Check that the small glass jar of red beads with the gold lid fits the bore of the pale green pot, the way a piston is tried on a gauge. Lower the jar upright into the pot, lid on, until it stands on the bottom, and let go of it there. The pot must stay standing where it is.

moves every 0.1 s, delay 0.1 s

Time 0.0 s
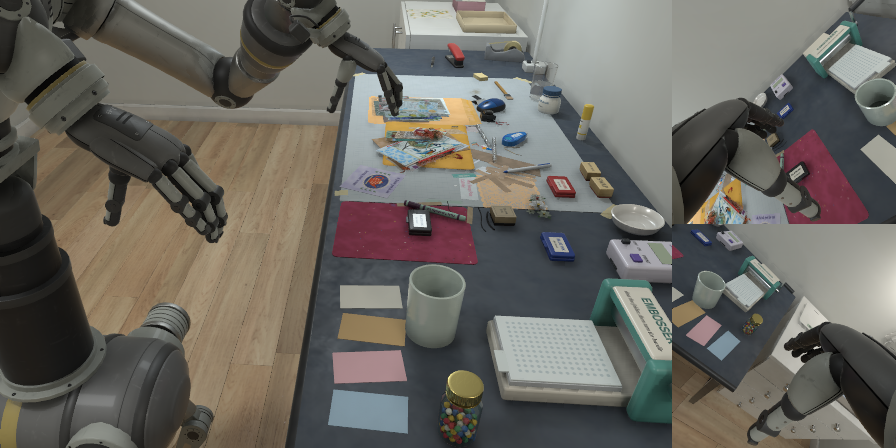C532 R461573359499600499599501490081t513490603i518589604m503590605r489590602l476588586e378505312 L512584458502600501400502508081t513510603i518411604m503411605r489410602l476412586e451591507

hold
Rm500499500
Ri498500500m500484499r500491501l500498501
Ri496500500m500463488r500464495l502480506
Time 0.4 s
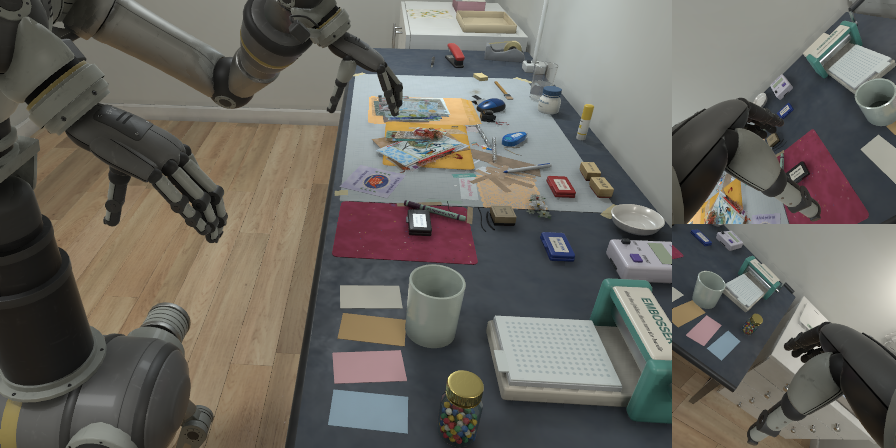C532 R461573359499600499599501490081t513490603i518589604m503589605r489590602l476588586e378505312 L512584458502600501400502508081t513510603i518411604m503411605r489410602l476412586e451591507

Ri496500500m501452468r502446473l505455497
Ri497500500m502463463r502455456l506448474
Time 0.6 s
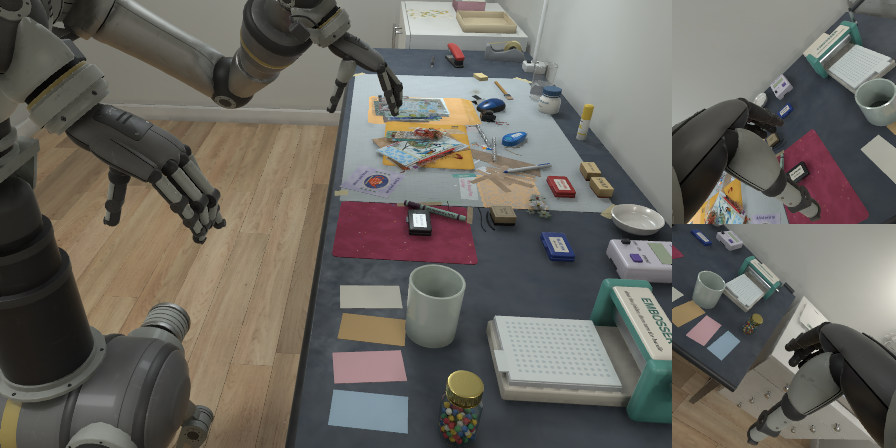C532 R461573359499600499599501490074t513490603i515589604m503564600r489568602l477577590e378505312 L512584458502600501400502508081t513510603i518411604m503411605r489410602l476412586e451591507

Rm502482472l504465460
hold
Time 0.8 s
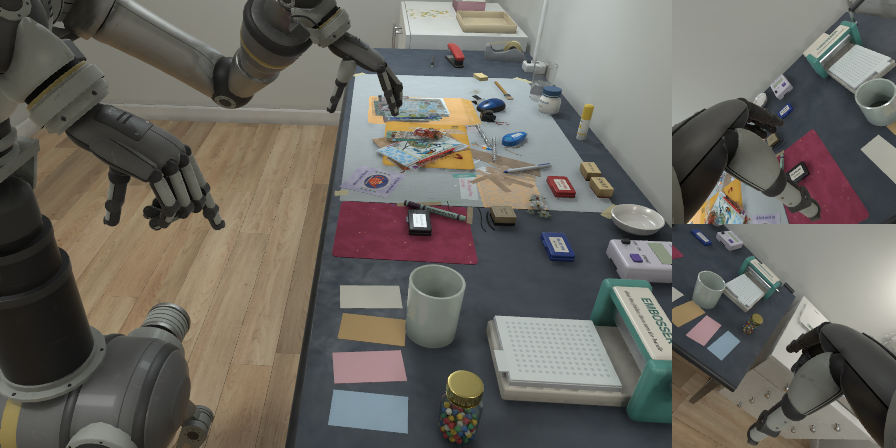C532 R461573359499600499599501490063t513490603i514589604m504541578r491537579l480545584e378505312 L512584458502600501400502508081t513510603i518411604m503411605r489410602l476412586e451591507

Rm500498494l500499486
Rm500500496r500500498l501500498
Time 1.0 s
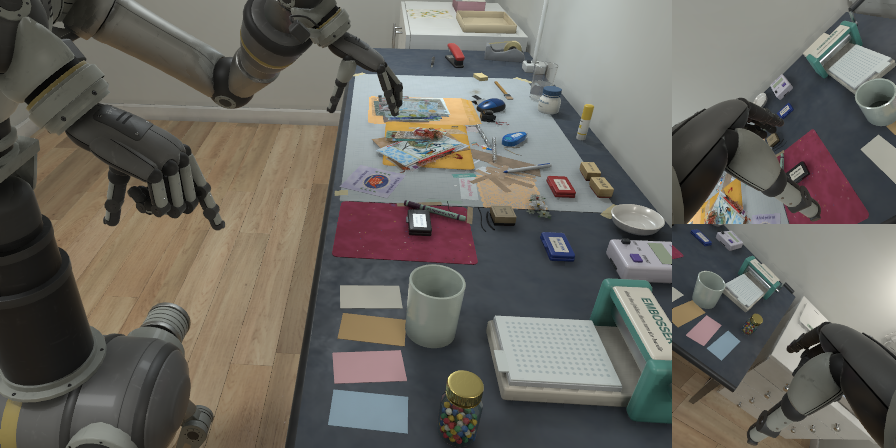C532 R461573359499600499599501490061t513489603i513589604m505536566r491533560l482532553e378505312 L512584458502600501400502508081t513510603i518411604m503411605r489410602l476412586e451591507

Rr500500498l501500498e500510495
Rm500501498l500501498e499525489
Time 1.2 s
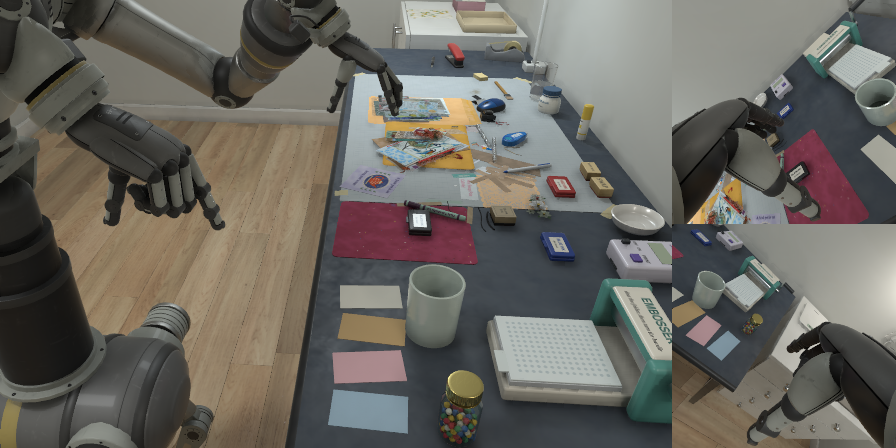C532 R461573359499600499599501490061t513489603i513589604m505536564r491533559l482532553e378505312 L512584458502600501400502508081t513510603i518411604m503411605r489410602l476412586e451591507

Rr500500498e500535486
Re501539487
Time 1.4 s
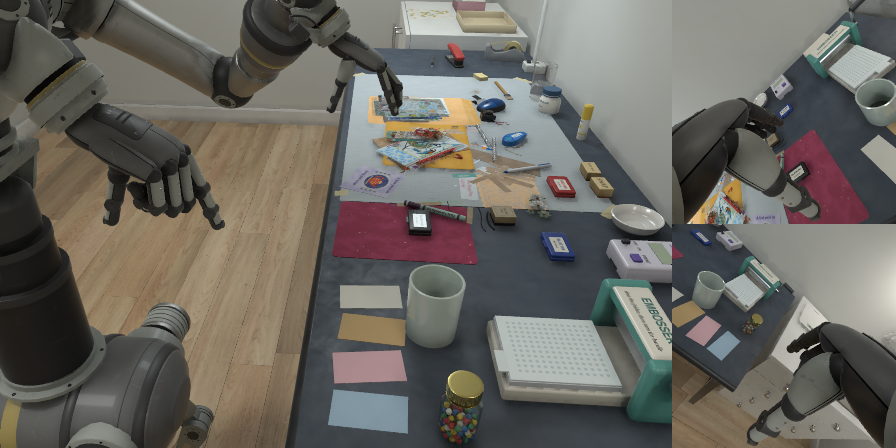C532 R461573359499600499599501490061t513489603i513589604m505537563r491533558l482532551e378510310 L512584458502600501400502508081t513510603i518411604m503411605r489410602l476412586e451591507

Re502539489
Rr500500499e504539491
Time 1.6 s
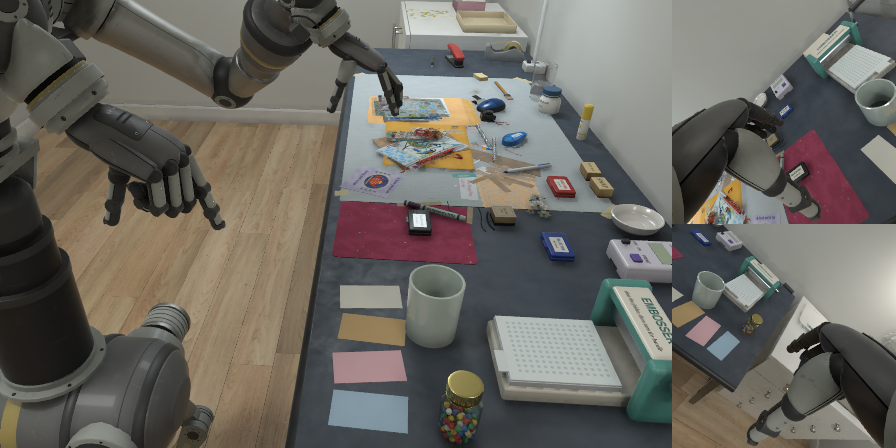C532 R461573359499600499599501490061t513489603i513589604m505537562r491533557l482533550e378518307 L512584458502600501400502508081t513510603i518411604m503411605r489410602l476412586e451591507

Re504536493
Re504530496
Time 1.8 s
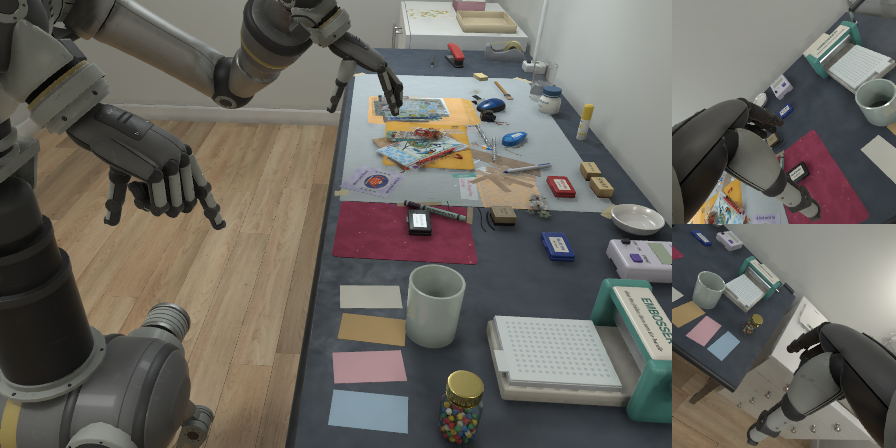C532 R461573359499600499599501490061t513489603i513589604m505537562r491533556l482533550e379526305 L512583458502600501400502508081t513510603i518411604m503411605r489410602l476412586e451591507

Rt500502501i500498501e505523499
R503501501t500505501i500495501
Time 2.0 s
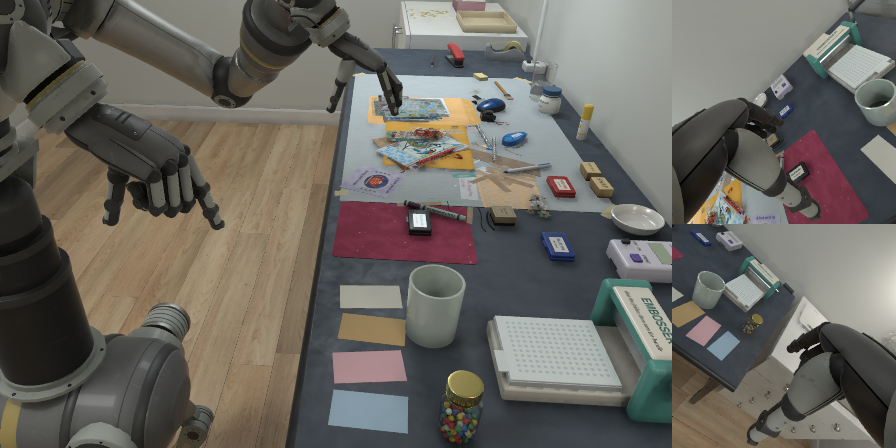C532 R461573359499600499599501490061t513489603i513589604m505537562r491533556l482533550e379533304 L512584458502600501400502508081t513510603i518411604m503411605r489410602l476412586e451591507

R506501500t500508501i500492501
R511503500t500511501i500490501
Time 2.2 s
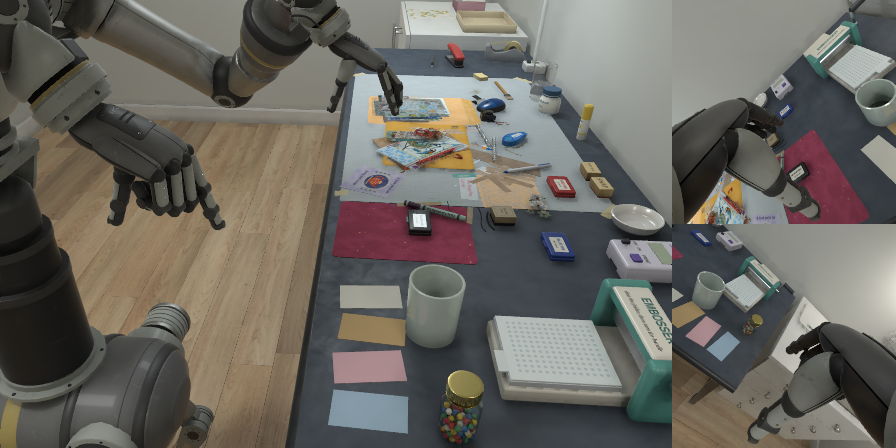C532 R461573359499600499599501490059t513491604i513587605m505537562r491533556l482533550e381538304 L512583458502600501400502508081t513510603i518411604m503411605r489410602l476412586e451590507

R517504501t500510500i500498499
R522505502i500502498
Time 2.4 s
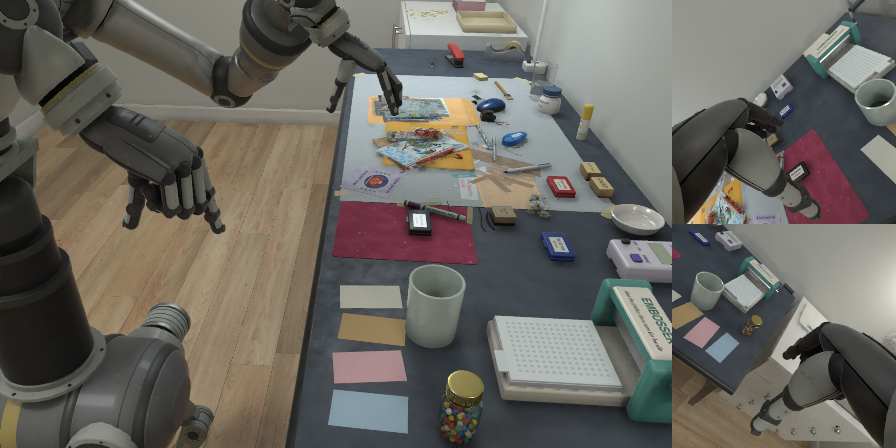C532 R464574359499600499599501490045t513499606i513576607m505537562r491533556l482533550e385548304 L512584458502600501400502508081t513510603i518411604m503411605r489410602l476412586e451591507

R525506502t500498499
R528507503t500500499
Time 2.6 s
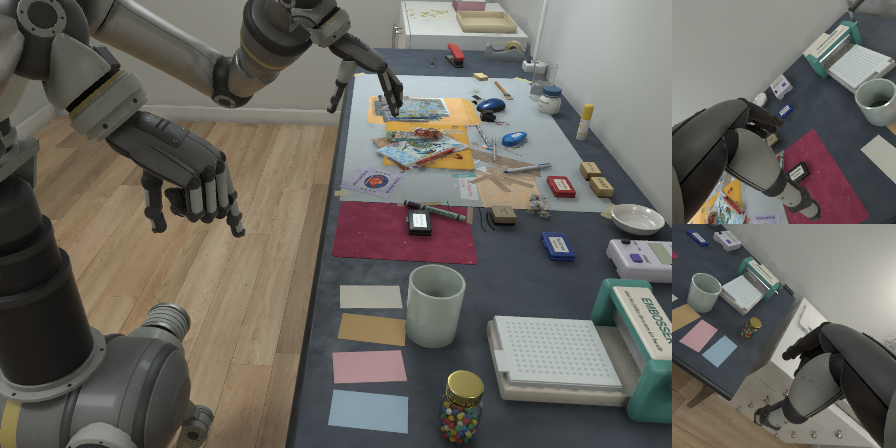C532 R470575360498600499599501490042t513503604i513578607m505537562r491533556l482533550e392558306 L512584458502600501400502508081t513510603i518411604m503411605r489410602l476412586e451591507

R532509504i500499499
R536511505t500502500
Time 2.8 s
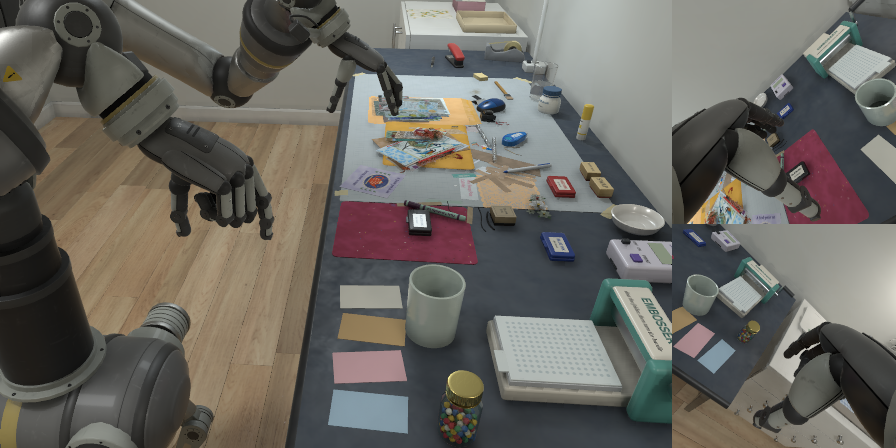C532 R476577360498600499599502490044t513502604i513580605m505537562r491533556l482533550e398564309 L512584458502600501400502508081t513510603i518411604m503411605r489410602l476412586e451591507

R538512506t500511501i500488501m500500499r500501498l501500499
R540512506t500500501i500498500m500499500r500501499
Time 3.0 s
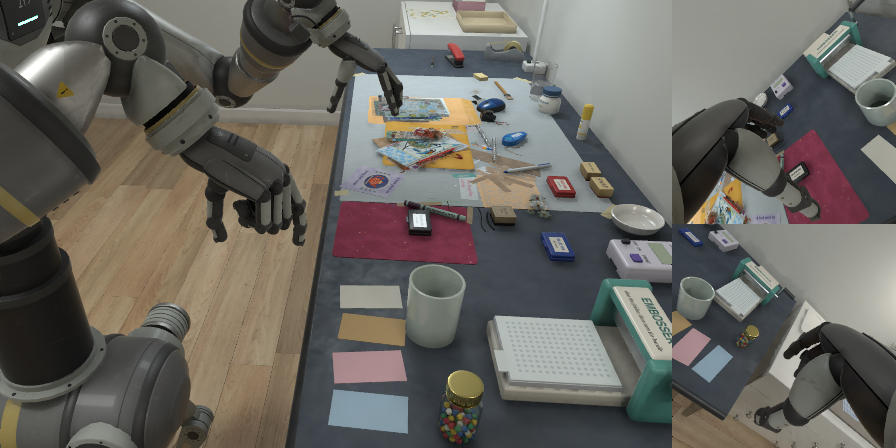C532 R484579361498600499599502490042t513503604i513578605m505537562r491533556l482533550e405569313 L512584458502600501400502508081t513510603i518411604m503411605r489410602l476412586e451591507

R543514505t500499500
R544516505m500500501
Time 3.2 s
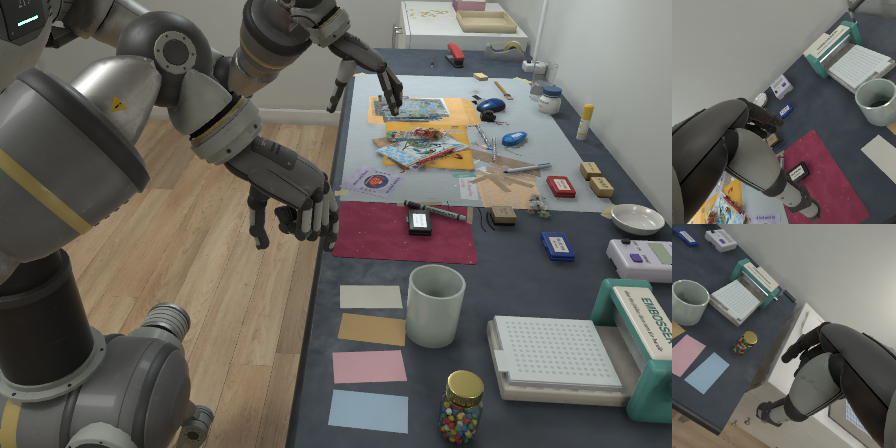C532 R493582363498600499599502490035t513507605i513573606m505536562r491534555l482533550e412572317 L512584458502600501400502508081t513510603i518411604m503411605r489410602l476412586e451591507

R544518505
R544520504l500500501
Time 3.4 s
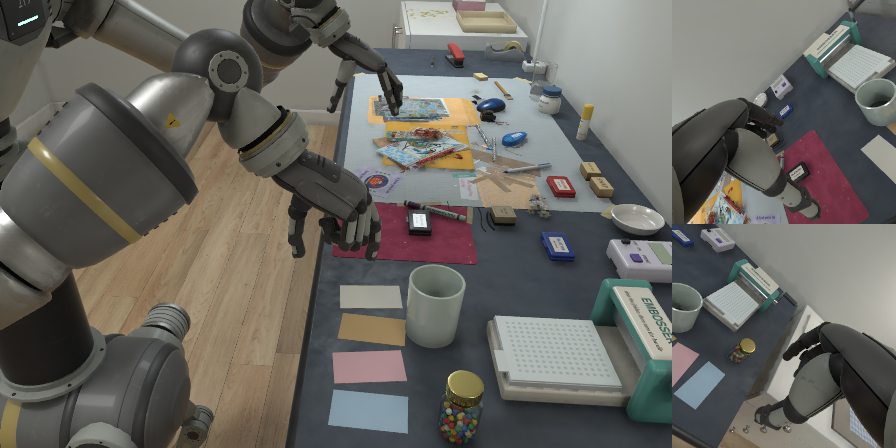C532 R503586364498600499599502490040t513504605i513576605m505536563r492534555l482533550e419575322 L512584458502600501400502508081t513510603i518411604m503411605r489410602l476412586e451591507

R542522504
R541524504
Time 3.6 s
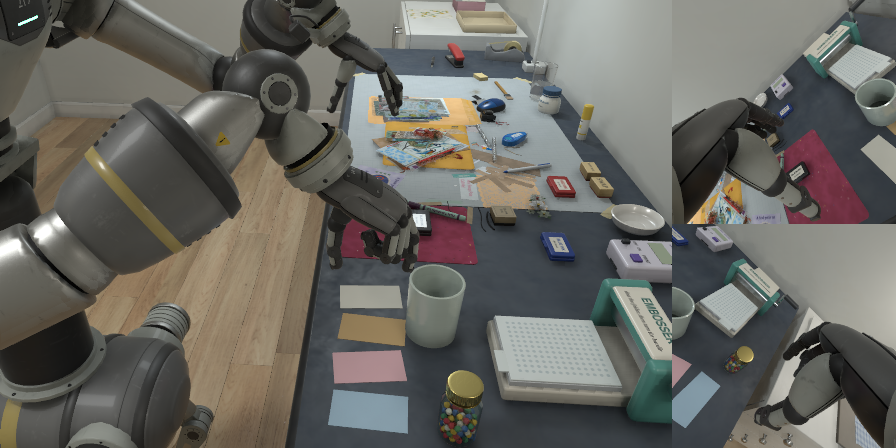C532 R512590364498600499599502490040t513503605i513576605m505537563r491534555l482533550e425577327 L512584458502600501400502508081t513510603i518411604m503411605r489410602l476412586e451591507

R540527504
R537530503
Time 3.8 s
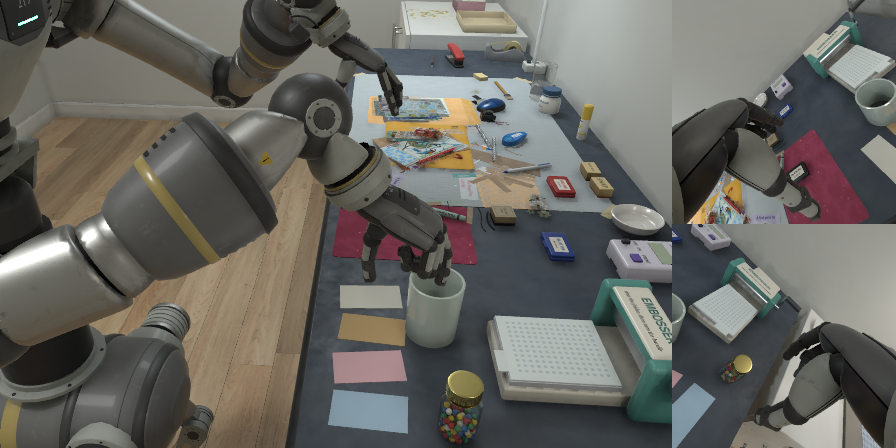C532 R519594365498600499599502490041t513503604i513576605m505537563r491534555l482533550e430579332 L512584458502600501400502508081t513510603i518411604m503411605r489410602l476412586e451591507

R534532503
R529532502
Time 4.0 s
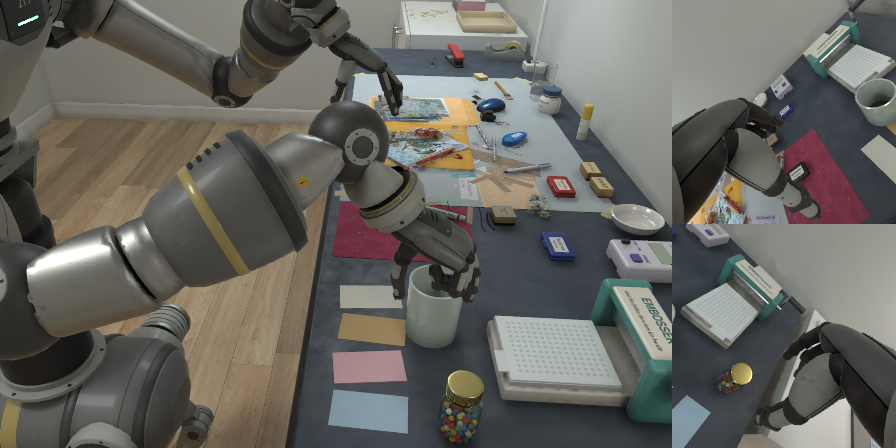C532 R529602366498600499599502490041t513503604i513576605m505537563r491534555l482533550e434580337 L512584458502600501400502508081t513510603i518411604m503411605r489410602l476412586e451591507

R524533502
R518533502
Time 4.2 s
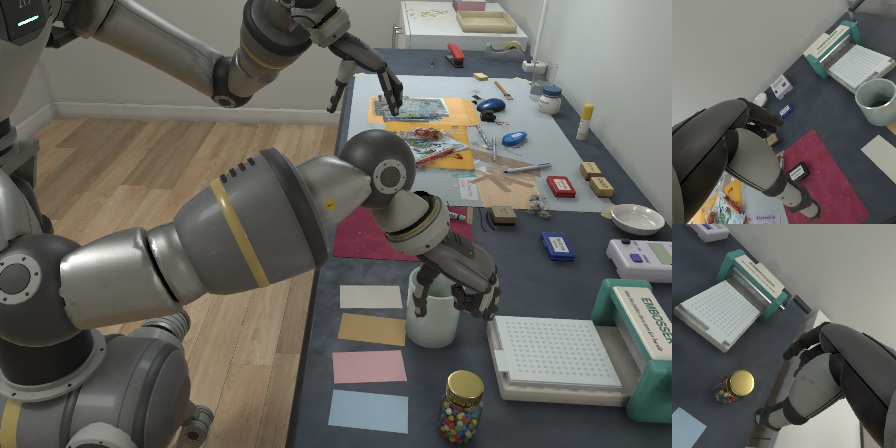C532 R535609367498600499599502490041t513503604i513576605m505537563r491534555l482533550e438581342 L512584458502600501400502508081t513510603i518411604m503411605r489410602l476412586e451591507

R513532502
R509529500
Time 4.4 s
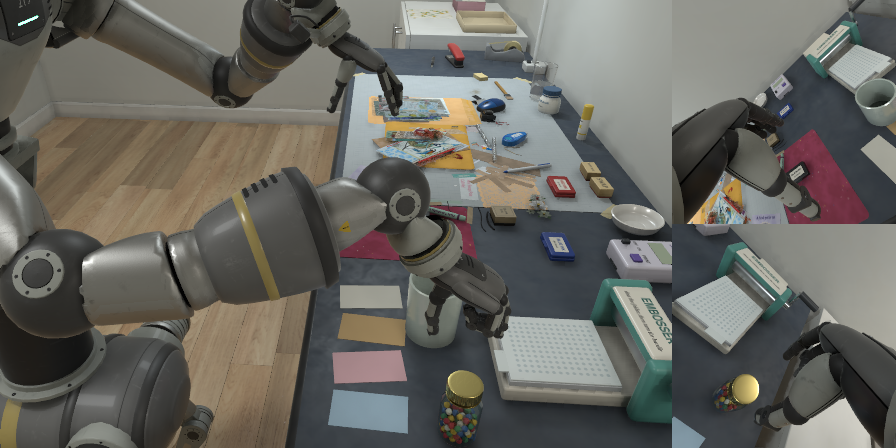C532 R539616367498600499599502490041t513503604i513576605m505537563r491534555l482533550e440582345 L512584458502600501400502508081t513510603i518411604m503411605r489410602l476412586e451591507

R506526499
R503522500
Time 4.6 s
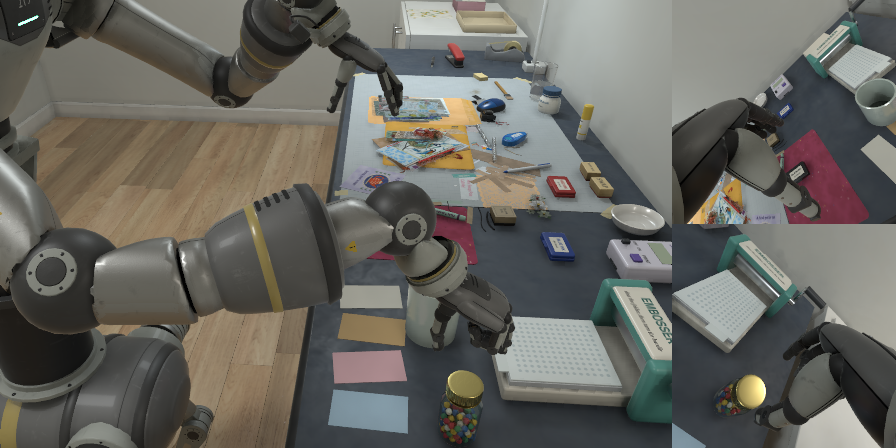C532 R540622367498600499599502490041t513503604i513576605m505537563r491534555l482533550e440584348 L512584458502600501400502508081t513510603i518411604m503411605r489410602l476412586e451591507

R502518501
R501512501
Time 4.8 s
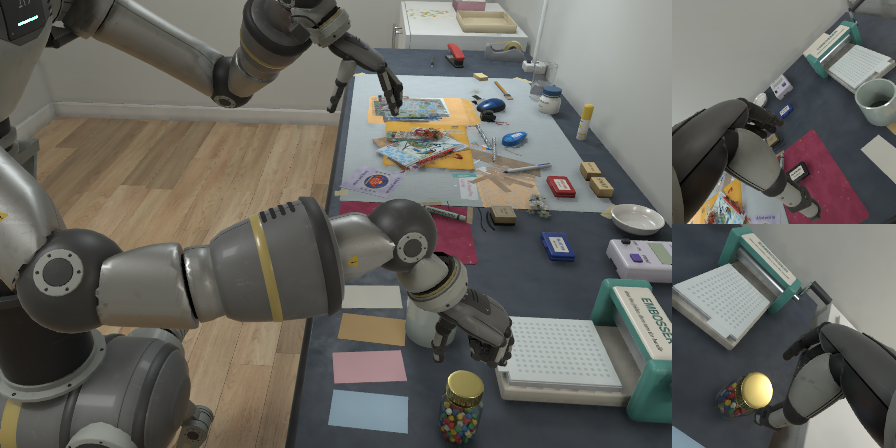C532 R541626367498600499599502490041t513503604i513576605m505537563r491534555l482533550e441585350 L512584458502600501400502508081t513510603i518411604m503411605r489410602l476412586e451591507

R501507500
hold
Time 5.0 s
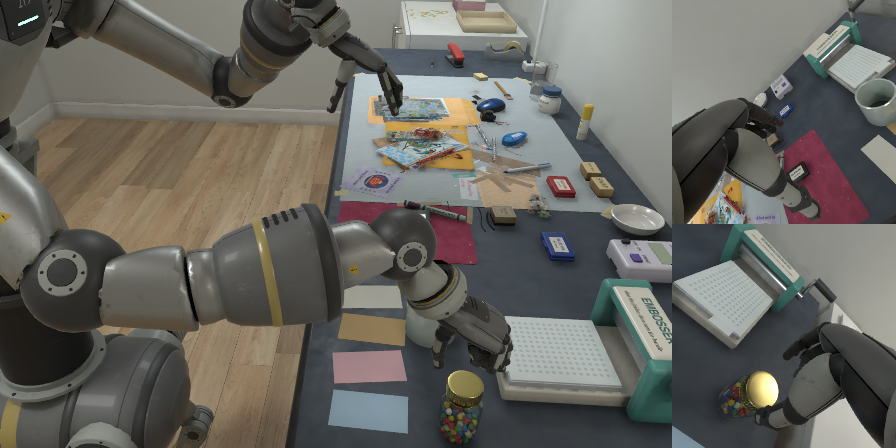C532 R541629367498600499599501490041t513503604i513576605m505537563r491534555l482533550e441586351 L512584458502600501400502508081t513510603i518411604m503411605r489410602l476412586e451591507

hold
R500500500i500498500
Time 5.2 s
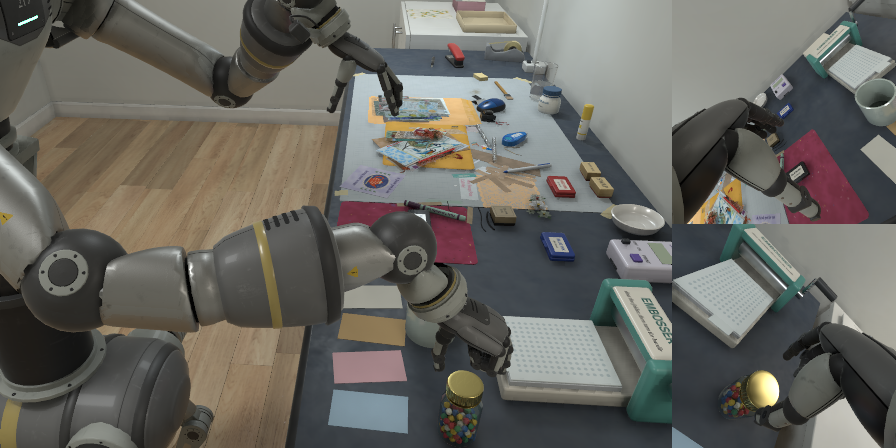C532 R541630367499600499599501490041t513503604i513576605m505537563r491534555l482533550e441586351 L512584458502600501400502508081t513510603i518411604m503411605r489410602l476412586e451591507

R500502499t500503500i500496500
R500505499t500511500i500488500m500500499l500500499
R499509500t500501500i500498500
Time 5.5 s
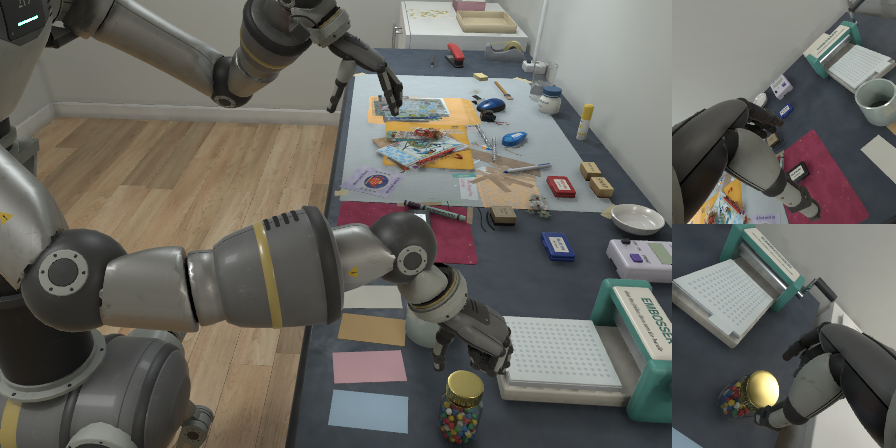C532 R541630367499600499599501490040t513503604i513574605m505537563r491534555l482533550e441586351 L512584458502600501400502508081t513510603i518411604m503411605r489410602l476412586e451591507

R499511500t500503500i500496500
R499512499t500497500i500504500e499502499
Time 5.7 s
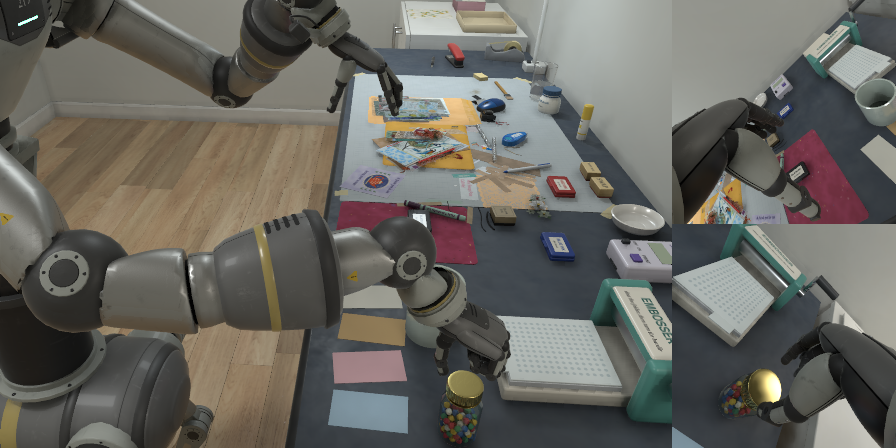C532 R541631367499600499599501490032t513508605i513569605m505537562r491534555l482533550e440586351 L512584458502600501400502508081t513510603i518411604m503411605r489410602l476412586e451591507

R499512499
R500509499l500500501
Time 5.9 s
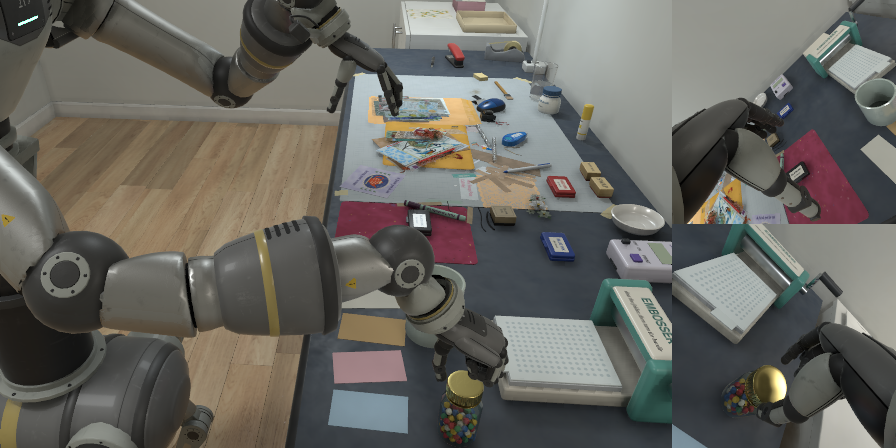C532 R541634367499600499599501490033t513508605i513569605m505537562r491534555l482533550e440587352 L512584458502600501400502508081t513510603i518411604m503411605r489410602l476412586e451591507

R500506500
R499504500
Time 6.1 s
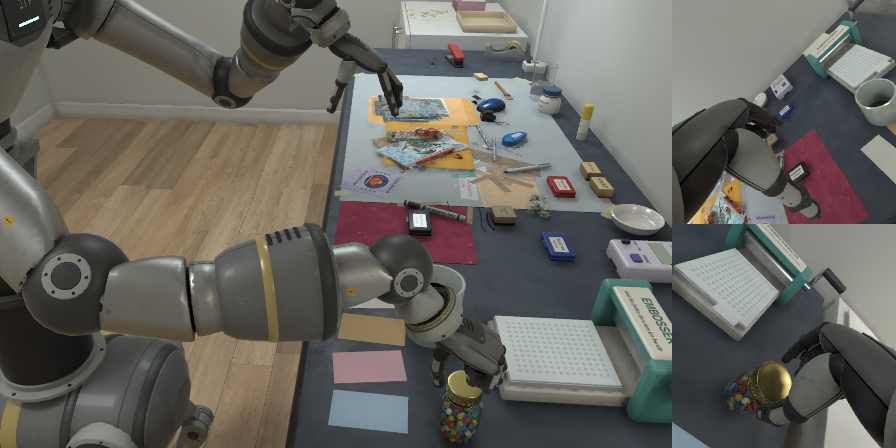C532 R541637367499600499599501490035t513507605i513571605m505537562r491534555l482533550e440587352 L512584458502600501400502508081t513510603i518411604m503411605r489410602l476412586e451591507

hold
hold
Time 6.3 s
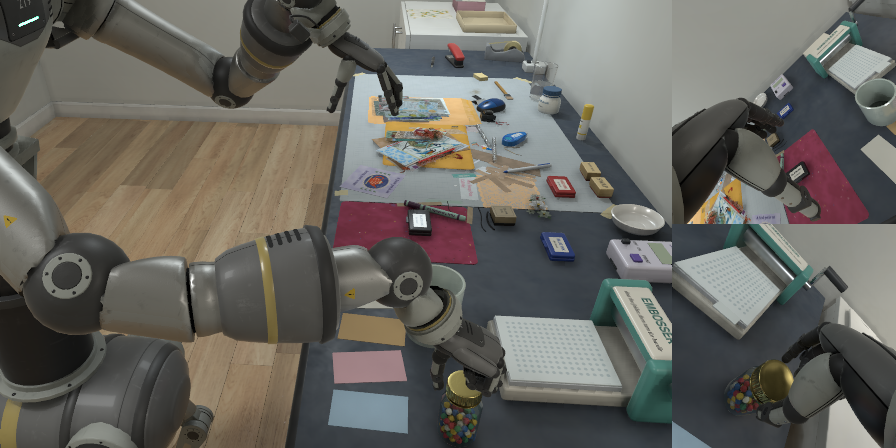C532 R541637367499600499599501490035t513507605i513572605m505537562r491534555l482533550e440588352 L512584458502600501400502508081t513510603i518411604m503411605r489410602l476412586e451591507

hold
R500499501t500503500i500496500
R501499501t500505500i500495500
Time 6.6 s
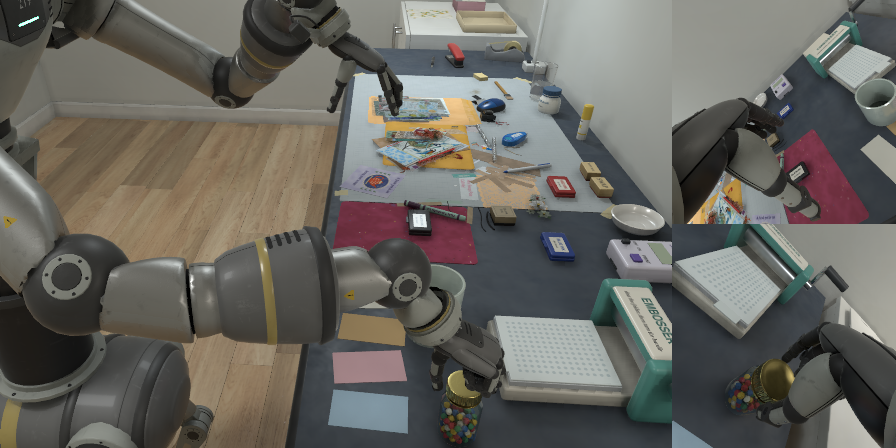C532 R541638367499600499599501490035t513507605i513572605m505537562r491534555l482533550e440588352 L512584458502600501400502508081t513510603i518411604m503411605r489410602l476412586e451591507

R501500501i500495500
Rt500504500i500495500
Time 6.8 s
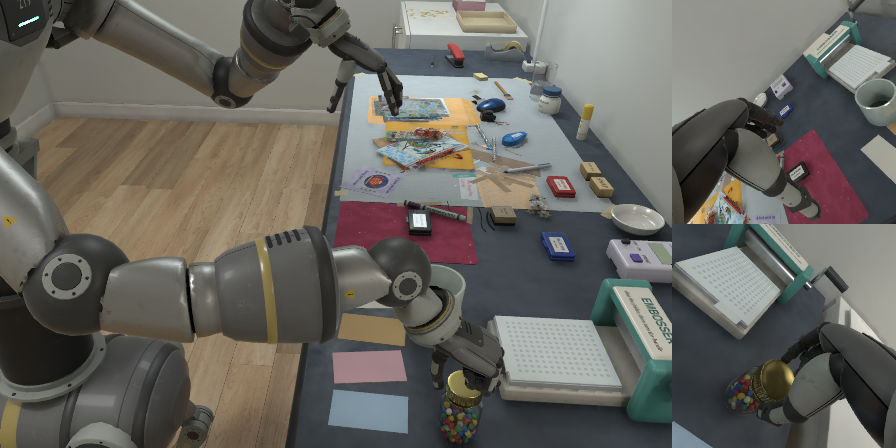C532 R541637367499600499599501490032t513509605i513569605m505537562r491534555l482533550e440588352 L512584458502600501400502508081t513510603i518411604m503411605r489410602l476412586e451591507

Rt500504500i500495500
Ri500495500
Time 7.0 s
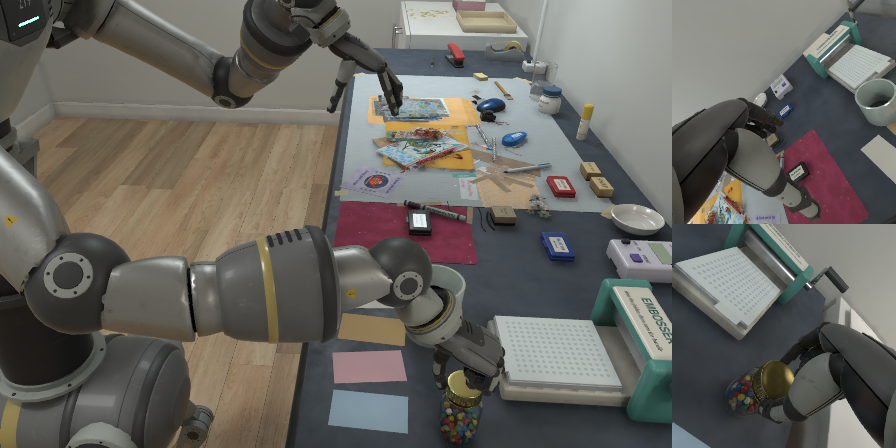C532 R541637367499600499599501490028t513511605i513566605m505537562r491534555l482533550e440588352 L512584458502600501400502508081t513510603i518411604m503411605r489410602l476412586e451591507

Rt500502500i500497500
Rt500509499i500491499m500500499r500500499l501500498
Rt501516497i502484497m500500497r500500497
Rt501518496i502483496
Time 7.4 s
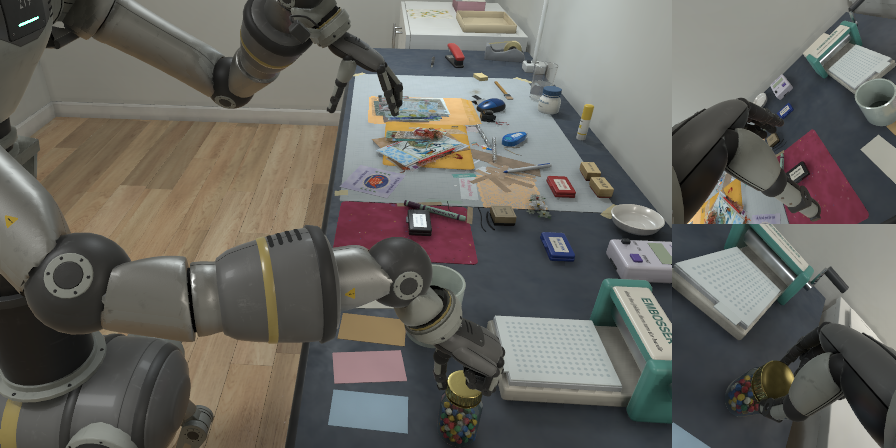C532 R541637367499600499599501490026t513512605i513564605m505537562r491534555l482533550e440588352 L512584458502600501400502508081t513510603i518411604m503411605r489410602l476412586e451591507

Rt501520496i502481495m500500497l501500498
Rm500500497r500500498
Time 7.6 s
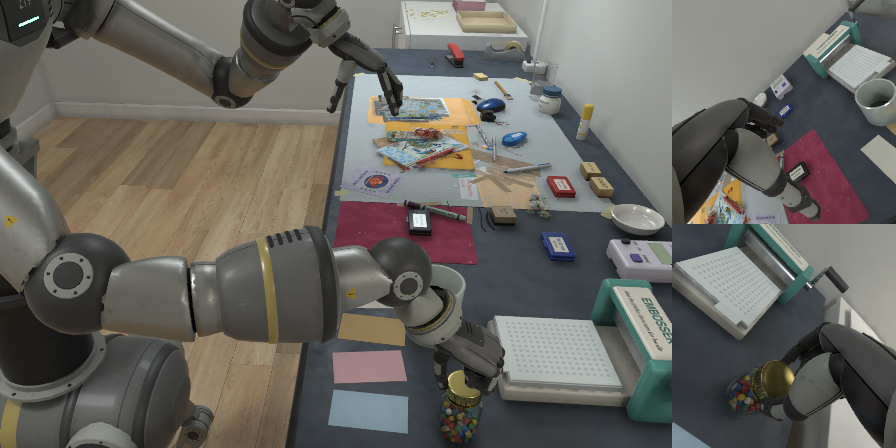C532 R541638367499600499599501490025t513513604i513564605m505537560r492534554l482533549e440588352 L512584458502600501400502508081t513510603i518411604m503411605r489410602l476412586e451591507

Rr500500498l500500498
Rm500500497r500500498l500500498
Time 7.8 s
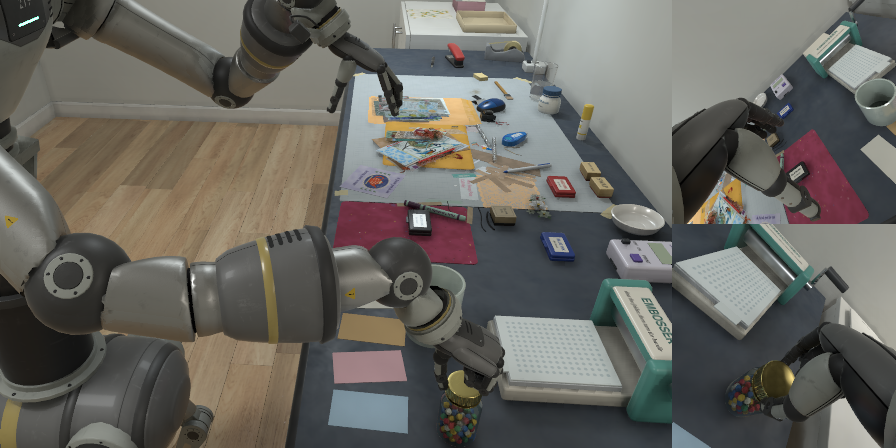C532 R541638367499600499599501490024t513513604i513563605m505537558r492534552l483533548e440588352 L512584458502600501400502508081t513510603i518411604m503411605r489410602l476412586e451591507

hold
Rm500500498r500500498l500500498
Rm500500498r500500498
R500499500
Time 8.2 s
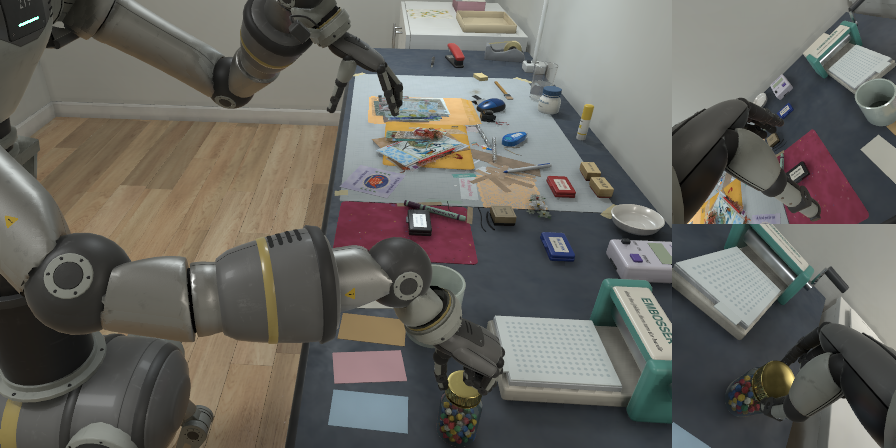C532 R541638367499600499599501490024t513513604i513563605m505537555r492534550l482533545e440588352 L512584458502600501400502508081t513510603i518411604m503411605r489410602l476412586e451591507

R500497500m500501498r500501498l500501498
R500495500
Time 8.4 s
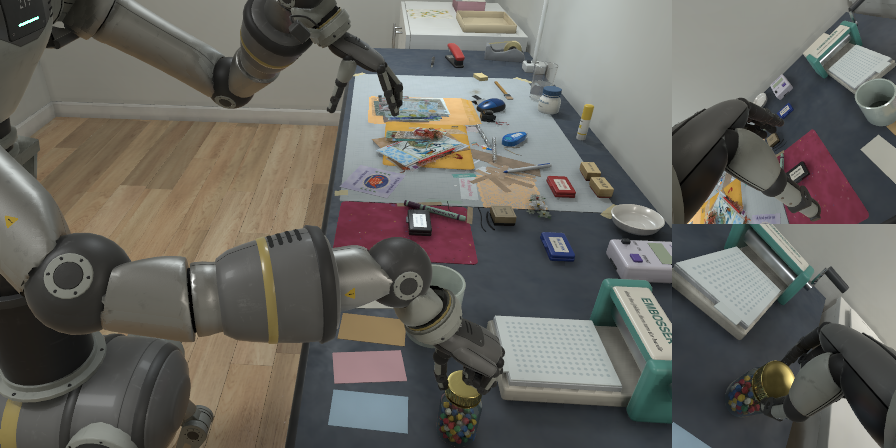C532 R541637367499600499599501490024t513513604i512563605m505537554r492534549l482533545e440588352 L512584458502600501400502508081t513510603i518411604m503411605r489410602l476412586e451591507

R500493500
R500493500
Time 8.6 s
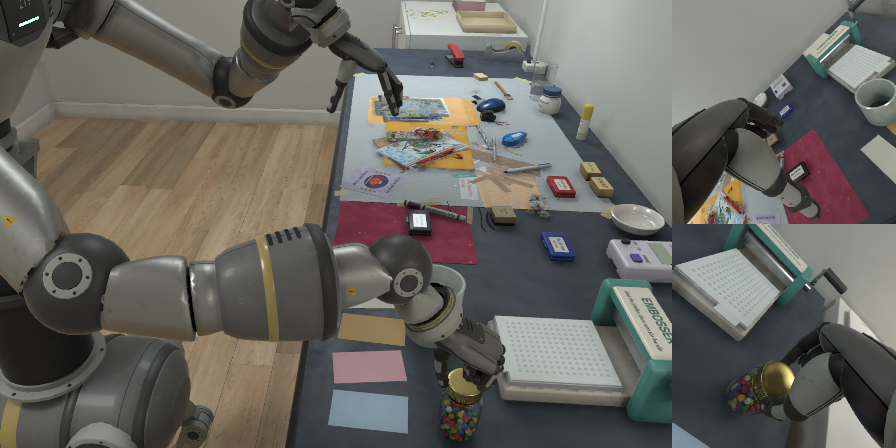C532 R541637367499600499599501490025t513513604i512563605m505538553r492534548l482534543e440588352 L512584458502600501400502508081t513510603i518411604m503411605r489410602l476412586e451591507

R500491500
R500492500r500501499l500501500
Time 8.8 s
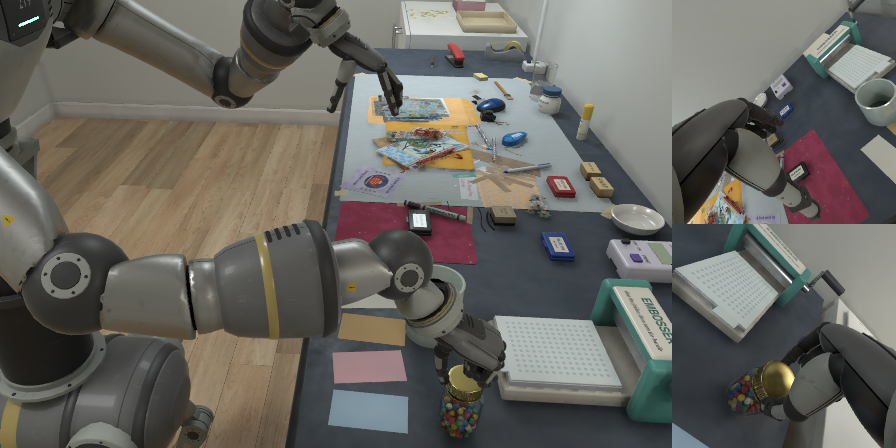C532 R541635367499600499599501490025t513513604i512563605m505538553r492535548l482534543e440587352 L512584458502600501400502508081t513510603i518411604m503411605r489410602l476412586e451591507

R500494500
hold
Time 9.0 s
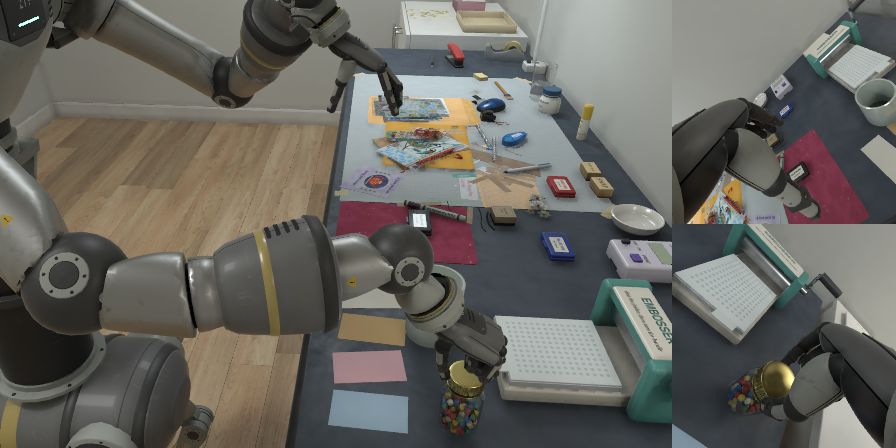C532 R541633367499600499599501490025t513513604i512563605m505538553r492535547l482535543e440587351 L512584458502600501400502508081t513510603i518411604m503411605r489410602l476412586e451591507

hold
hold
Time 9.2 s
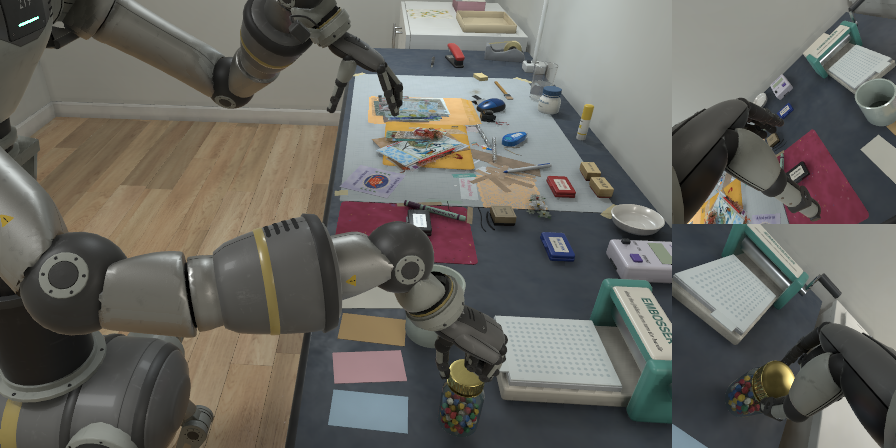C532 R541633367499600499599501490025t513513604i512563605m505538553r492536547l481535543e440587351 L512584458502600501400502508081t513510603i518411604m503411605r489410602l476412586e451591507

R500497500
R500495500
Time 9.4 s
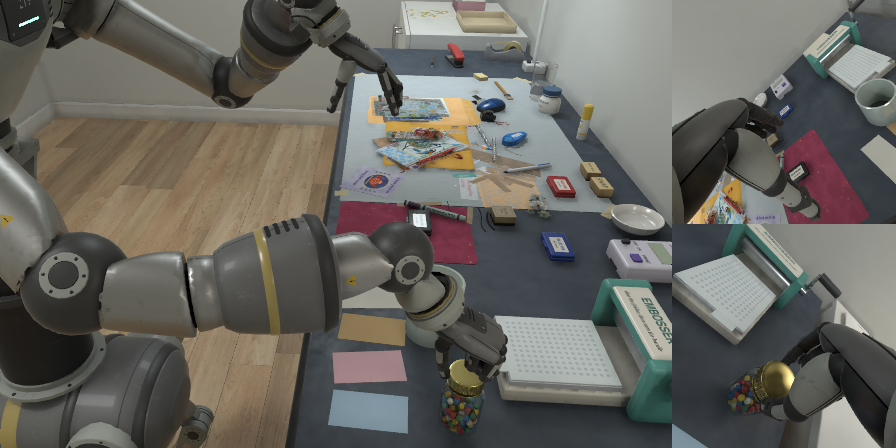C532 R541633367499600499599501490025t513513604i512563605m505538553r492536547l481535543e440587351 L512584458502600501400502508081t513510603i518411604m503411605r489410602l476412586e451591507

R500492500
R500489500
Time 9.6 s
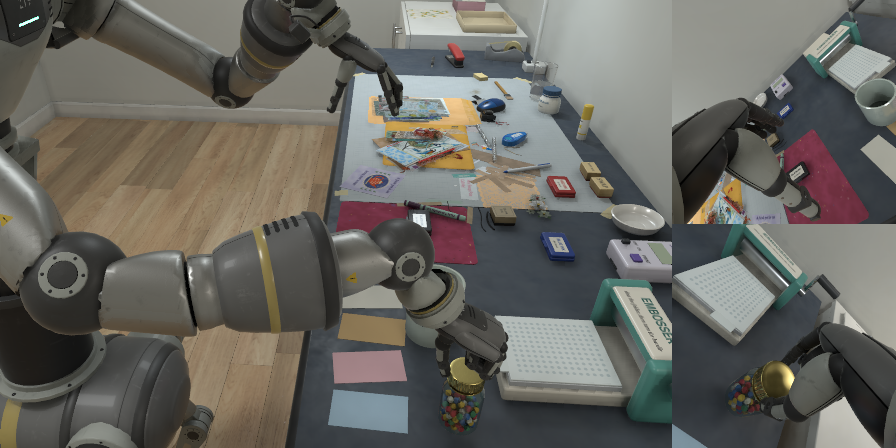C532 R541632367498600499599501490025t513513604i512563605m505538553r492536547l481535543e440586351 L512584458502600501400502508081t513510603i518411604m503411605r489410602l476412586e451591507

R500485501
R499483502
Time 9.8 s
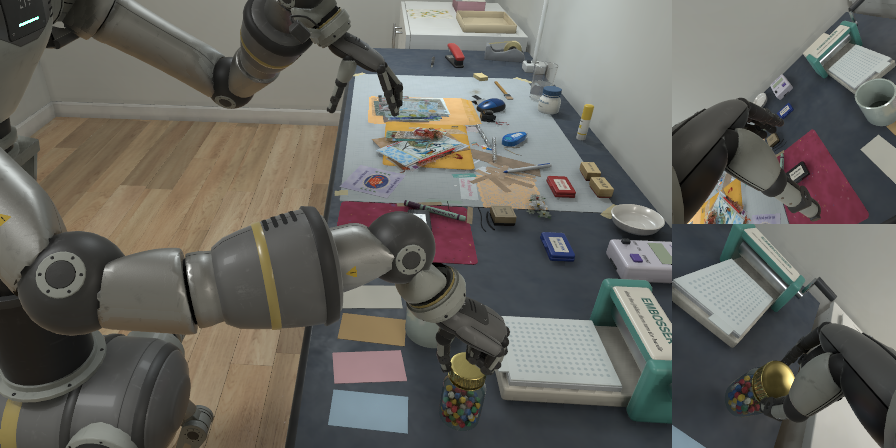C532 R541630367499600499599501490025t513513604i512563605m505538553r492536547l481535543e440586350 L512584458502600501400502508081t513510603i518411604m503411605r489410602l476412586e451591507

R499480503
R500478505
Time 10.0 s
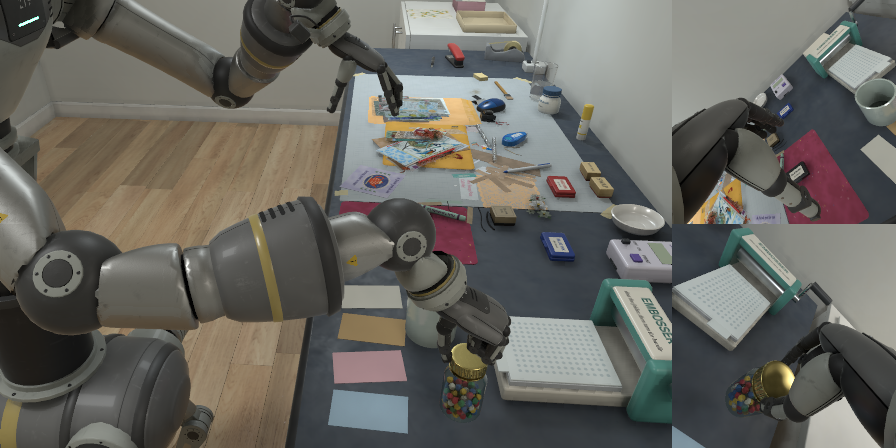C532 R541625368499600499599501490025t513513604i512563605m505538553r492536547l481535543e441585349 L512584458502600501400502508081t513510603i518411604m503411605r489410602l476412586e451591507

R500476507
R499476510
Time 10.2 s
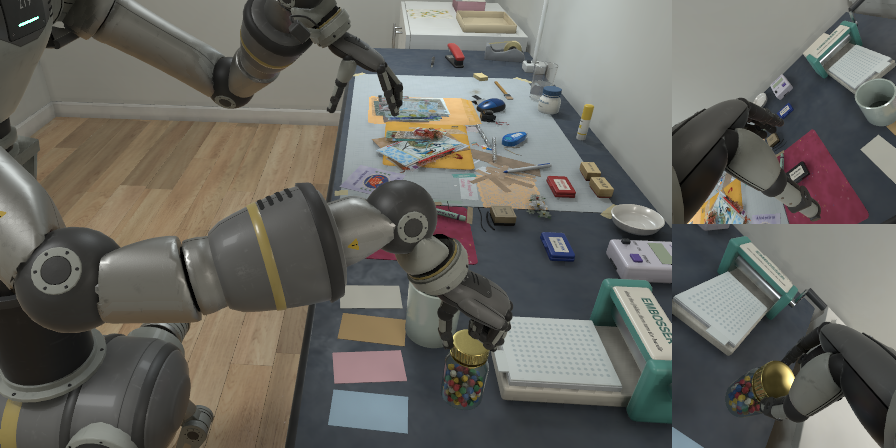C532 R541620369499600499599501490025t513513604i512563605m505538553r492536547l481535543e441584349 L512584458502600501400502508081t513510603i518411604m503411605r489410602l476412586e451591507

R499475513
R500476517
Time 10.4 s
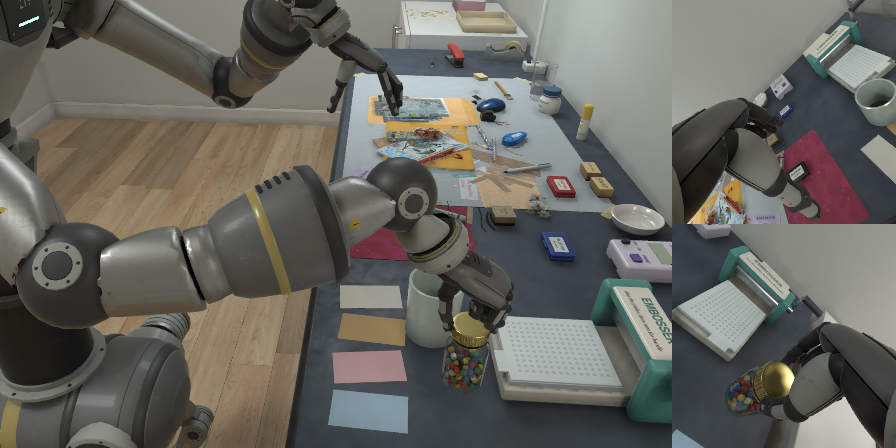C532 R541615371499600499599501490025t513513604i512563605m505538553r492536547l481535543e442583349 L512584458502600501400502508081t513510603i518411604m503411605r489410602l476412586e451591507

R501478521
R500481525
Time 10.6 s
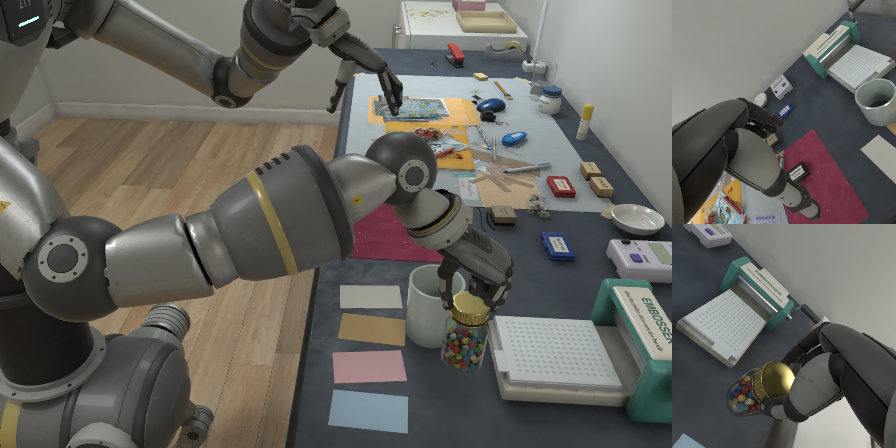C532 R541611374499600499599501490025t513513604i512563605m505538553r492536547l481535543e443581349 L512584458502600501400502508081t513510603i518411604m503411605r489410602l476412586e451591507

R499485527e509494509
R499487529
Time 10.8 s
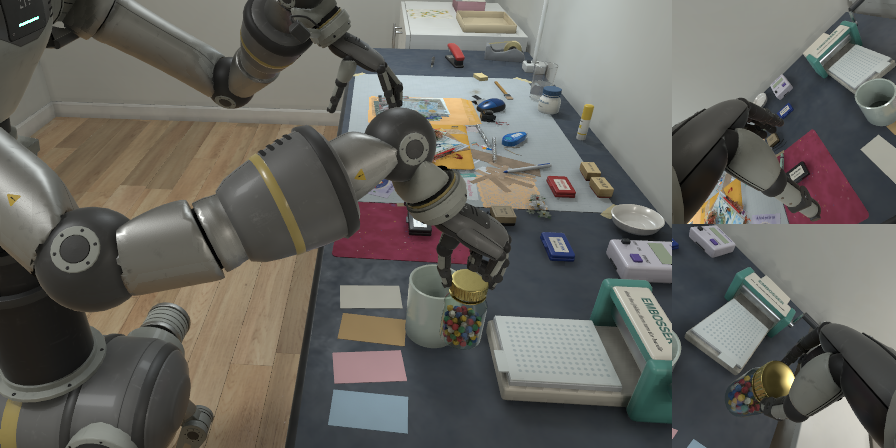C532 R541606381499600499599501490025t513513604i512563605m505538553r492536547l481535543e445580351 L512584458502600501400502508081t513510603i518411604m503411605r489410602l476412586e451591507

R499491530
R499494531
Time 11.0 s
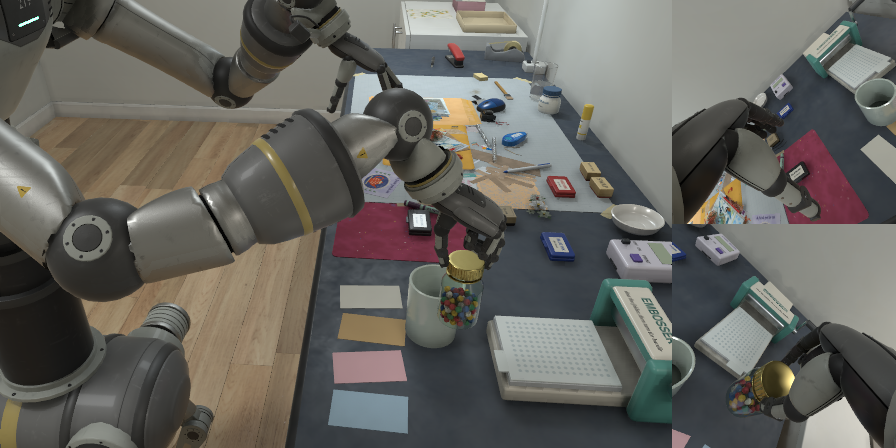C532 R540604387499600499599501490025t513513604i512563605m505538553r492536547l481535543e447579354 L512584458502600501400502508081t513510603i518411604m503411605r489410602l476412586e451591507

R499496531
R499498530
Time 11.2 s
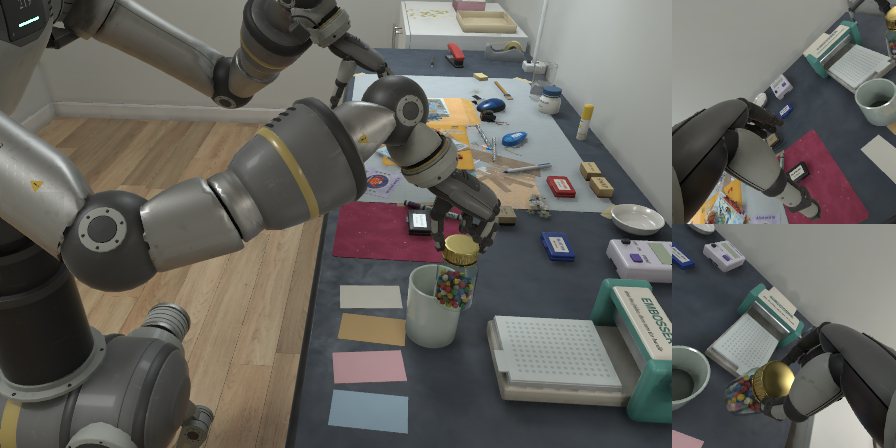C532 R540603392499600499599501490025t513513604i512563605m505538553r492536547l481535543e449579357 L512584458502600501400502508081t513510603i518411604m503411605r489410602l476412586e451591507

R499501528
R498502526
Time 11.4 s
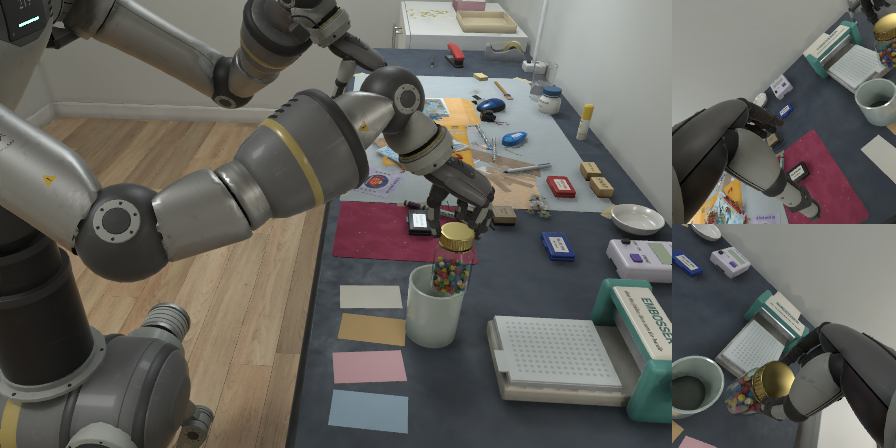C532 R540602400499600499599501490025t513513604i512563605m505538553r492536547l481535543e450579361 L512584458502600501400502508081t513510603i518411604m503411605r489410602l476412586e451591507

R498504524
R499506522
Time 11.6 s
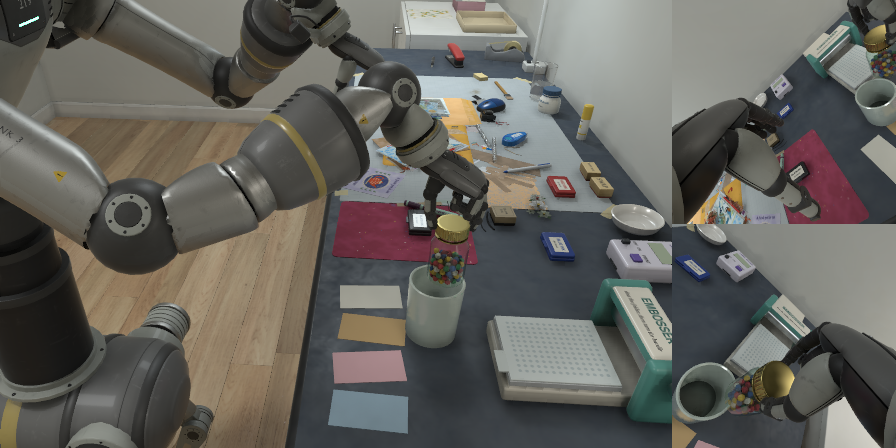C532 R540603404499600499599501490025t513513604i512563605m505538553r492536547l481535543e451580364 L512584458502600501400502508081t513510603i518411604m503411605r489410602l476412586e451591507

R499508519
R499509515
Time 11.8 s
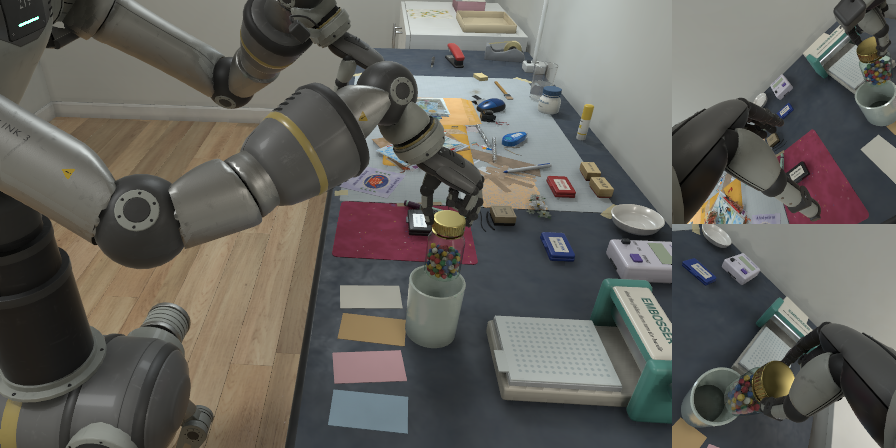C532 R540604409499600499599501490025t513513604i512563605m505538553r492536547l481535543e452580367 L512584458502600501400502508081t513510603i518411604m503411605r489410602l476412586e451591507

R500510510
R500509507
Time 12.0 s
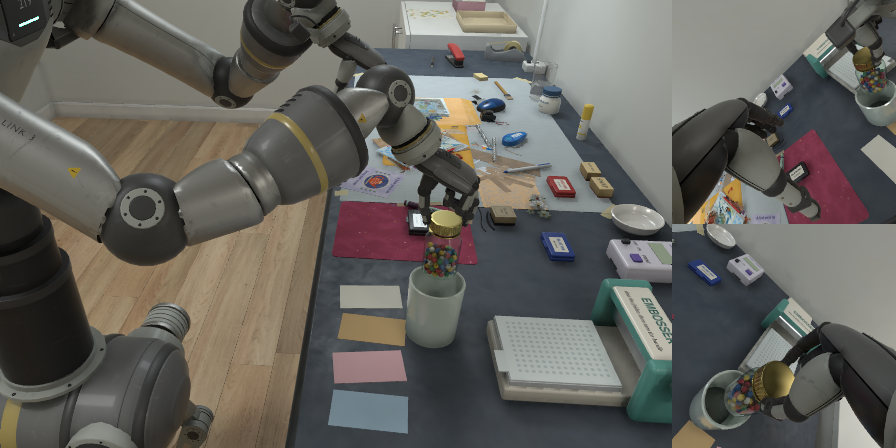C532 R540607413498600499599501490025t513513604i512563605m505538553r492536547l481535543e452581370 L512584458502600501400502508081t513510603i518411604m503411605r489410602l476412586e451591507

R500507504
R500504501
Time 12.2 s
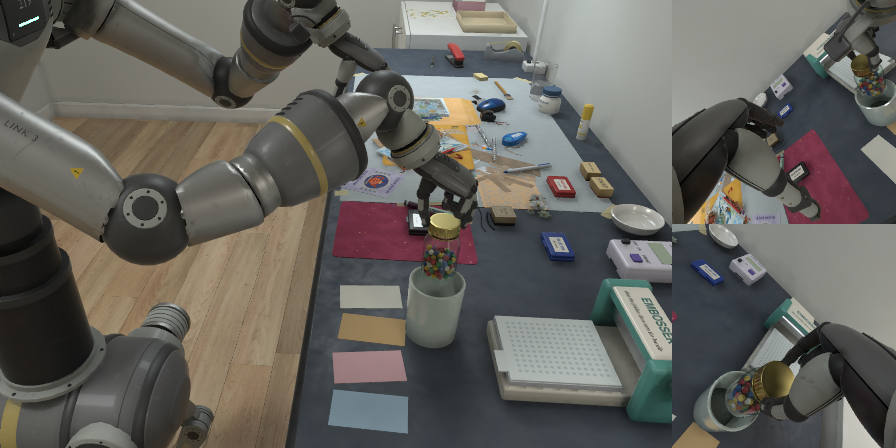C532 R540608414499600499599501490025t513513604i512563605m505538553r492536547l481535543e452582371 L512584458502600501400502508081t513510603i518411604m503411605r489410602l476412586e451591507

hold
hold
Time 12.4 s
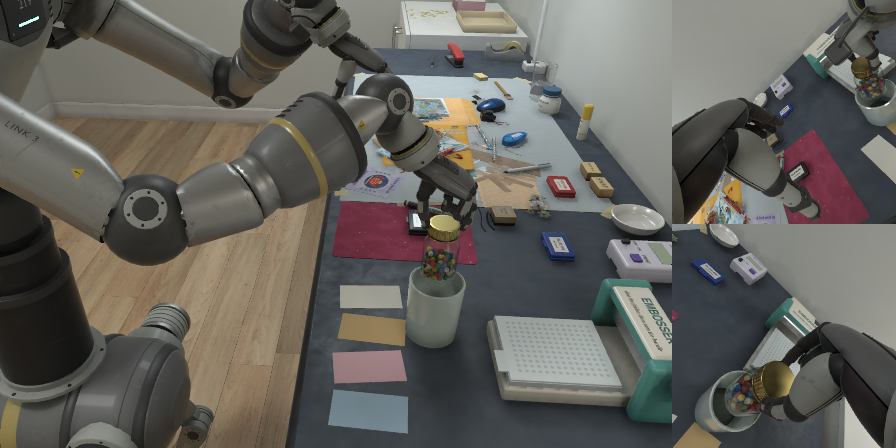C532 R540609415499600499599501490025t513513604i512563605m505538553r492536547l481535543e452582371 L512584458502600501400502508081t513510603i518411604m503411605r489410602l476412586e451591507

Rt500519496r499501500
hold
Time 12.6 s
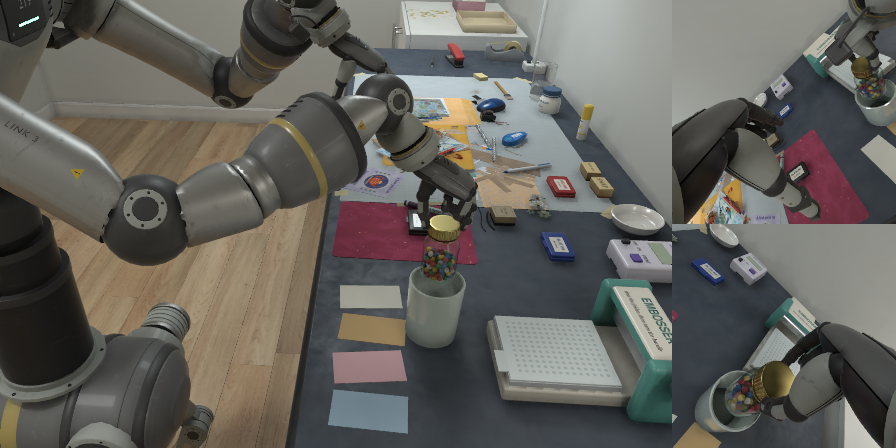C532 R540609415499600499599501490025t513513604i512563605m505538553r492536547l481535543e452582371 L512584458502600501400502508081t513510603i518411604m503411605r489410602l476412586e451591507

R500500500
R500501500
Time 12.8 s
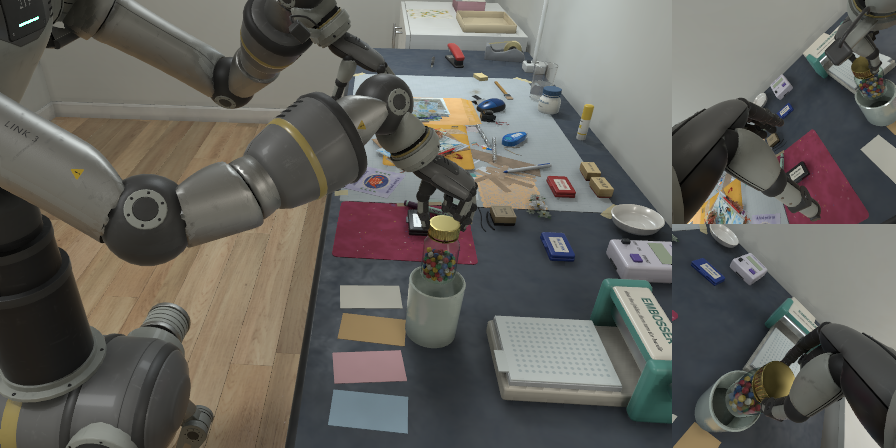C532 R540610415499600499599501490025t512513604i512563605m505538553r491536547l481535543e452582371 L512584458502600501400502508081t513510603i518411604m503411605r489410602l476412586e451591507

R500503500
R500505500
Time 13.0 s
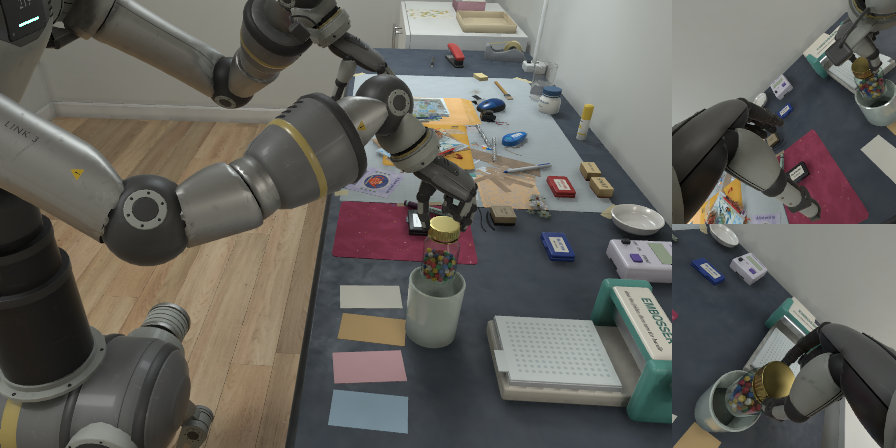C532 R540610415499600499599501490025t511513604i512563605m505538553r491536547l481535543e452582371 L512584458502600501400502508081t513510603i518411604m503411605r489410602l476412586e451591507

R500508500
R499510500
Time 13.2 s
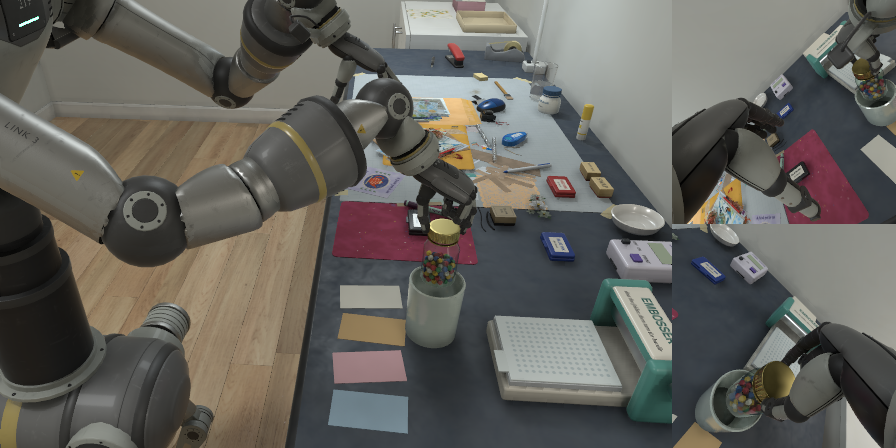C532 R540611415499600499599501490025t511513604i512563605m505538553r491536547l481535543e451583371 L512584458502600501400502508081t513510603i518411604m503411605r489410602l476412586e451591507

R499512500
R500514500
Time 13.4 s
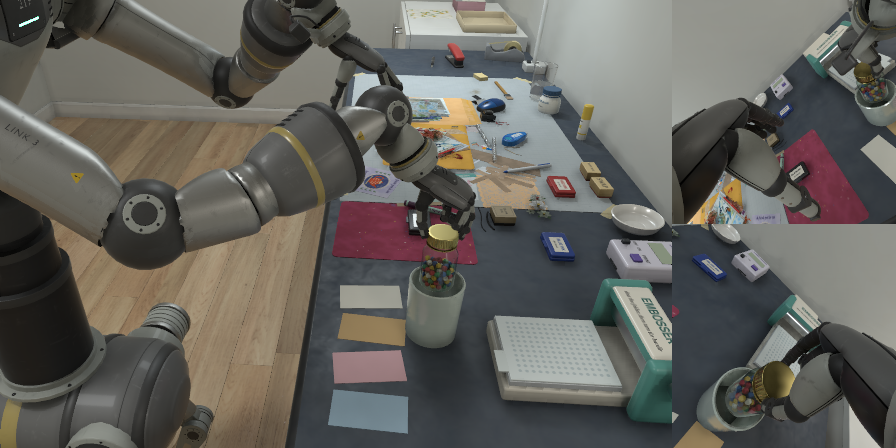C532 R539614415498600499599501490025t511513604i512563605m505538553r491536547l481535543e451584372 L512584458502600501400502508081t513510603i518411604m503411605r489410602l476412586e451591507

R500515501e498503500
R500516501e498503500
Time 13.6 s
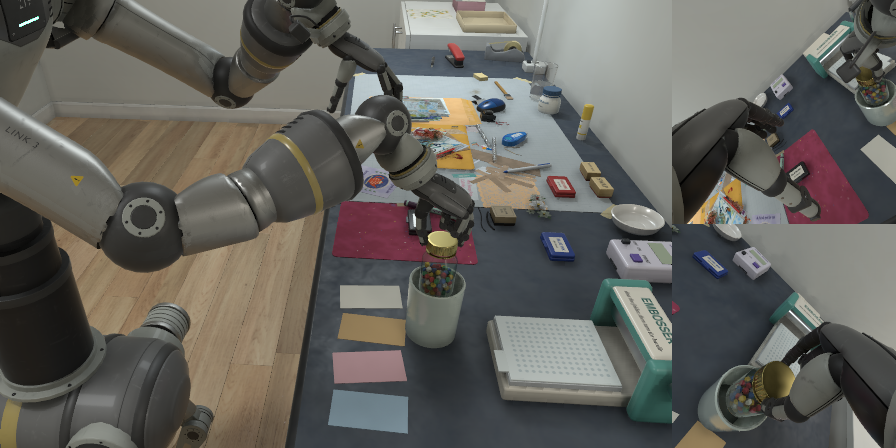C532 R540617415499600499599501490025t511513604i512563605m505538553r491536547l481535543e450585372 L512584458502600501400502508081t513510603i518411604m503411605r489410602l476412586e451591507

R500516500
R500517501
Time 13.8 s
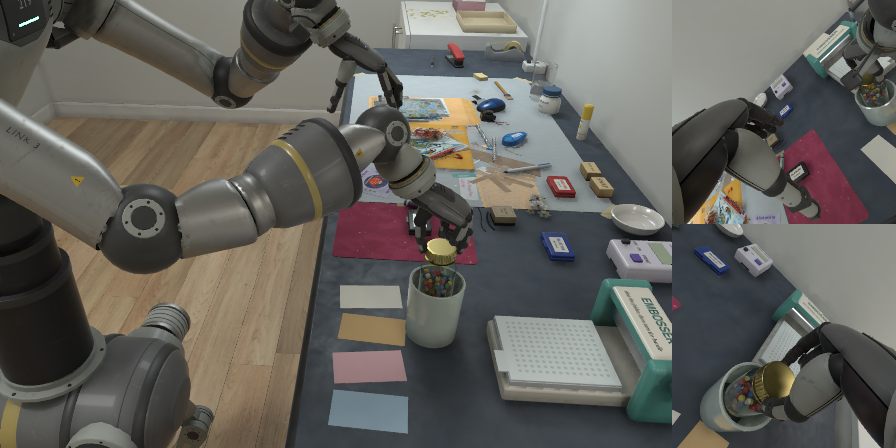C532 R540621415499600499599501490025t511513604i512563605m505538553r491536547l481535543e450585372 L512584458502600501400502508081t513510603i518411604m503411605r489410602l476412586e451591507

R501517501t502519497
R502516501
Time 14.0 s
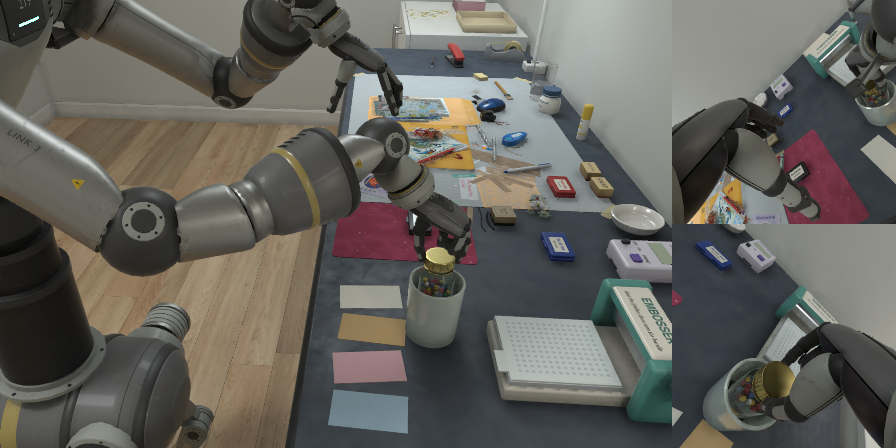C532 R540624415498600499599501490025t511513604i512563605m505538553r491536547l481535543e449586372 L512584458502600501400502508081t513510603i518411604m503411605r489410602l476412586e451591507

R501515499
R500514499
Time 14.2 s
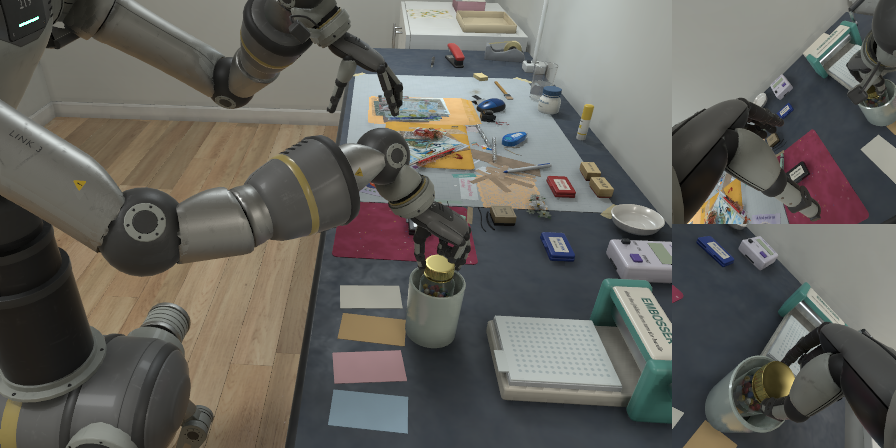C532 R540628415499600499599501490025t511513605i513563605m505538553r491536547l481535543e449587374 L512584458502600501400502508081t513510603i518411604m503411605r489410602l476412586e451591507

R499513499
R500510500t503520496
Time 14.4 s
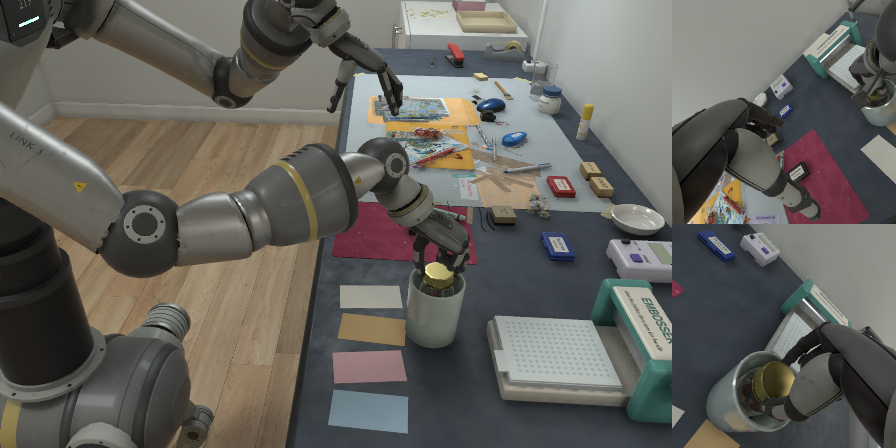C532 R540631415498600499599501490025t511513605i513563605m505538553r491536547l481535543e448588374 L512584458502600501400502508081t513510603i518411604m503411605r489410602l476412586e451591507

R500508499
R500506500
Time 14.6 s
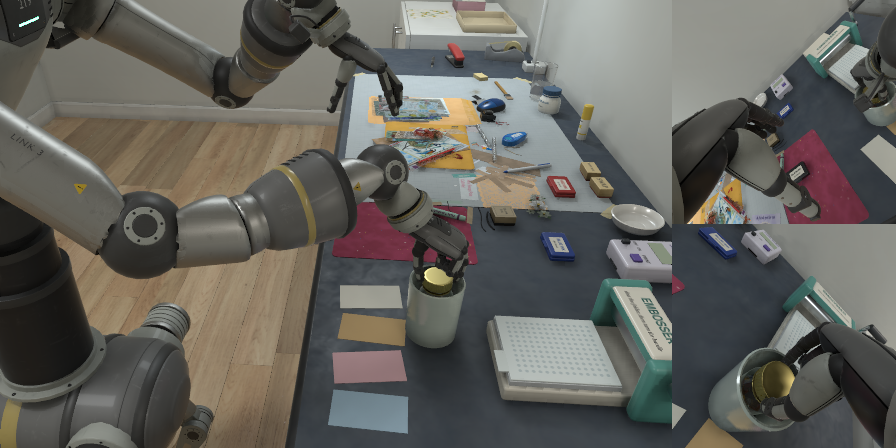C532 R540633415498600499599501490025t512513605i513563605m505538553r491536547l481535543e448589375 L512584458502600501400502508081t513510603i518411604m503411605r489410602l476412586e451591507

R500504500
hold
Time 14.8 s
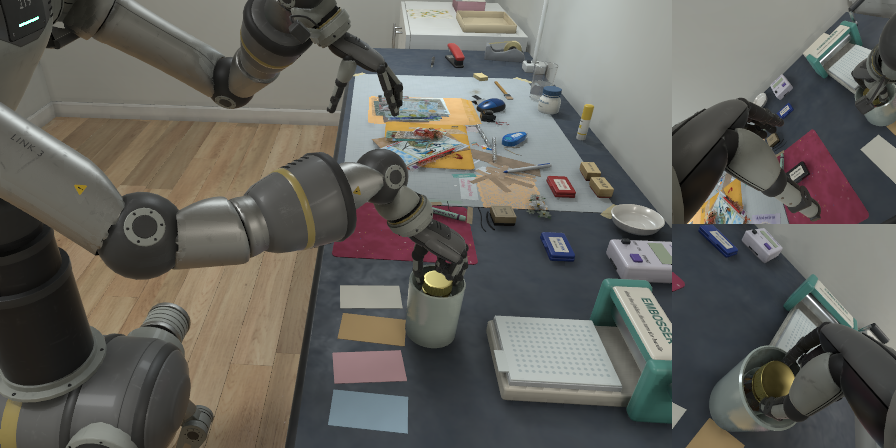C532 R540635415499600499599501490025t513513605i512563605m505538553r491536547l481535543e448589375 L512584458502600501400502508081t513510603i518411604m503411605r489410602l476412586e451591507

hold
hold
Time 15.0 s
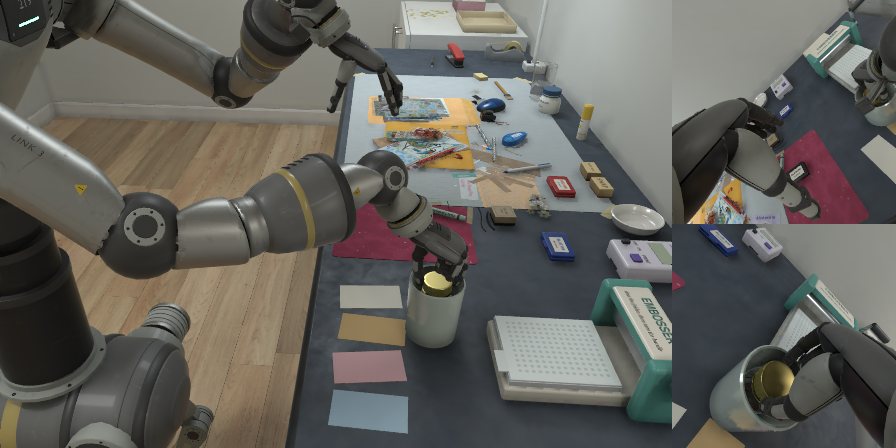C532 R540635415499600499599501490025t513513605i512563605m505538553r491536547l481535543e448590375 L512584458502600501400502508081t513510603i518411604m503411605r489410602l476412586e451591507

R500500500
R500501501
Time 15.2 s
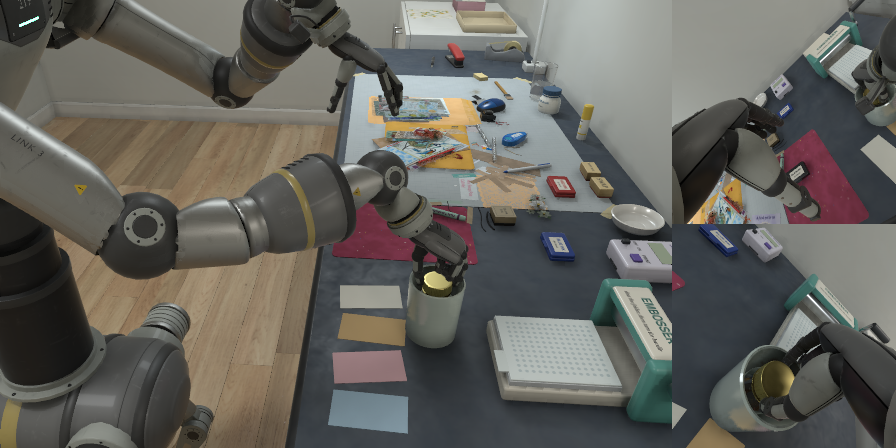C532 R540635415499600499599501490025t513513605i512563605m505538553r491536547l481535543e448590375 L512584458502600501400502508081t513510603i518411604m503411605r489410602l476412586e451591507

R500502500
R500502500
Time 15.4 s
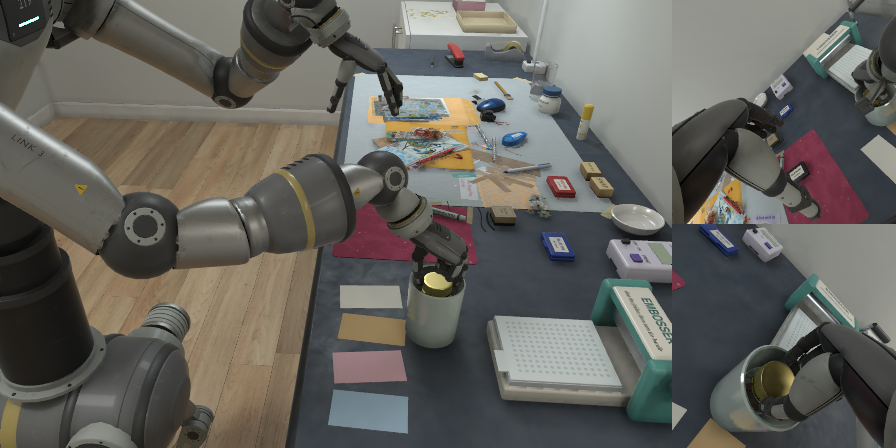C532 R540635415499600499599501490025t513513605i512563605m505538553r491536547l481535543e448590375 L512584458502600501400502508081t513510603i518411604m503411605r489410602l476412586e451591507

R500503500
R500503500
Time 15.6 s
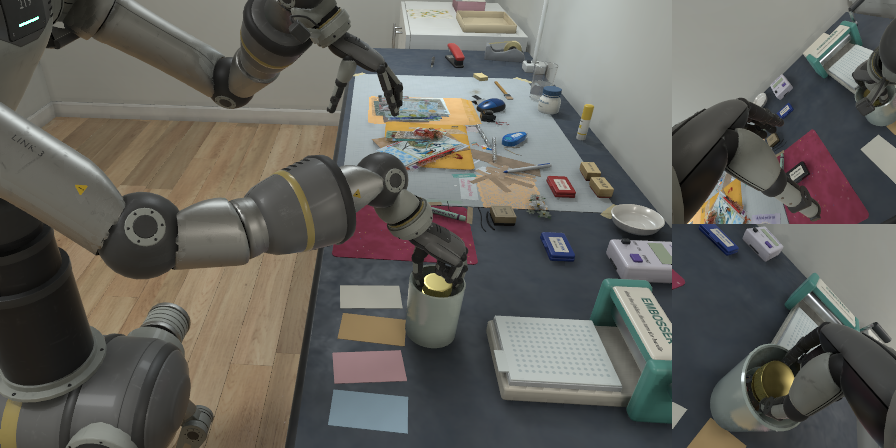C532 R540636415499600499599501490025t513513605i512563605m505538553r491536547l481535543e448590375 L512584458502600501400502508081t513510603i518411604m503411605r489410602l476412586e451591507

hold
R500503500
hold
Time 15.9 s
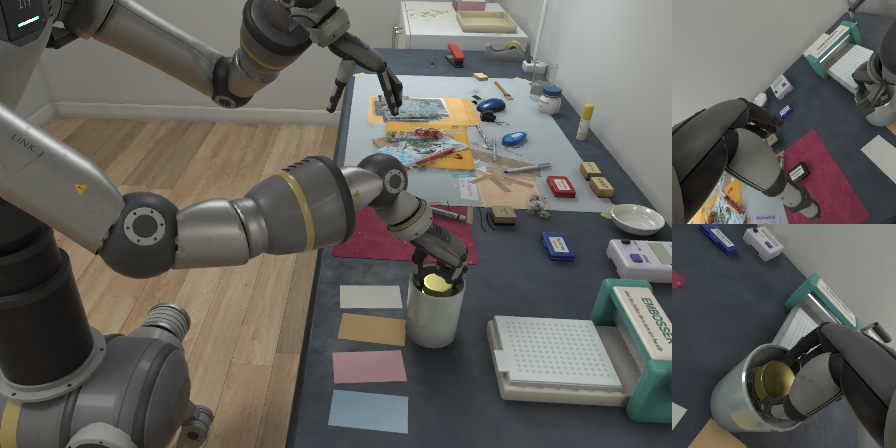C532 R540636415499600499599501490025t513513605i512563605m505538553r491536547l481535543e447590376 L512584458502600501400502508081t513510603i518411604m503411605r489410602l476412586e451591507

hold
R499501499t501515497i502486497
R499500499t500505500i500495500
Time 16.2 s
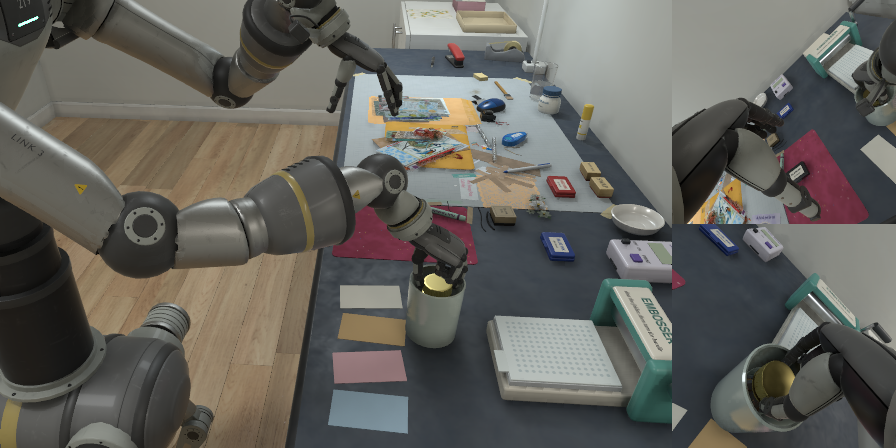C532 R540636415499600499599501490025t513513605i512563605m505538553r491536547l481535543e448590376 L512584458502600501400502508081t513510603i518411604m503411605r489410602l476412586e451591507

R499499499t500499500i500501500
hold
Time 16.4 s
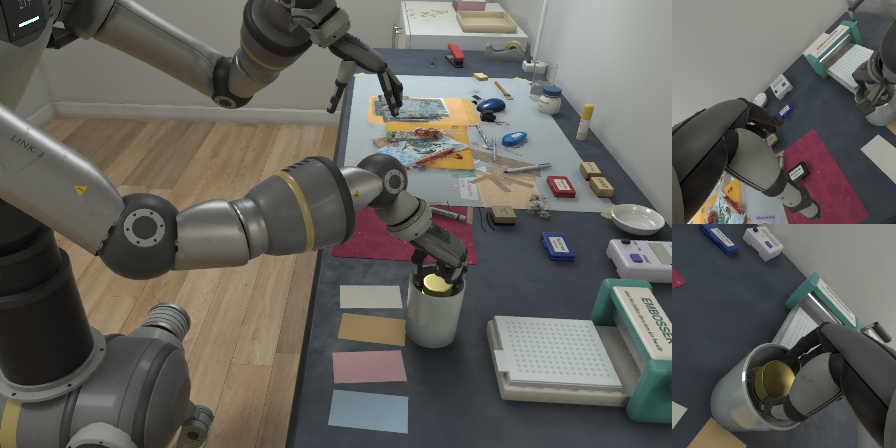C532 R540636415499600499599501490025t513513605i512563605m505538553r491536547l481535543e447590375 L512584458502600501400502508081t513510603i518411604m503411605r489410602l476412586e451591507

Rt500499500
Rt500499500i500500499
Rt500497500i500502500
Rt500497500i500503500
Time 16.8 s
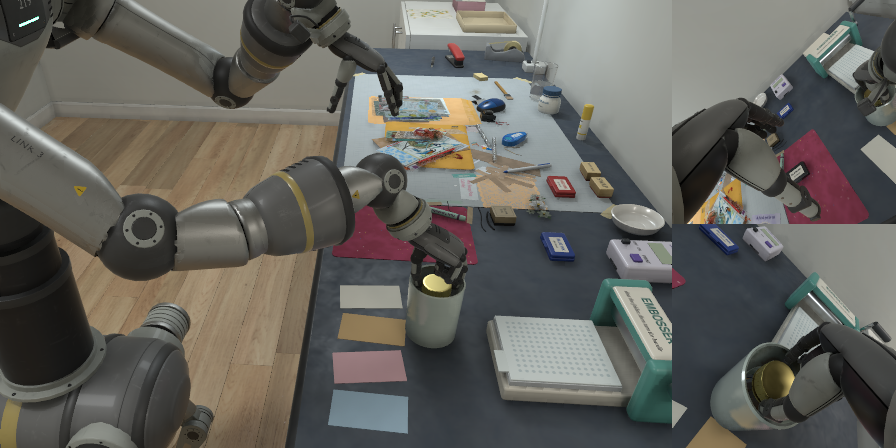C532 R540636414499600499599501490028t513511605i512565605m505538553r491536547l481535543e447590375 L512584458502600501400502508081t513510603i518411604m503411605r489410602l476412586e451591507

hold
Rt500495499i500505500m500499503r500499502l500499502
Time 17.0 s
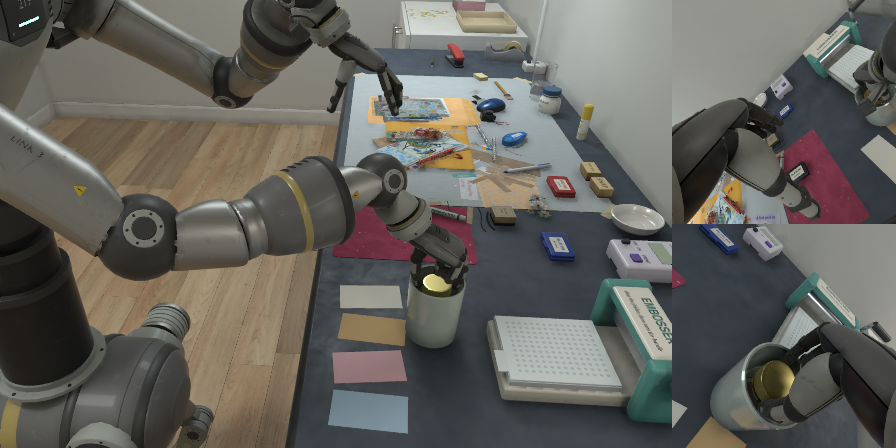C532 R540636414499600499599501490029t513511605i512566605m505538553r491536547l481535543e447590375 L512584458502600501400502508081t513510603i518411604m503411605r489410602l476412586e451591507

R501500501i500506500m500500505r500498503
Rt500494499i500507500m500500505r500498506l501498505
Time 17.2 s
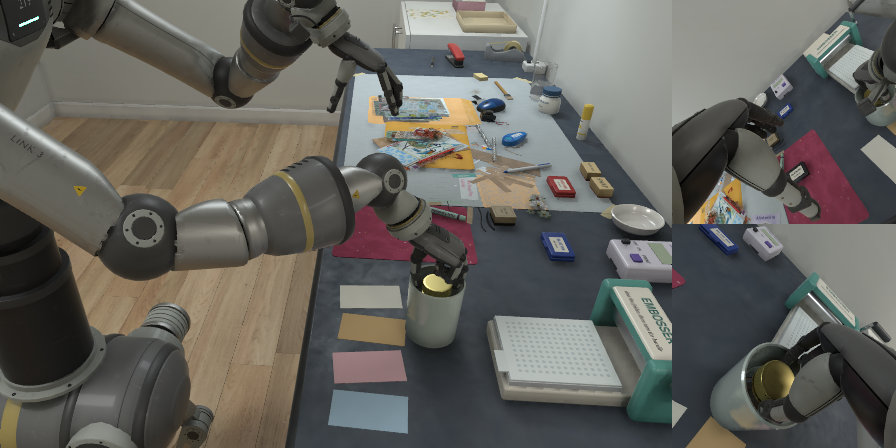C532 R540636414499600499599501490029t513511604i512566605m505537554r491536548l481535544e447590375 L512584458502600501400502508081t513510603i518411604m503411605r489410602l476412586e451591507

Rt500494500i500508500m500500505r500500504l500500503
Rt500493500i500509500m500500504r500500502l500500503
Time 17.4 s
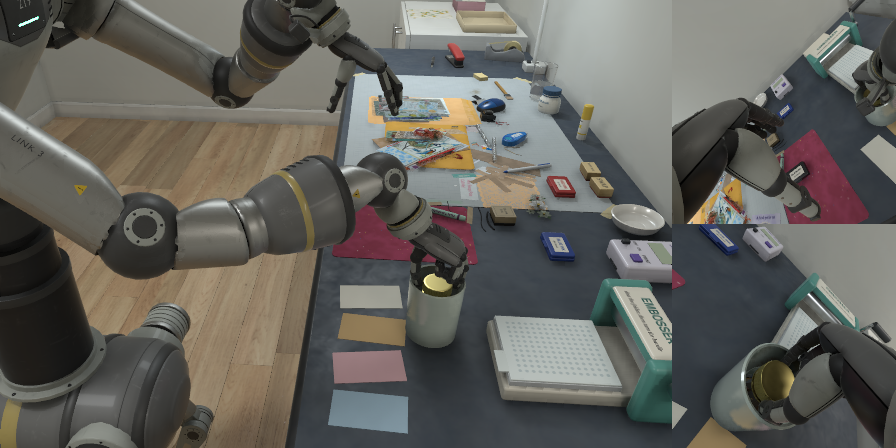C532 R540636415499600499599501490029t513511604i513566605m505537558r491534551l482533546e447590375 L512584458502600501400502508081t513510603i518411604m503411605r489410602l476412586e451591507

Rm500499504r500500502l500500501
Ri500510500l501500501
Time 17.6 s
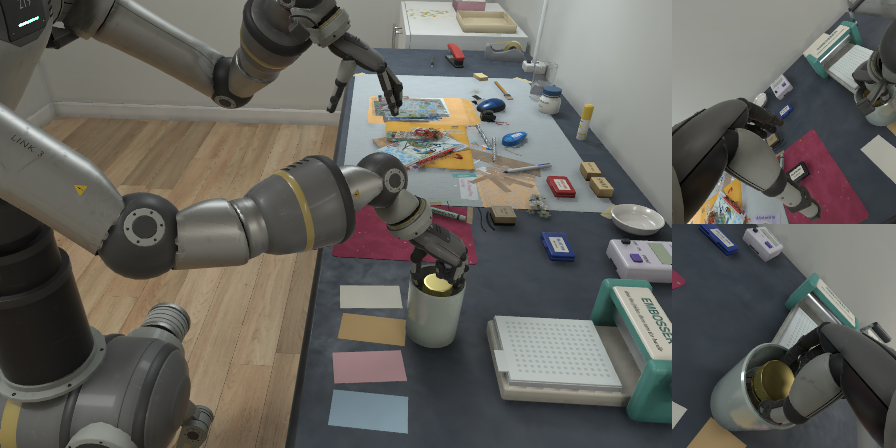C532 R540636415499600499599501490029t513510604i513567605m505537560r491535552l481534548e447590375 L512584458502600501400502508081t513510603i518411604m503411605r489410602l476412586e451591507

Rt500492500i500511500l501500501
Rr500500502
Rt500491500i500511499
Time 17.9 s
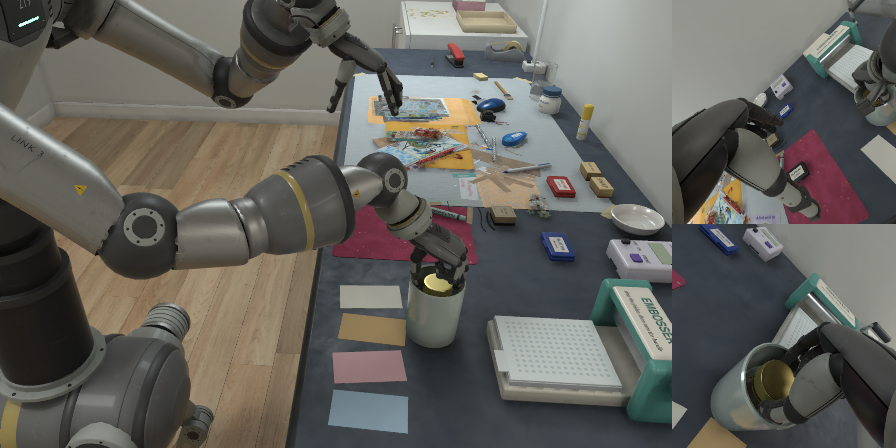C532 R540636415499600499599501490029t513511604i513567606m505536562r491534554l482534549e447590375 L512584458502600501400502508081t513510603i518411604m503411605r489410602l476412586e451591507

Rt500490500i500512499l500499501
Rt500489500
Ri500513499
Rt500489500
Rt500488500i500514499
Rt500488499
Rt500487499i500515498
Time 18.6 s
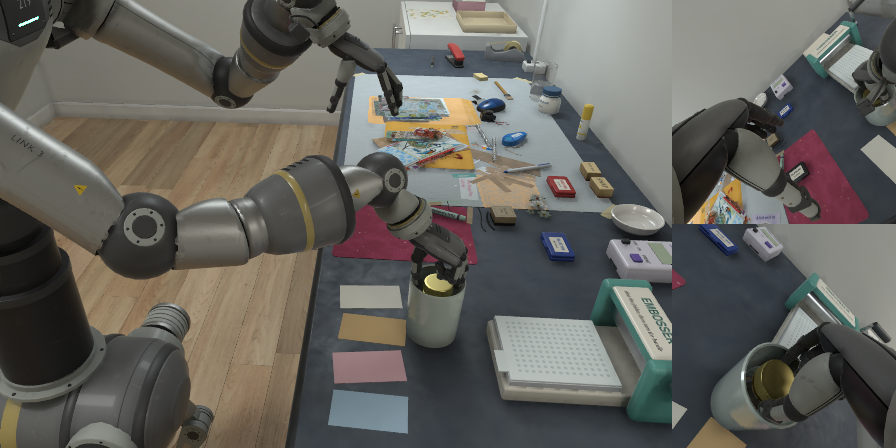C532 R540636415499600499599501490029t513511605i513568606m505536562r491534555l482533550e447590375 L512584458502600501400502508081t513510603i518411604m503411605r489410602l476412586e451591507

hold
Rt500486499i500515498
R500500500t500486498i500516498
R501498500t501485498
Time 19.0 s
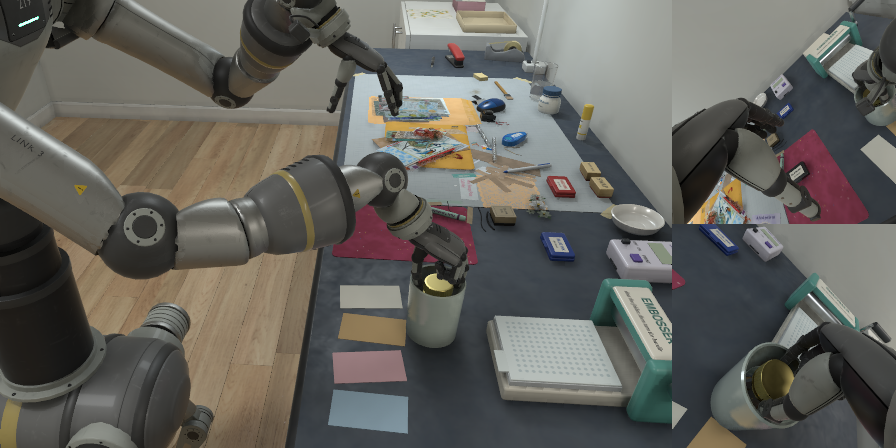C532 R540636415499600499599501490029t513511605i513568605m505536562r491534555l482533550e448590375 L512584458502600501400502508081t513510603i518411604m503411605r489410602l476412586e451591507

R501496500i499517498
R501493500t500484498
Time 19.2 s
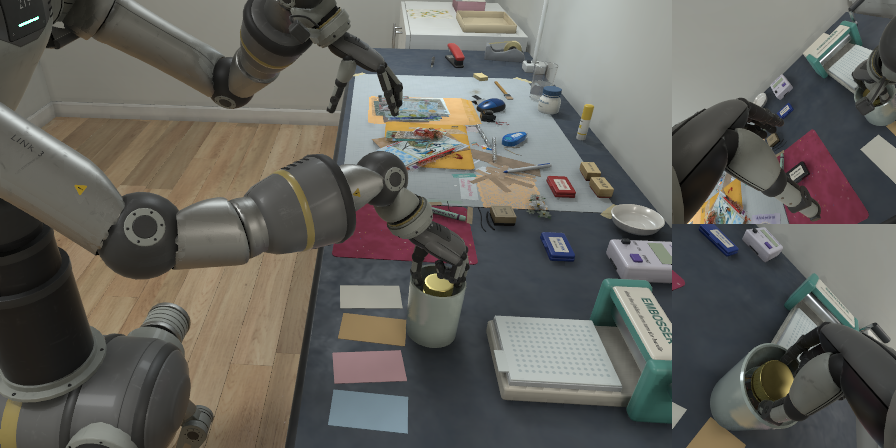C532 R540635415499600499599501490030t513510604i513568605m505536562r491534555l482533550e448590375 L512584458502600501400502508081t513510603i518411604m503411605r489410602l476412586e451591507

R500490500t500488499i499510499
R501486500t499493500i499502500
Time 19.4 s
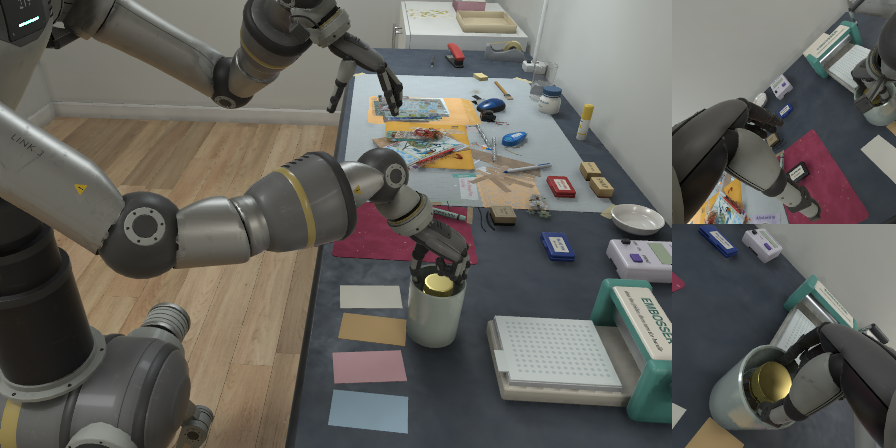C532 R540634414498600499599502490032t513509604i513570605m505536562r491534555l482533550e448589375 L512584458502600501400502508081t513510603i518411604m503411605r489410602l476412586e451591507

R501482500t499503501i500491500m500500499r500500499
R499486499t500517500i501479499m500500497r500500497l501500498
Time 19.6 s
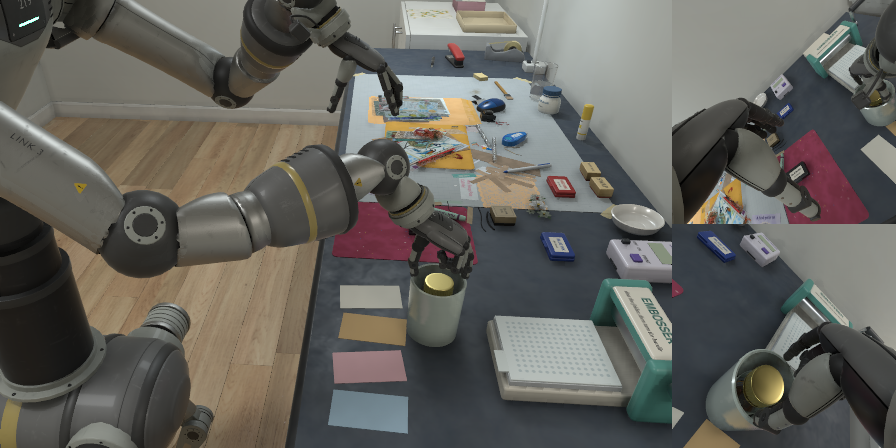C532 R540630415499600499599501490042t513501604i512575605m505536562r491534555l482533550e448589375 L512583458502600501400502508081t513510603i518411604m503411605r489410602l476412586e451591507

R499488500t501521499i502479497
Rt500497500i500506500m500500501r500500501l500500501
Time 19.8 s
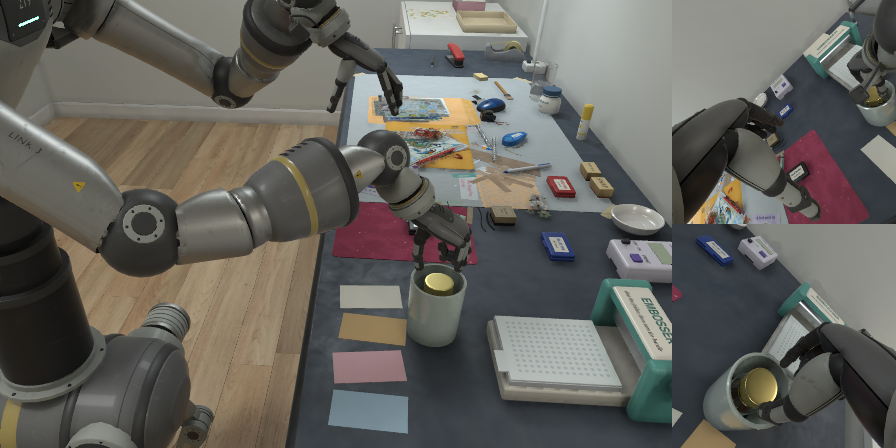C532 R540628415499600499599501490030t512508605i513564605m505536561r491534554l482533549e449588374 L512584458502600501400502508081t513510603i518411604m503411605r489410602l476412586e451591507

Rt500494500i499512501l500500502
R500500500t500494500i499511501m500500502r500500502
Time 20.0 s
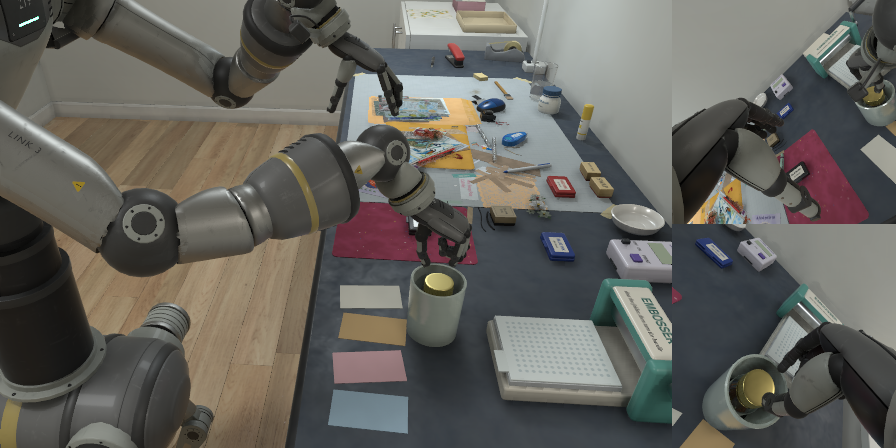C532 R540626415499600499599501490021t513515605i513561605m505536560r491534554l482533549e449587373 L512584458502600501400502508081t513510603i518411604m503411605r489410602l476412586e451591507

Rt500497499i500505500m500500501
R500499500t500499500
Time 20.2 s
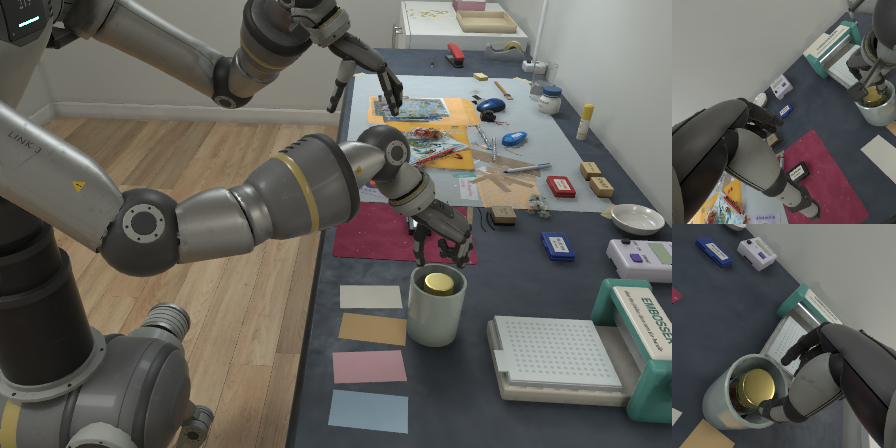C532 R540626415499600499599501490029t513511605i513568605m505536562r491534555l482533550e449587373 L512584458502600501400502508081t513510603i518411604m503411605r489410602l476412586e451591507

R500496500t500495500i500505500
R499491499t500492500i500507500
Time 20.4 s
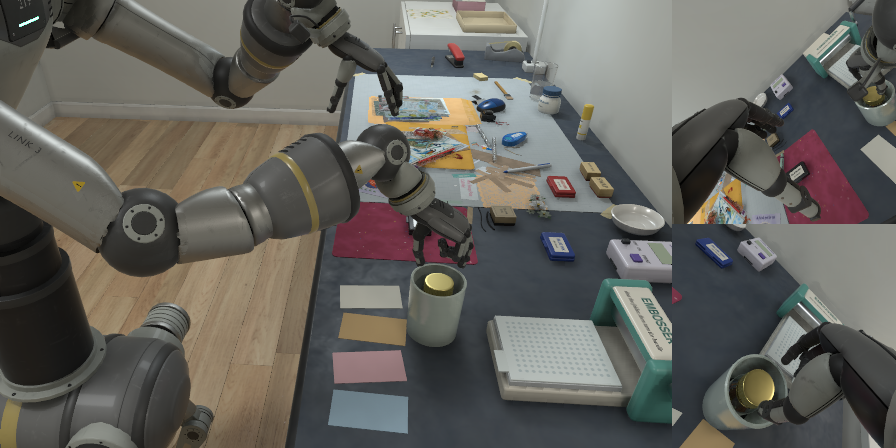C532 R540626415499600499599501490031t513509604i513569605m505536562r491534555l482533550e449587373 L512584458502600501400502508081t513510603i518411604m503411605r489410602l476412586e451591507

R498485498t500490500i500510500e502494493
R497479496t500488500i500511500e503493490
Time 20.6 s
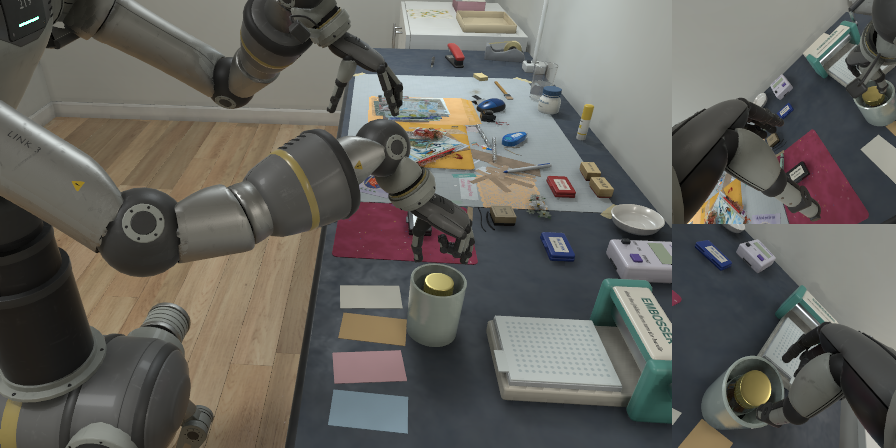C532 R540623414499600499599501490038t513505604i513574605m505536562r491534555l482533550e449587373 L512584458502600501400502508081t513510603i518411604m503411605r489410602l476412586e451591507

R493473492t500488499i500511499e500494486
R488472488t500490499i500510499e497496481
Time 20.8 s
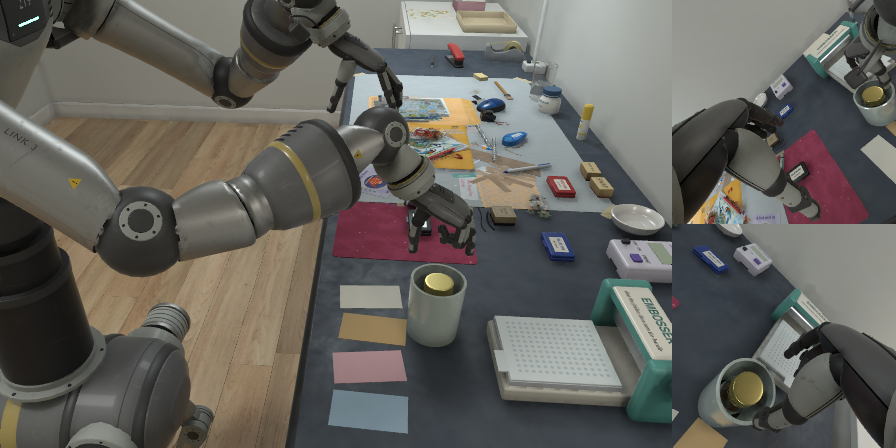C532 R539618413499600499599501490049t513497605i513581605m505536562r491534555l482533550e450585371 L512584458502600501400502508081t513510603i518411604m503411605r489410602l476412586e451591507

R483472484
R480474481
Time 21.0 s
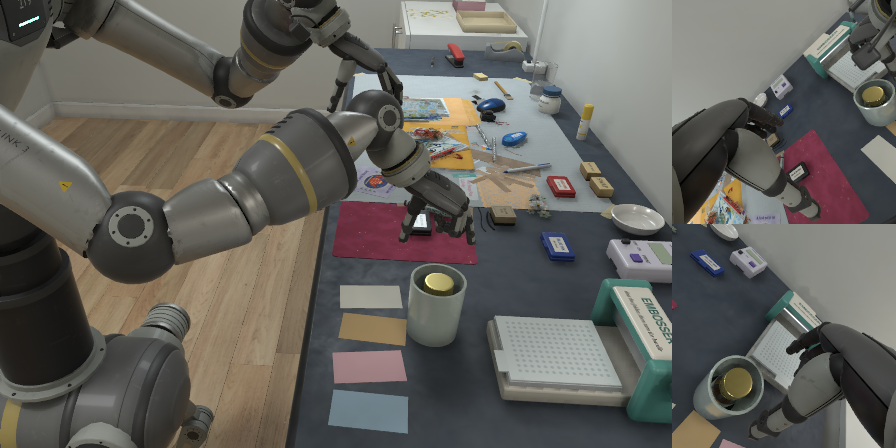C532 R536612410499600499599501490059t513491604i513588604m505536562r491534555l482533550e449585367 L512584458502600501400502508081t513510603i518411604m503411605r489410602l476412586e451591507

R478476479
R477477478
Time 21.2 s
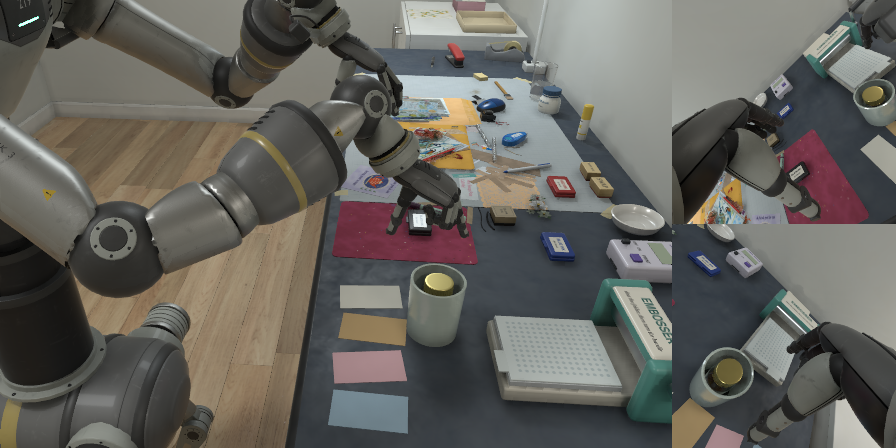C532 R531606406499600499599501490060t513490603i513588604m505536562r491534555l482533550e447584361 L512584458502600501400502508081t513510603i518411604m503411605r489410602l476412586e451591507

R476479477
R477483478
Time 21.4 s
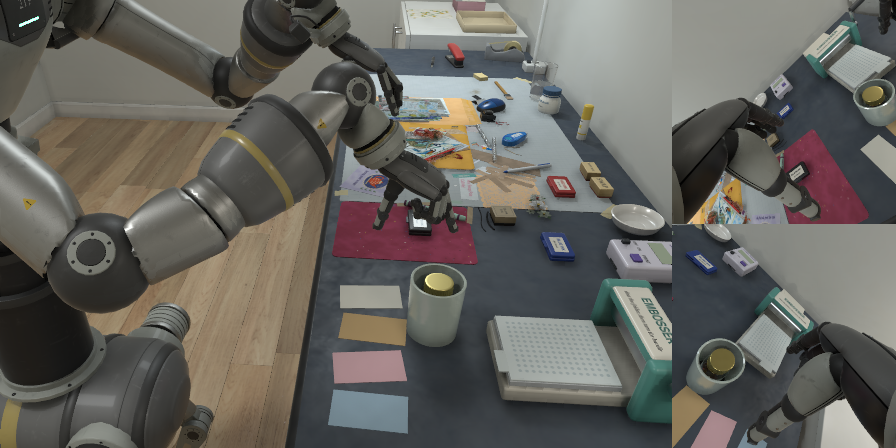C532 R526601401499600499599501490060t513490603i513588604m505536562r491534555l482533550e445584356 L512584458502600501400502508081t513510603i518411604m503411605r489410602l476412586e451591507

R480486481
R483488484
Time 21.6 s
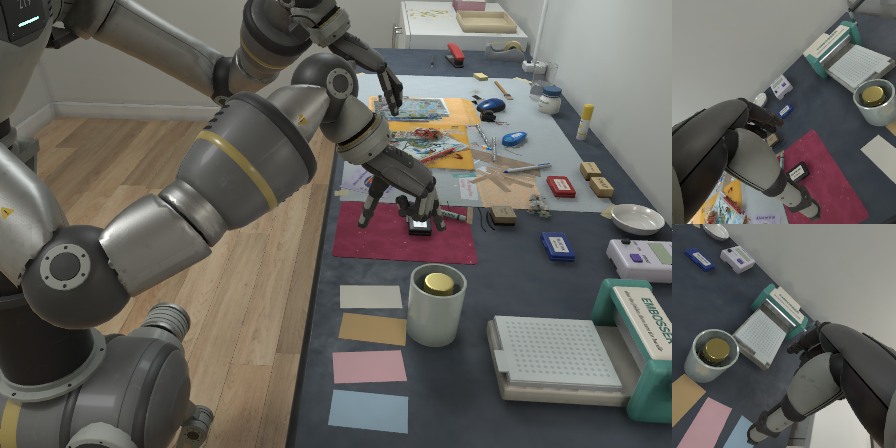C532 R522599398499600499599501490060t513490603i513588604m505536562r491534555l482533550e442584350 L512584458502600501400502508081t513510603i518411604m503411605r489410602l476412586e451591507

R487492489
R492495493
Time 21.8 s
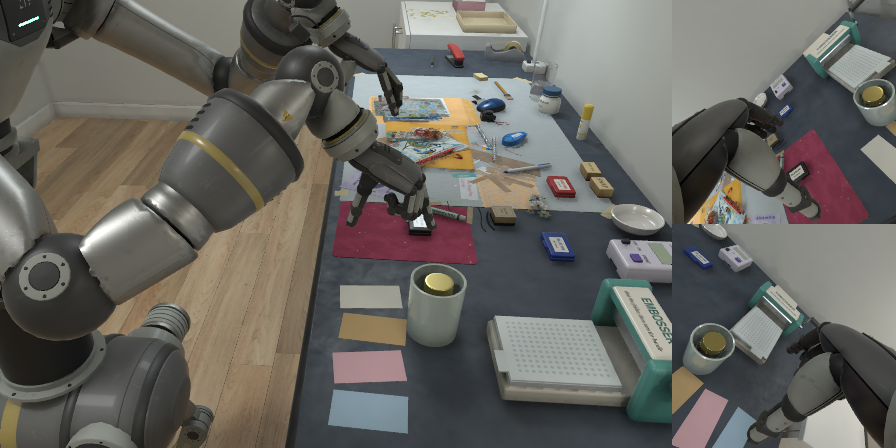C532 R517595393499600499599501490060t513490603i513588604m505536562r491534555l482533550e439584347 L512584458502600501400502508081t513510603i518411604m503411605r489410602l476412586e451591507

R497498497
hold
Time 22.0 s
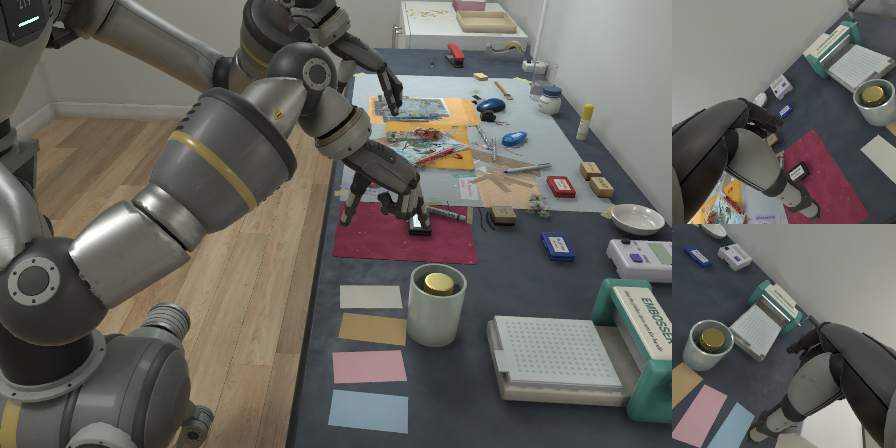C532 R516594392499600499599501490060t513490603i513588604m505536562r491534555l482533550e438584345 L512584458502600501400502508081t513510603i518411604m503411605r489410602l476412586e451591507

R500500500
hold
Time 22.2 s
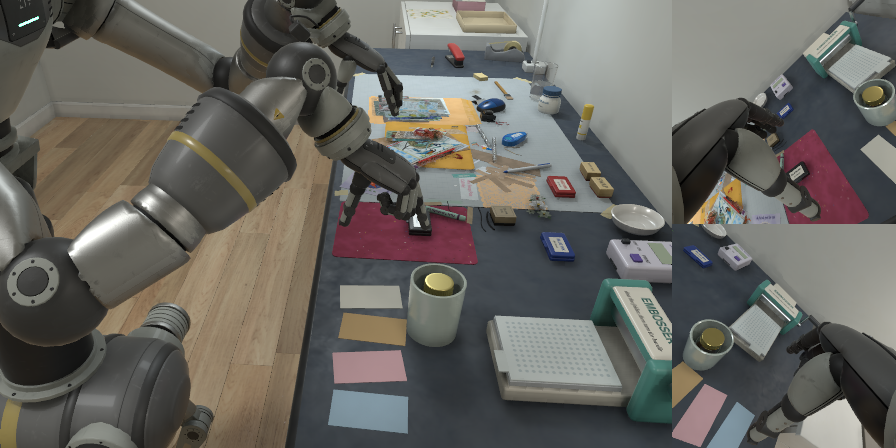C532 R516595392499600499599501490060t513490603i513588604m505536562r491534555l482533550e438584345 L512584458502600501400502508081t513510603i518411604m503411605r489410602l476412586e451591507

hold
hold
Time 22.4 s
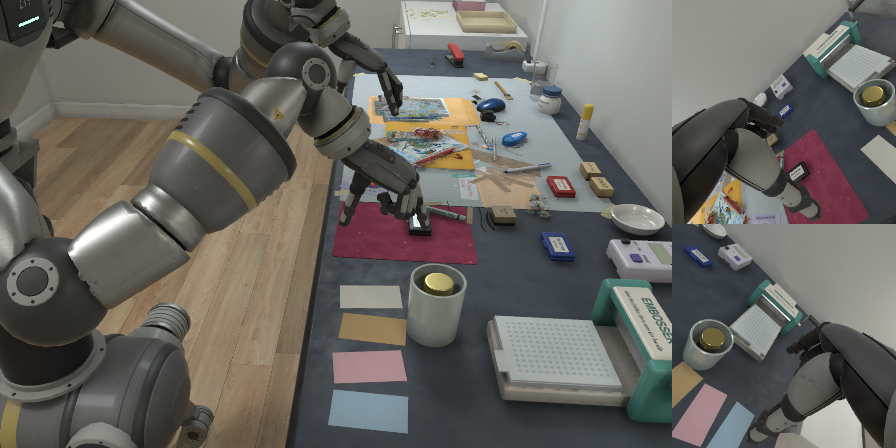C532 R516595392499600499599501490060t513490603i513588604m505536562r491534555l482533550e438584345 L512584458502600501400502508081t513510603i518411604m503411605r489410602l476412586e451591507

hold
hold
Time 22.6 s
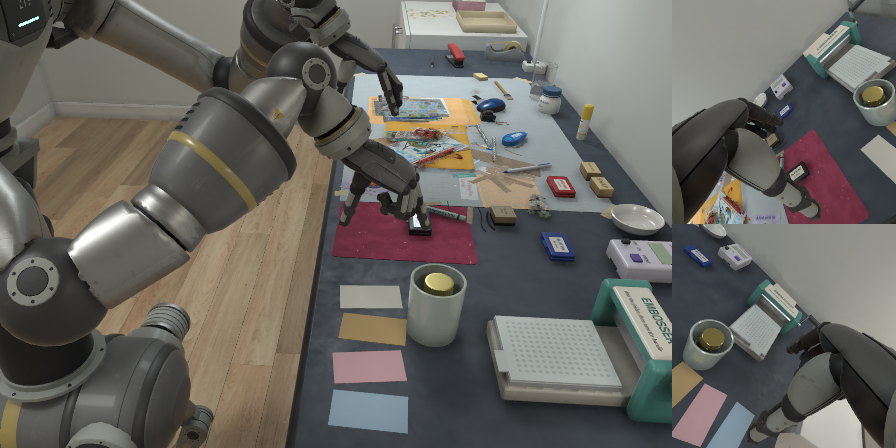C532 R516594392499600499599501490060t513490603i513588604m505536562r491534555l482533550e438584345 L512584458502600501400502508081t513510603i518411604m503411605r489410602l476412586e451591507

hold
hold
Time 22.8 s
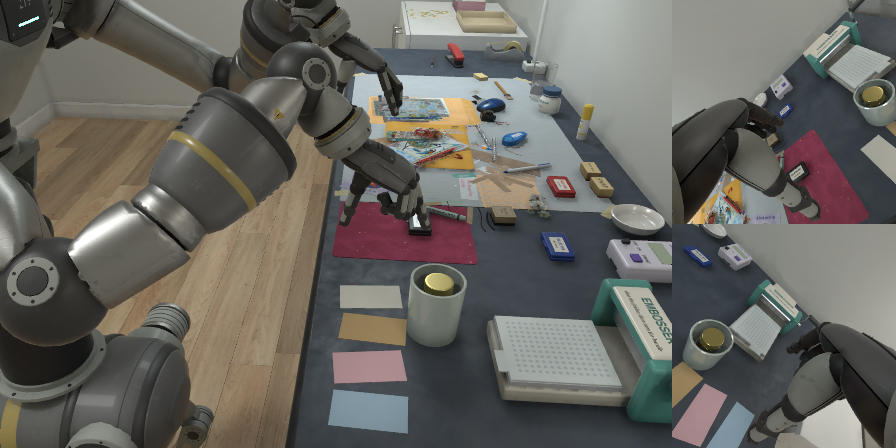C532 R516594392499600499599501490060t513490603i513588604m505536562r491534555l482533550e438584345 L512584458502600501400502508081t513510603i518411604m503411605r489410602l476412586e451591507

done
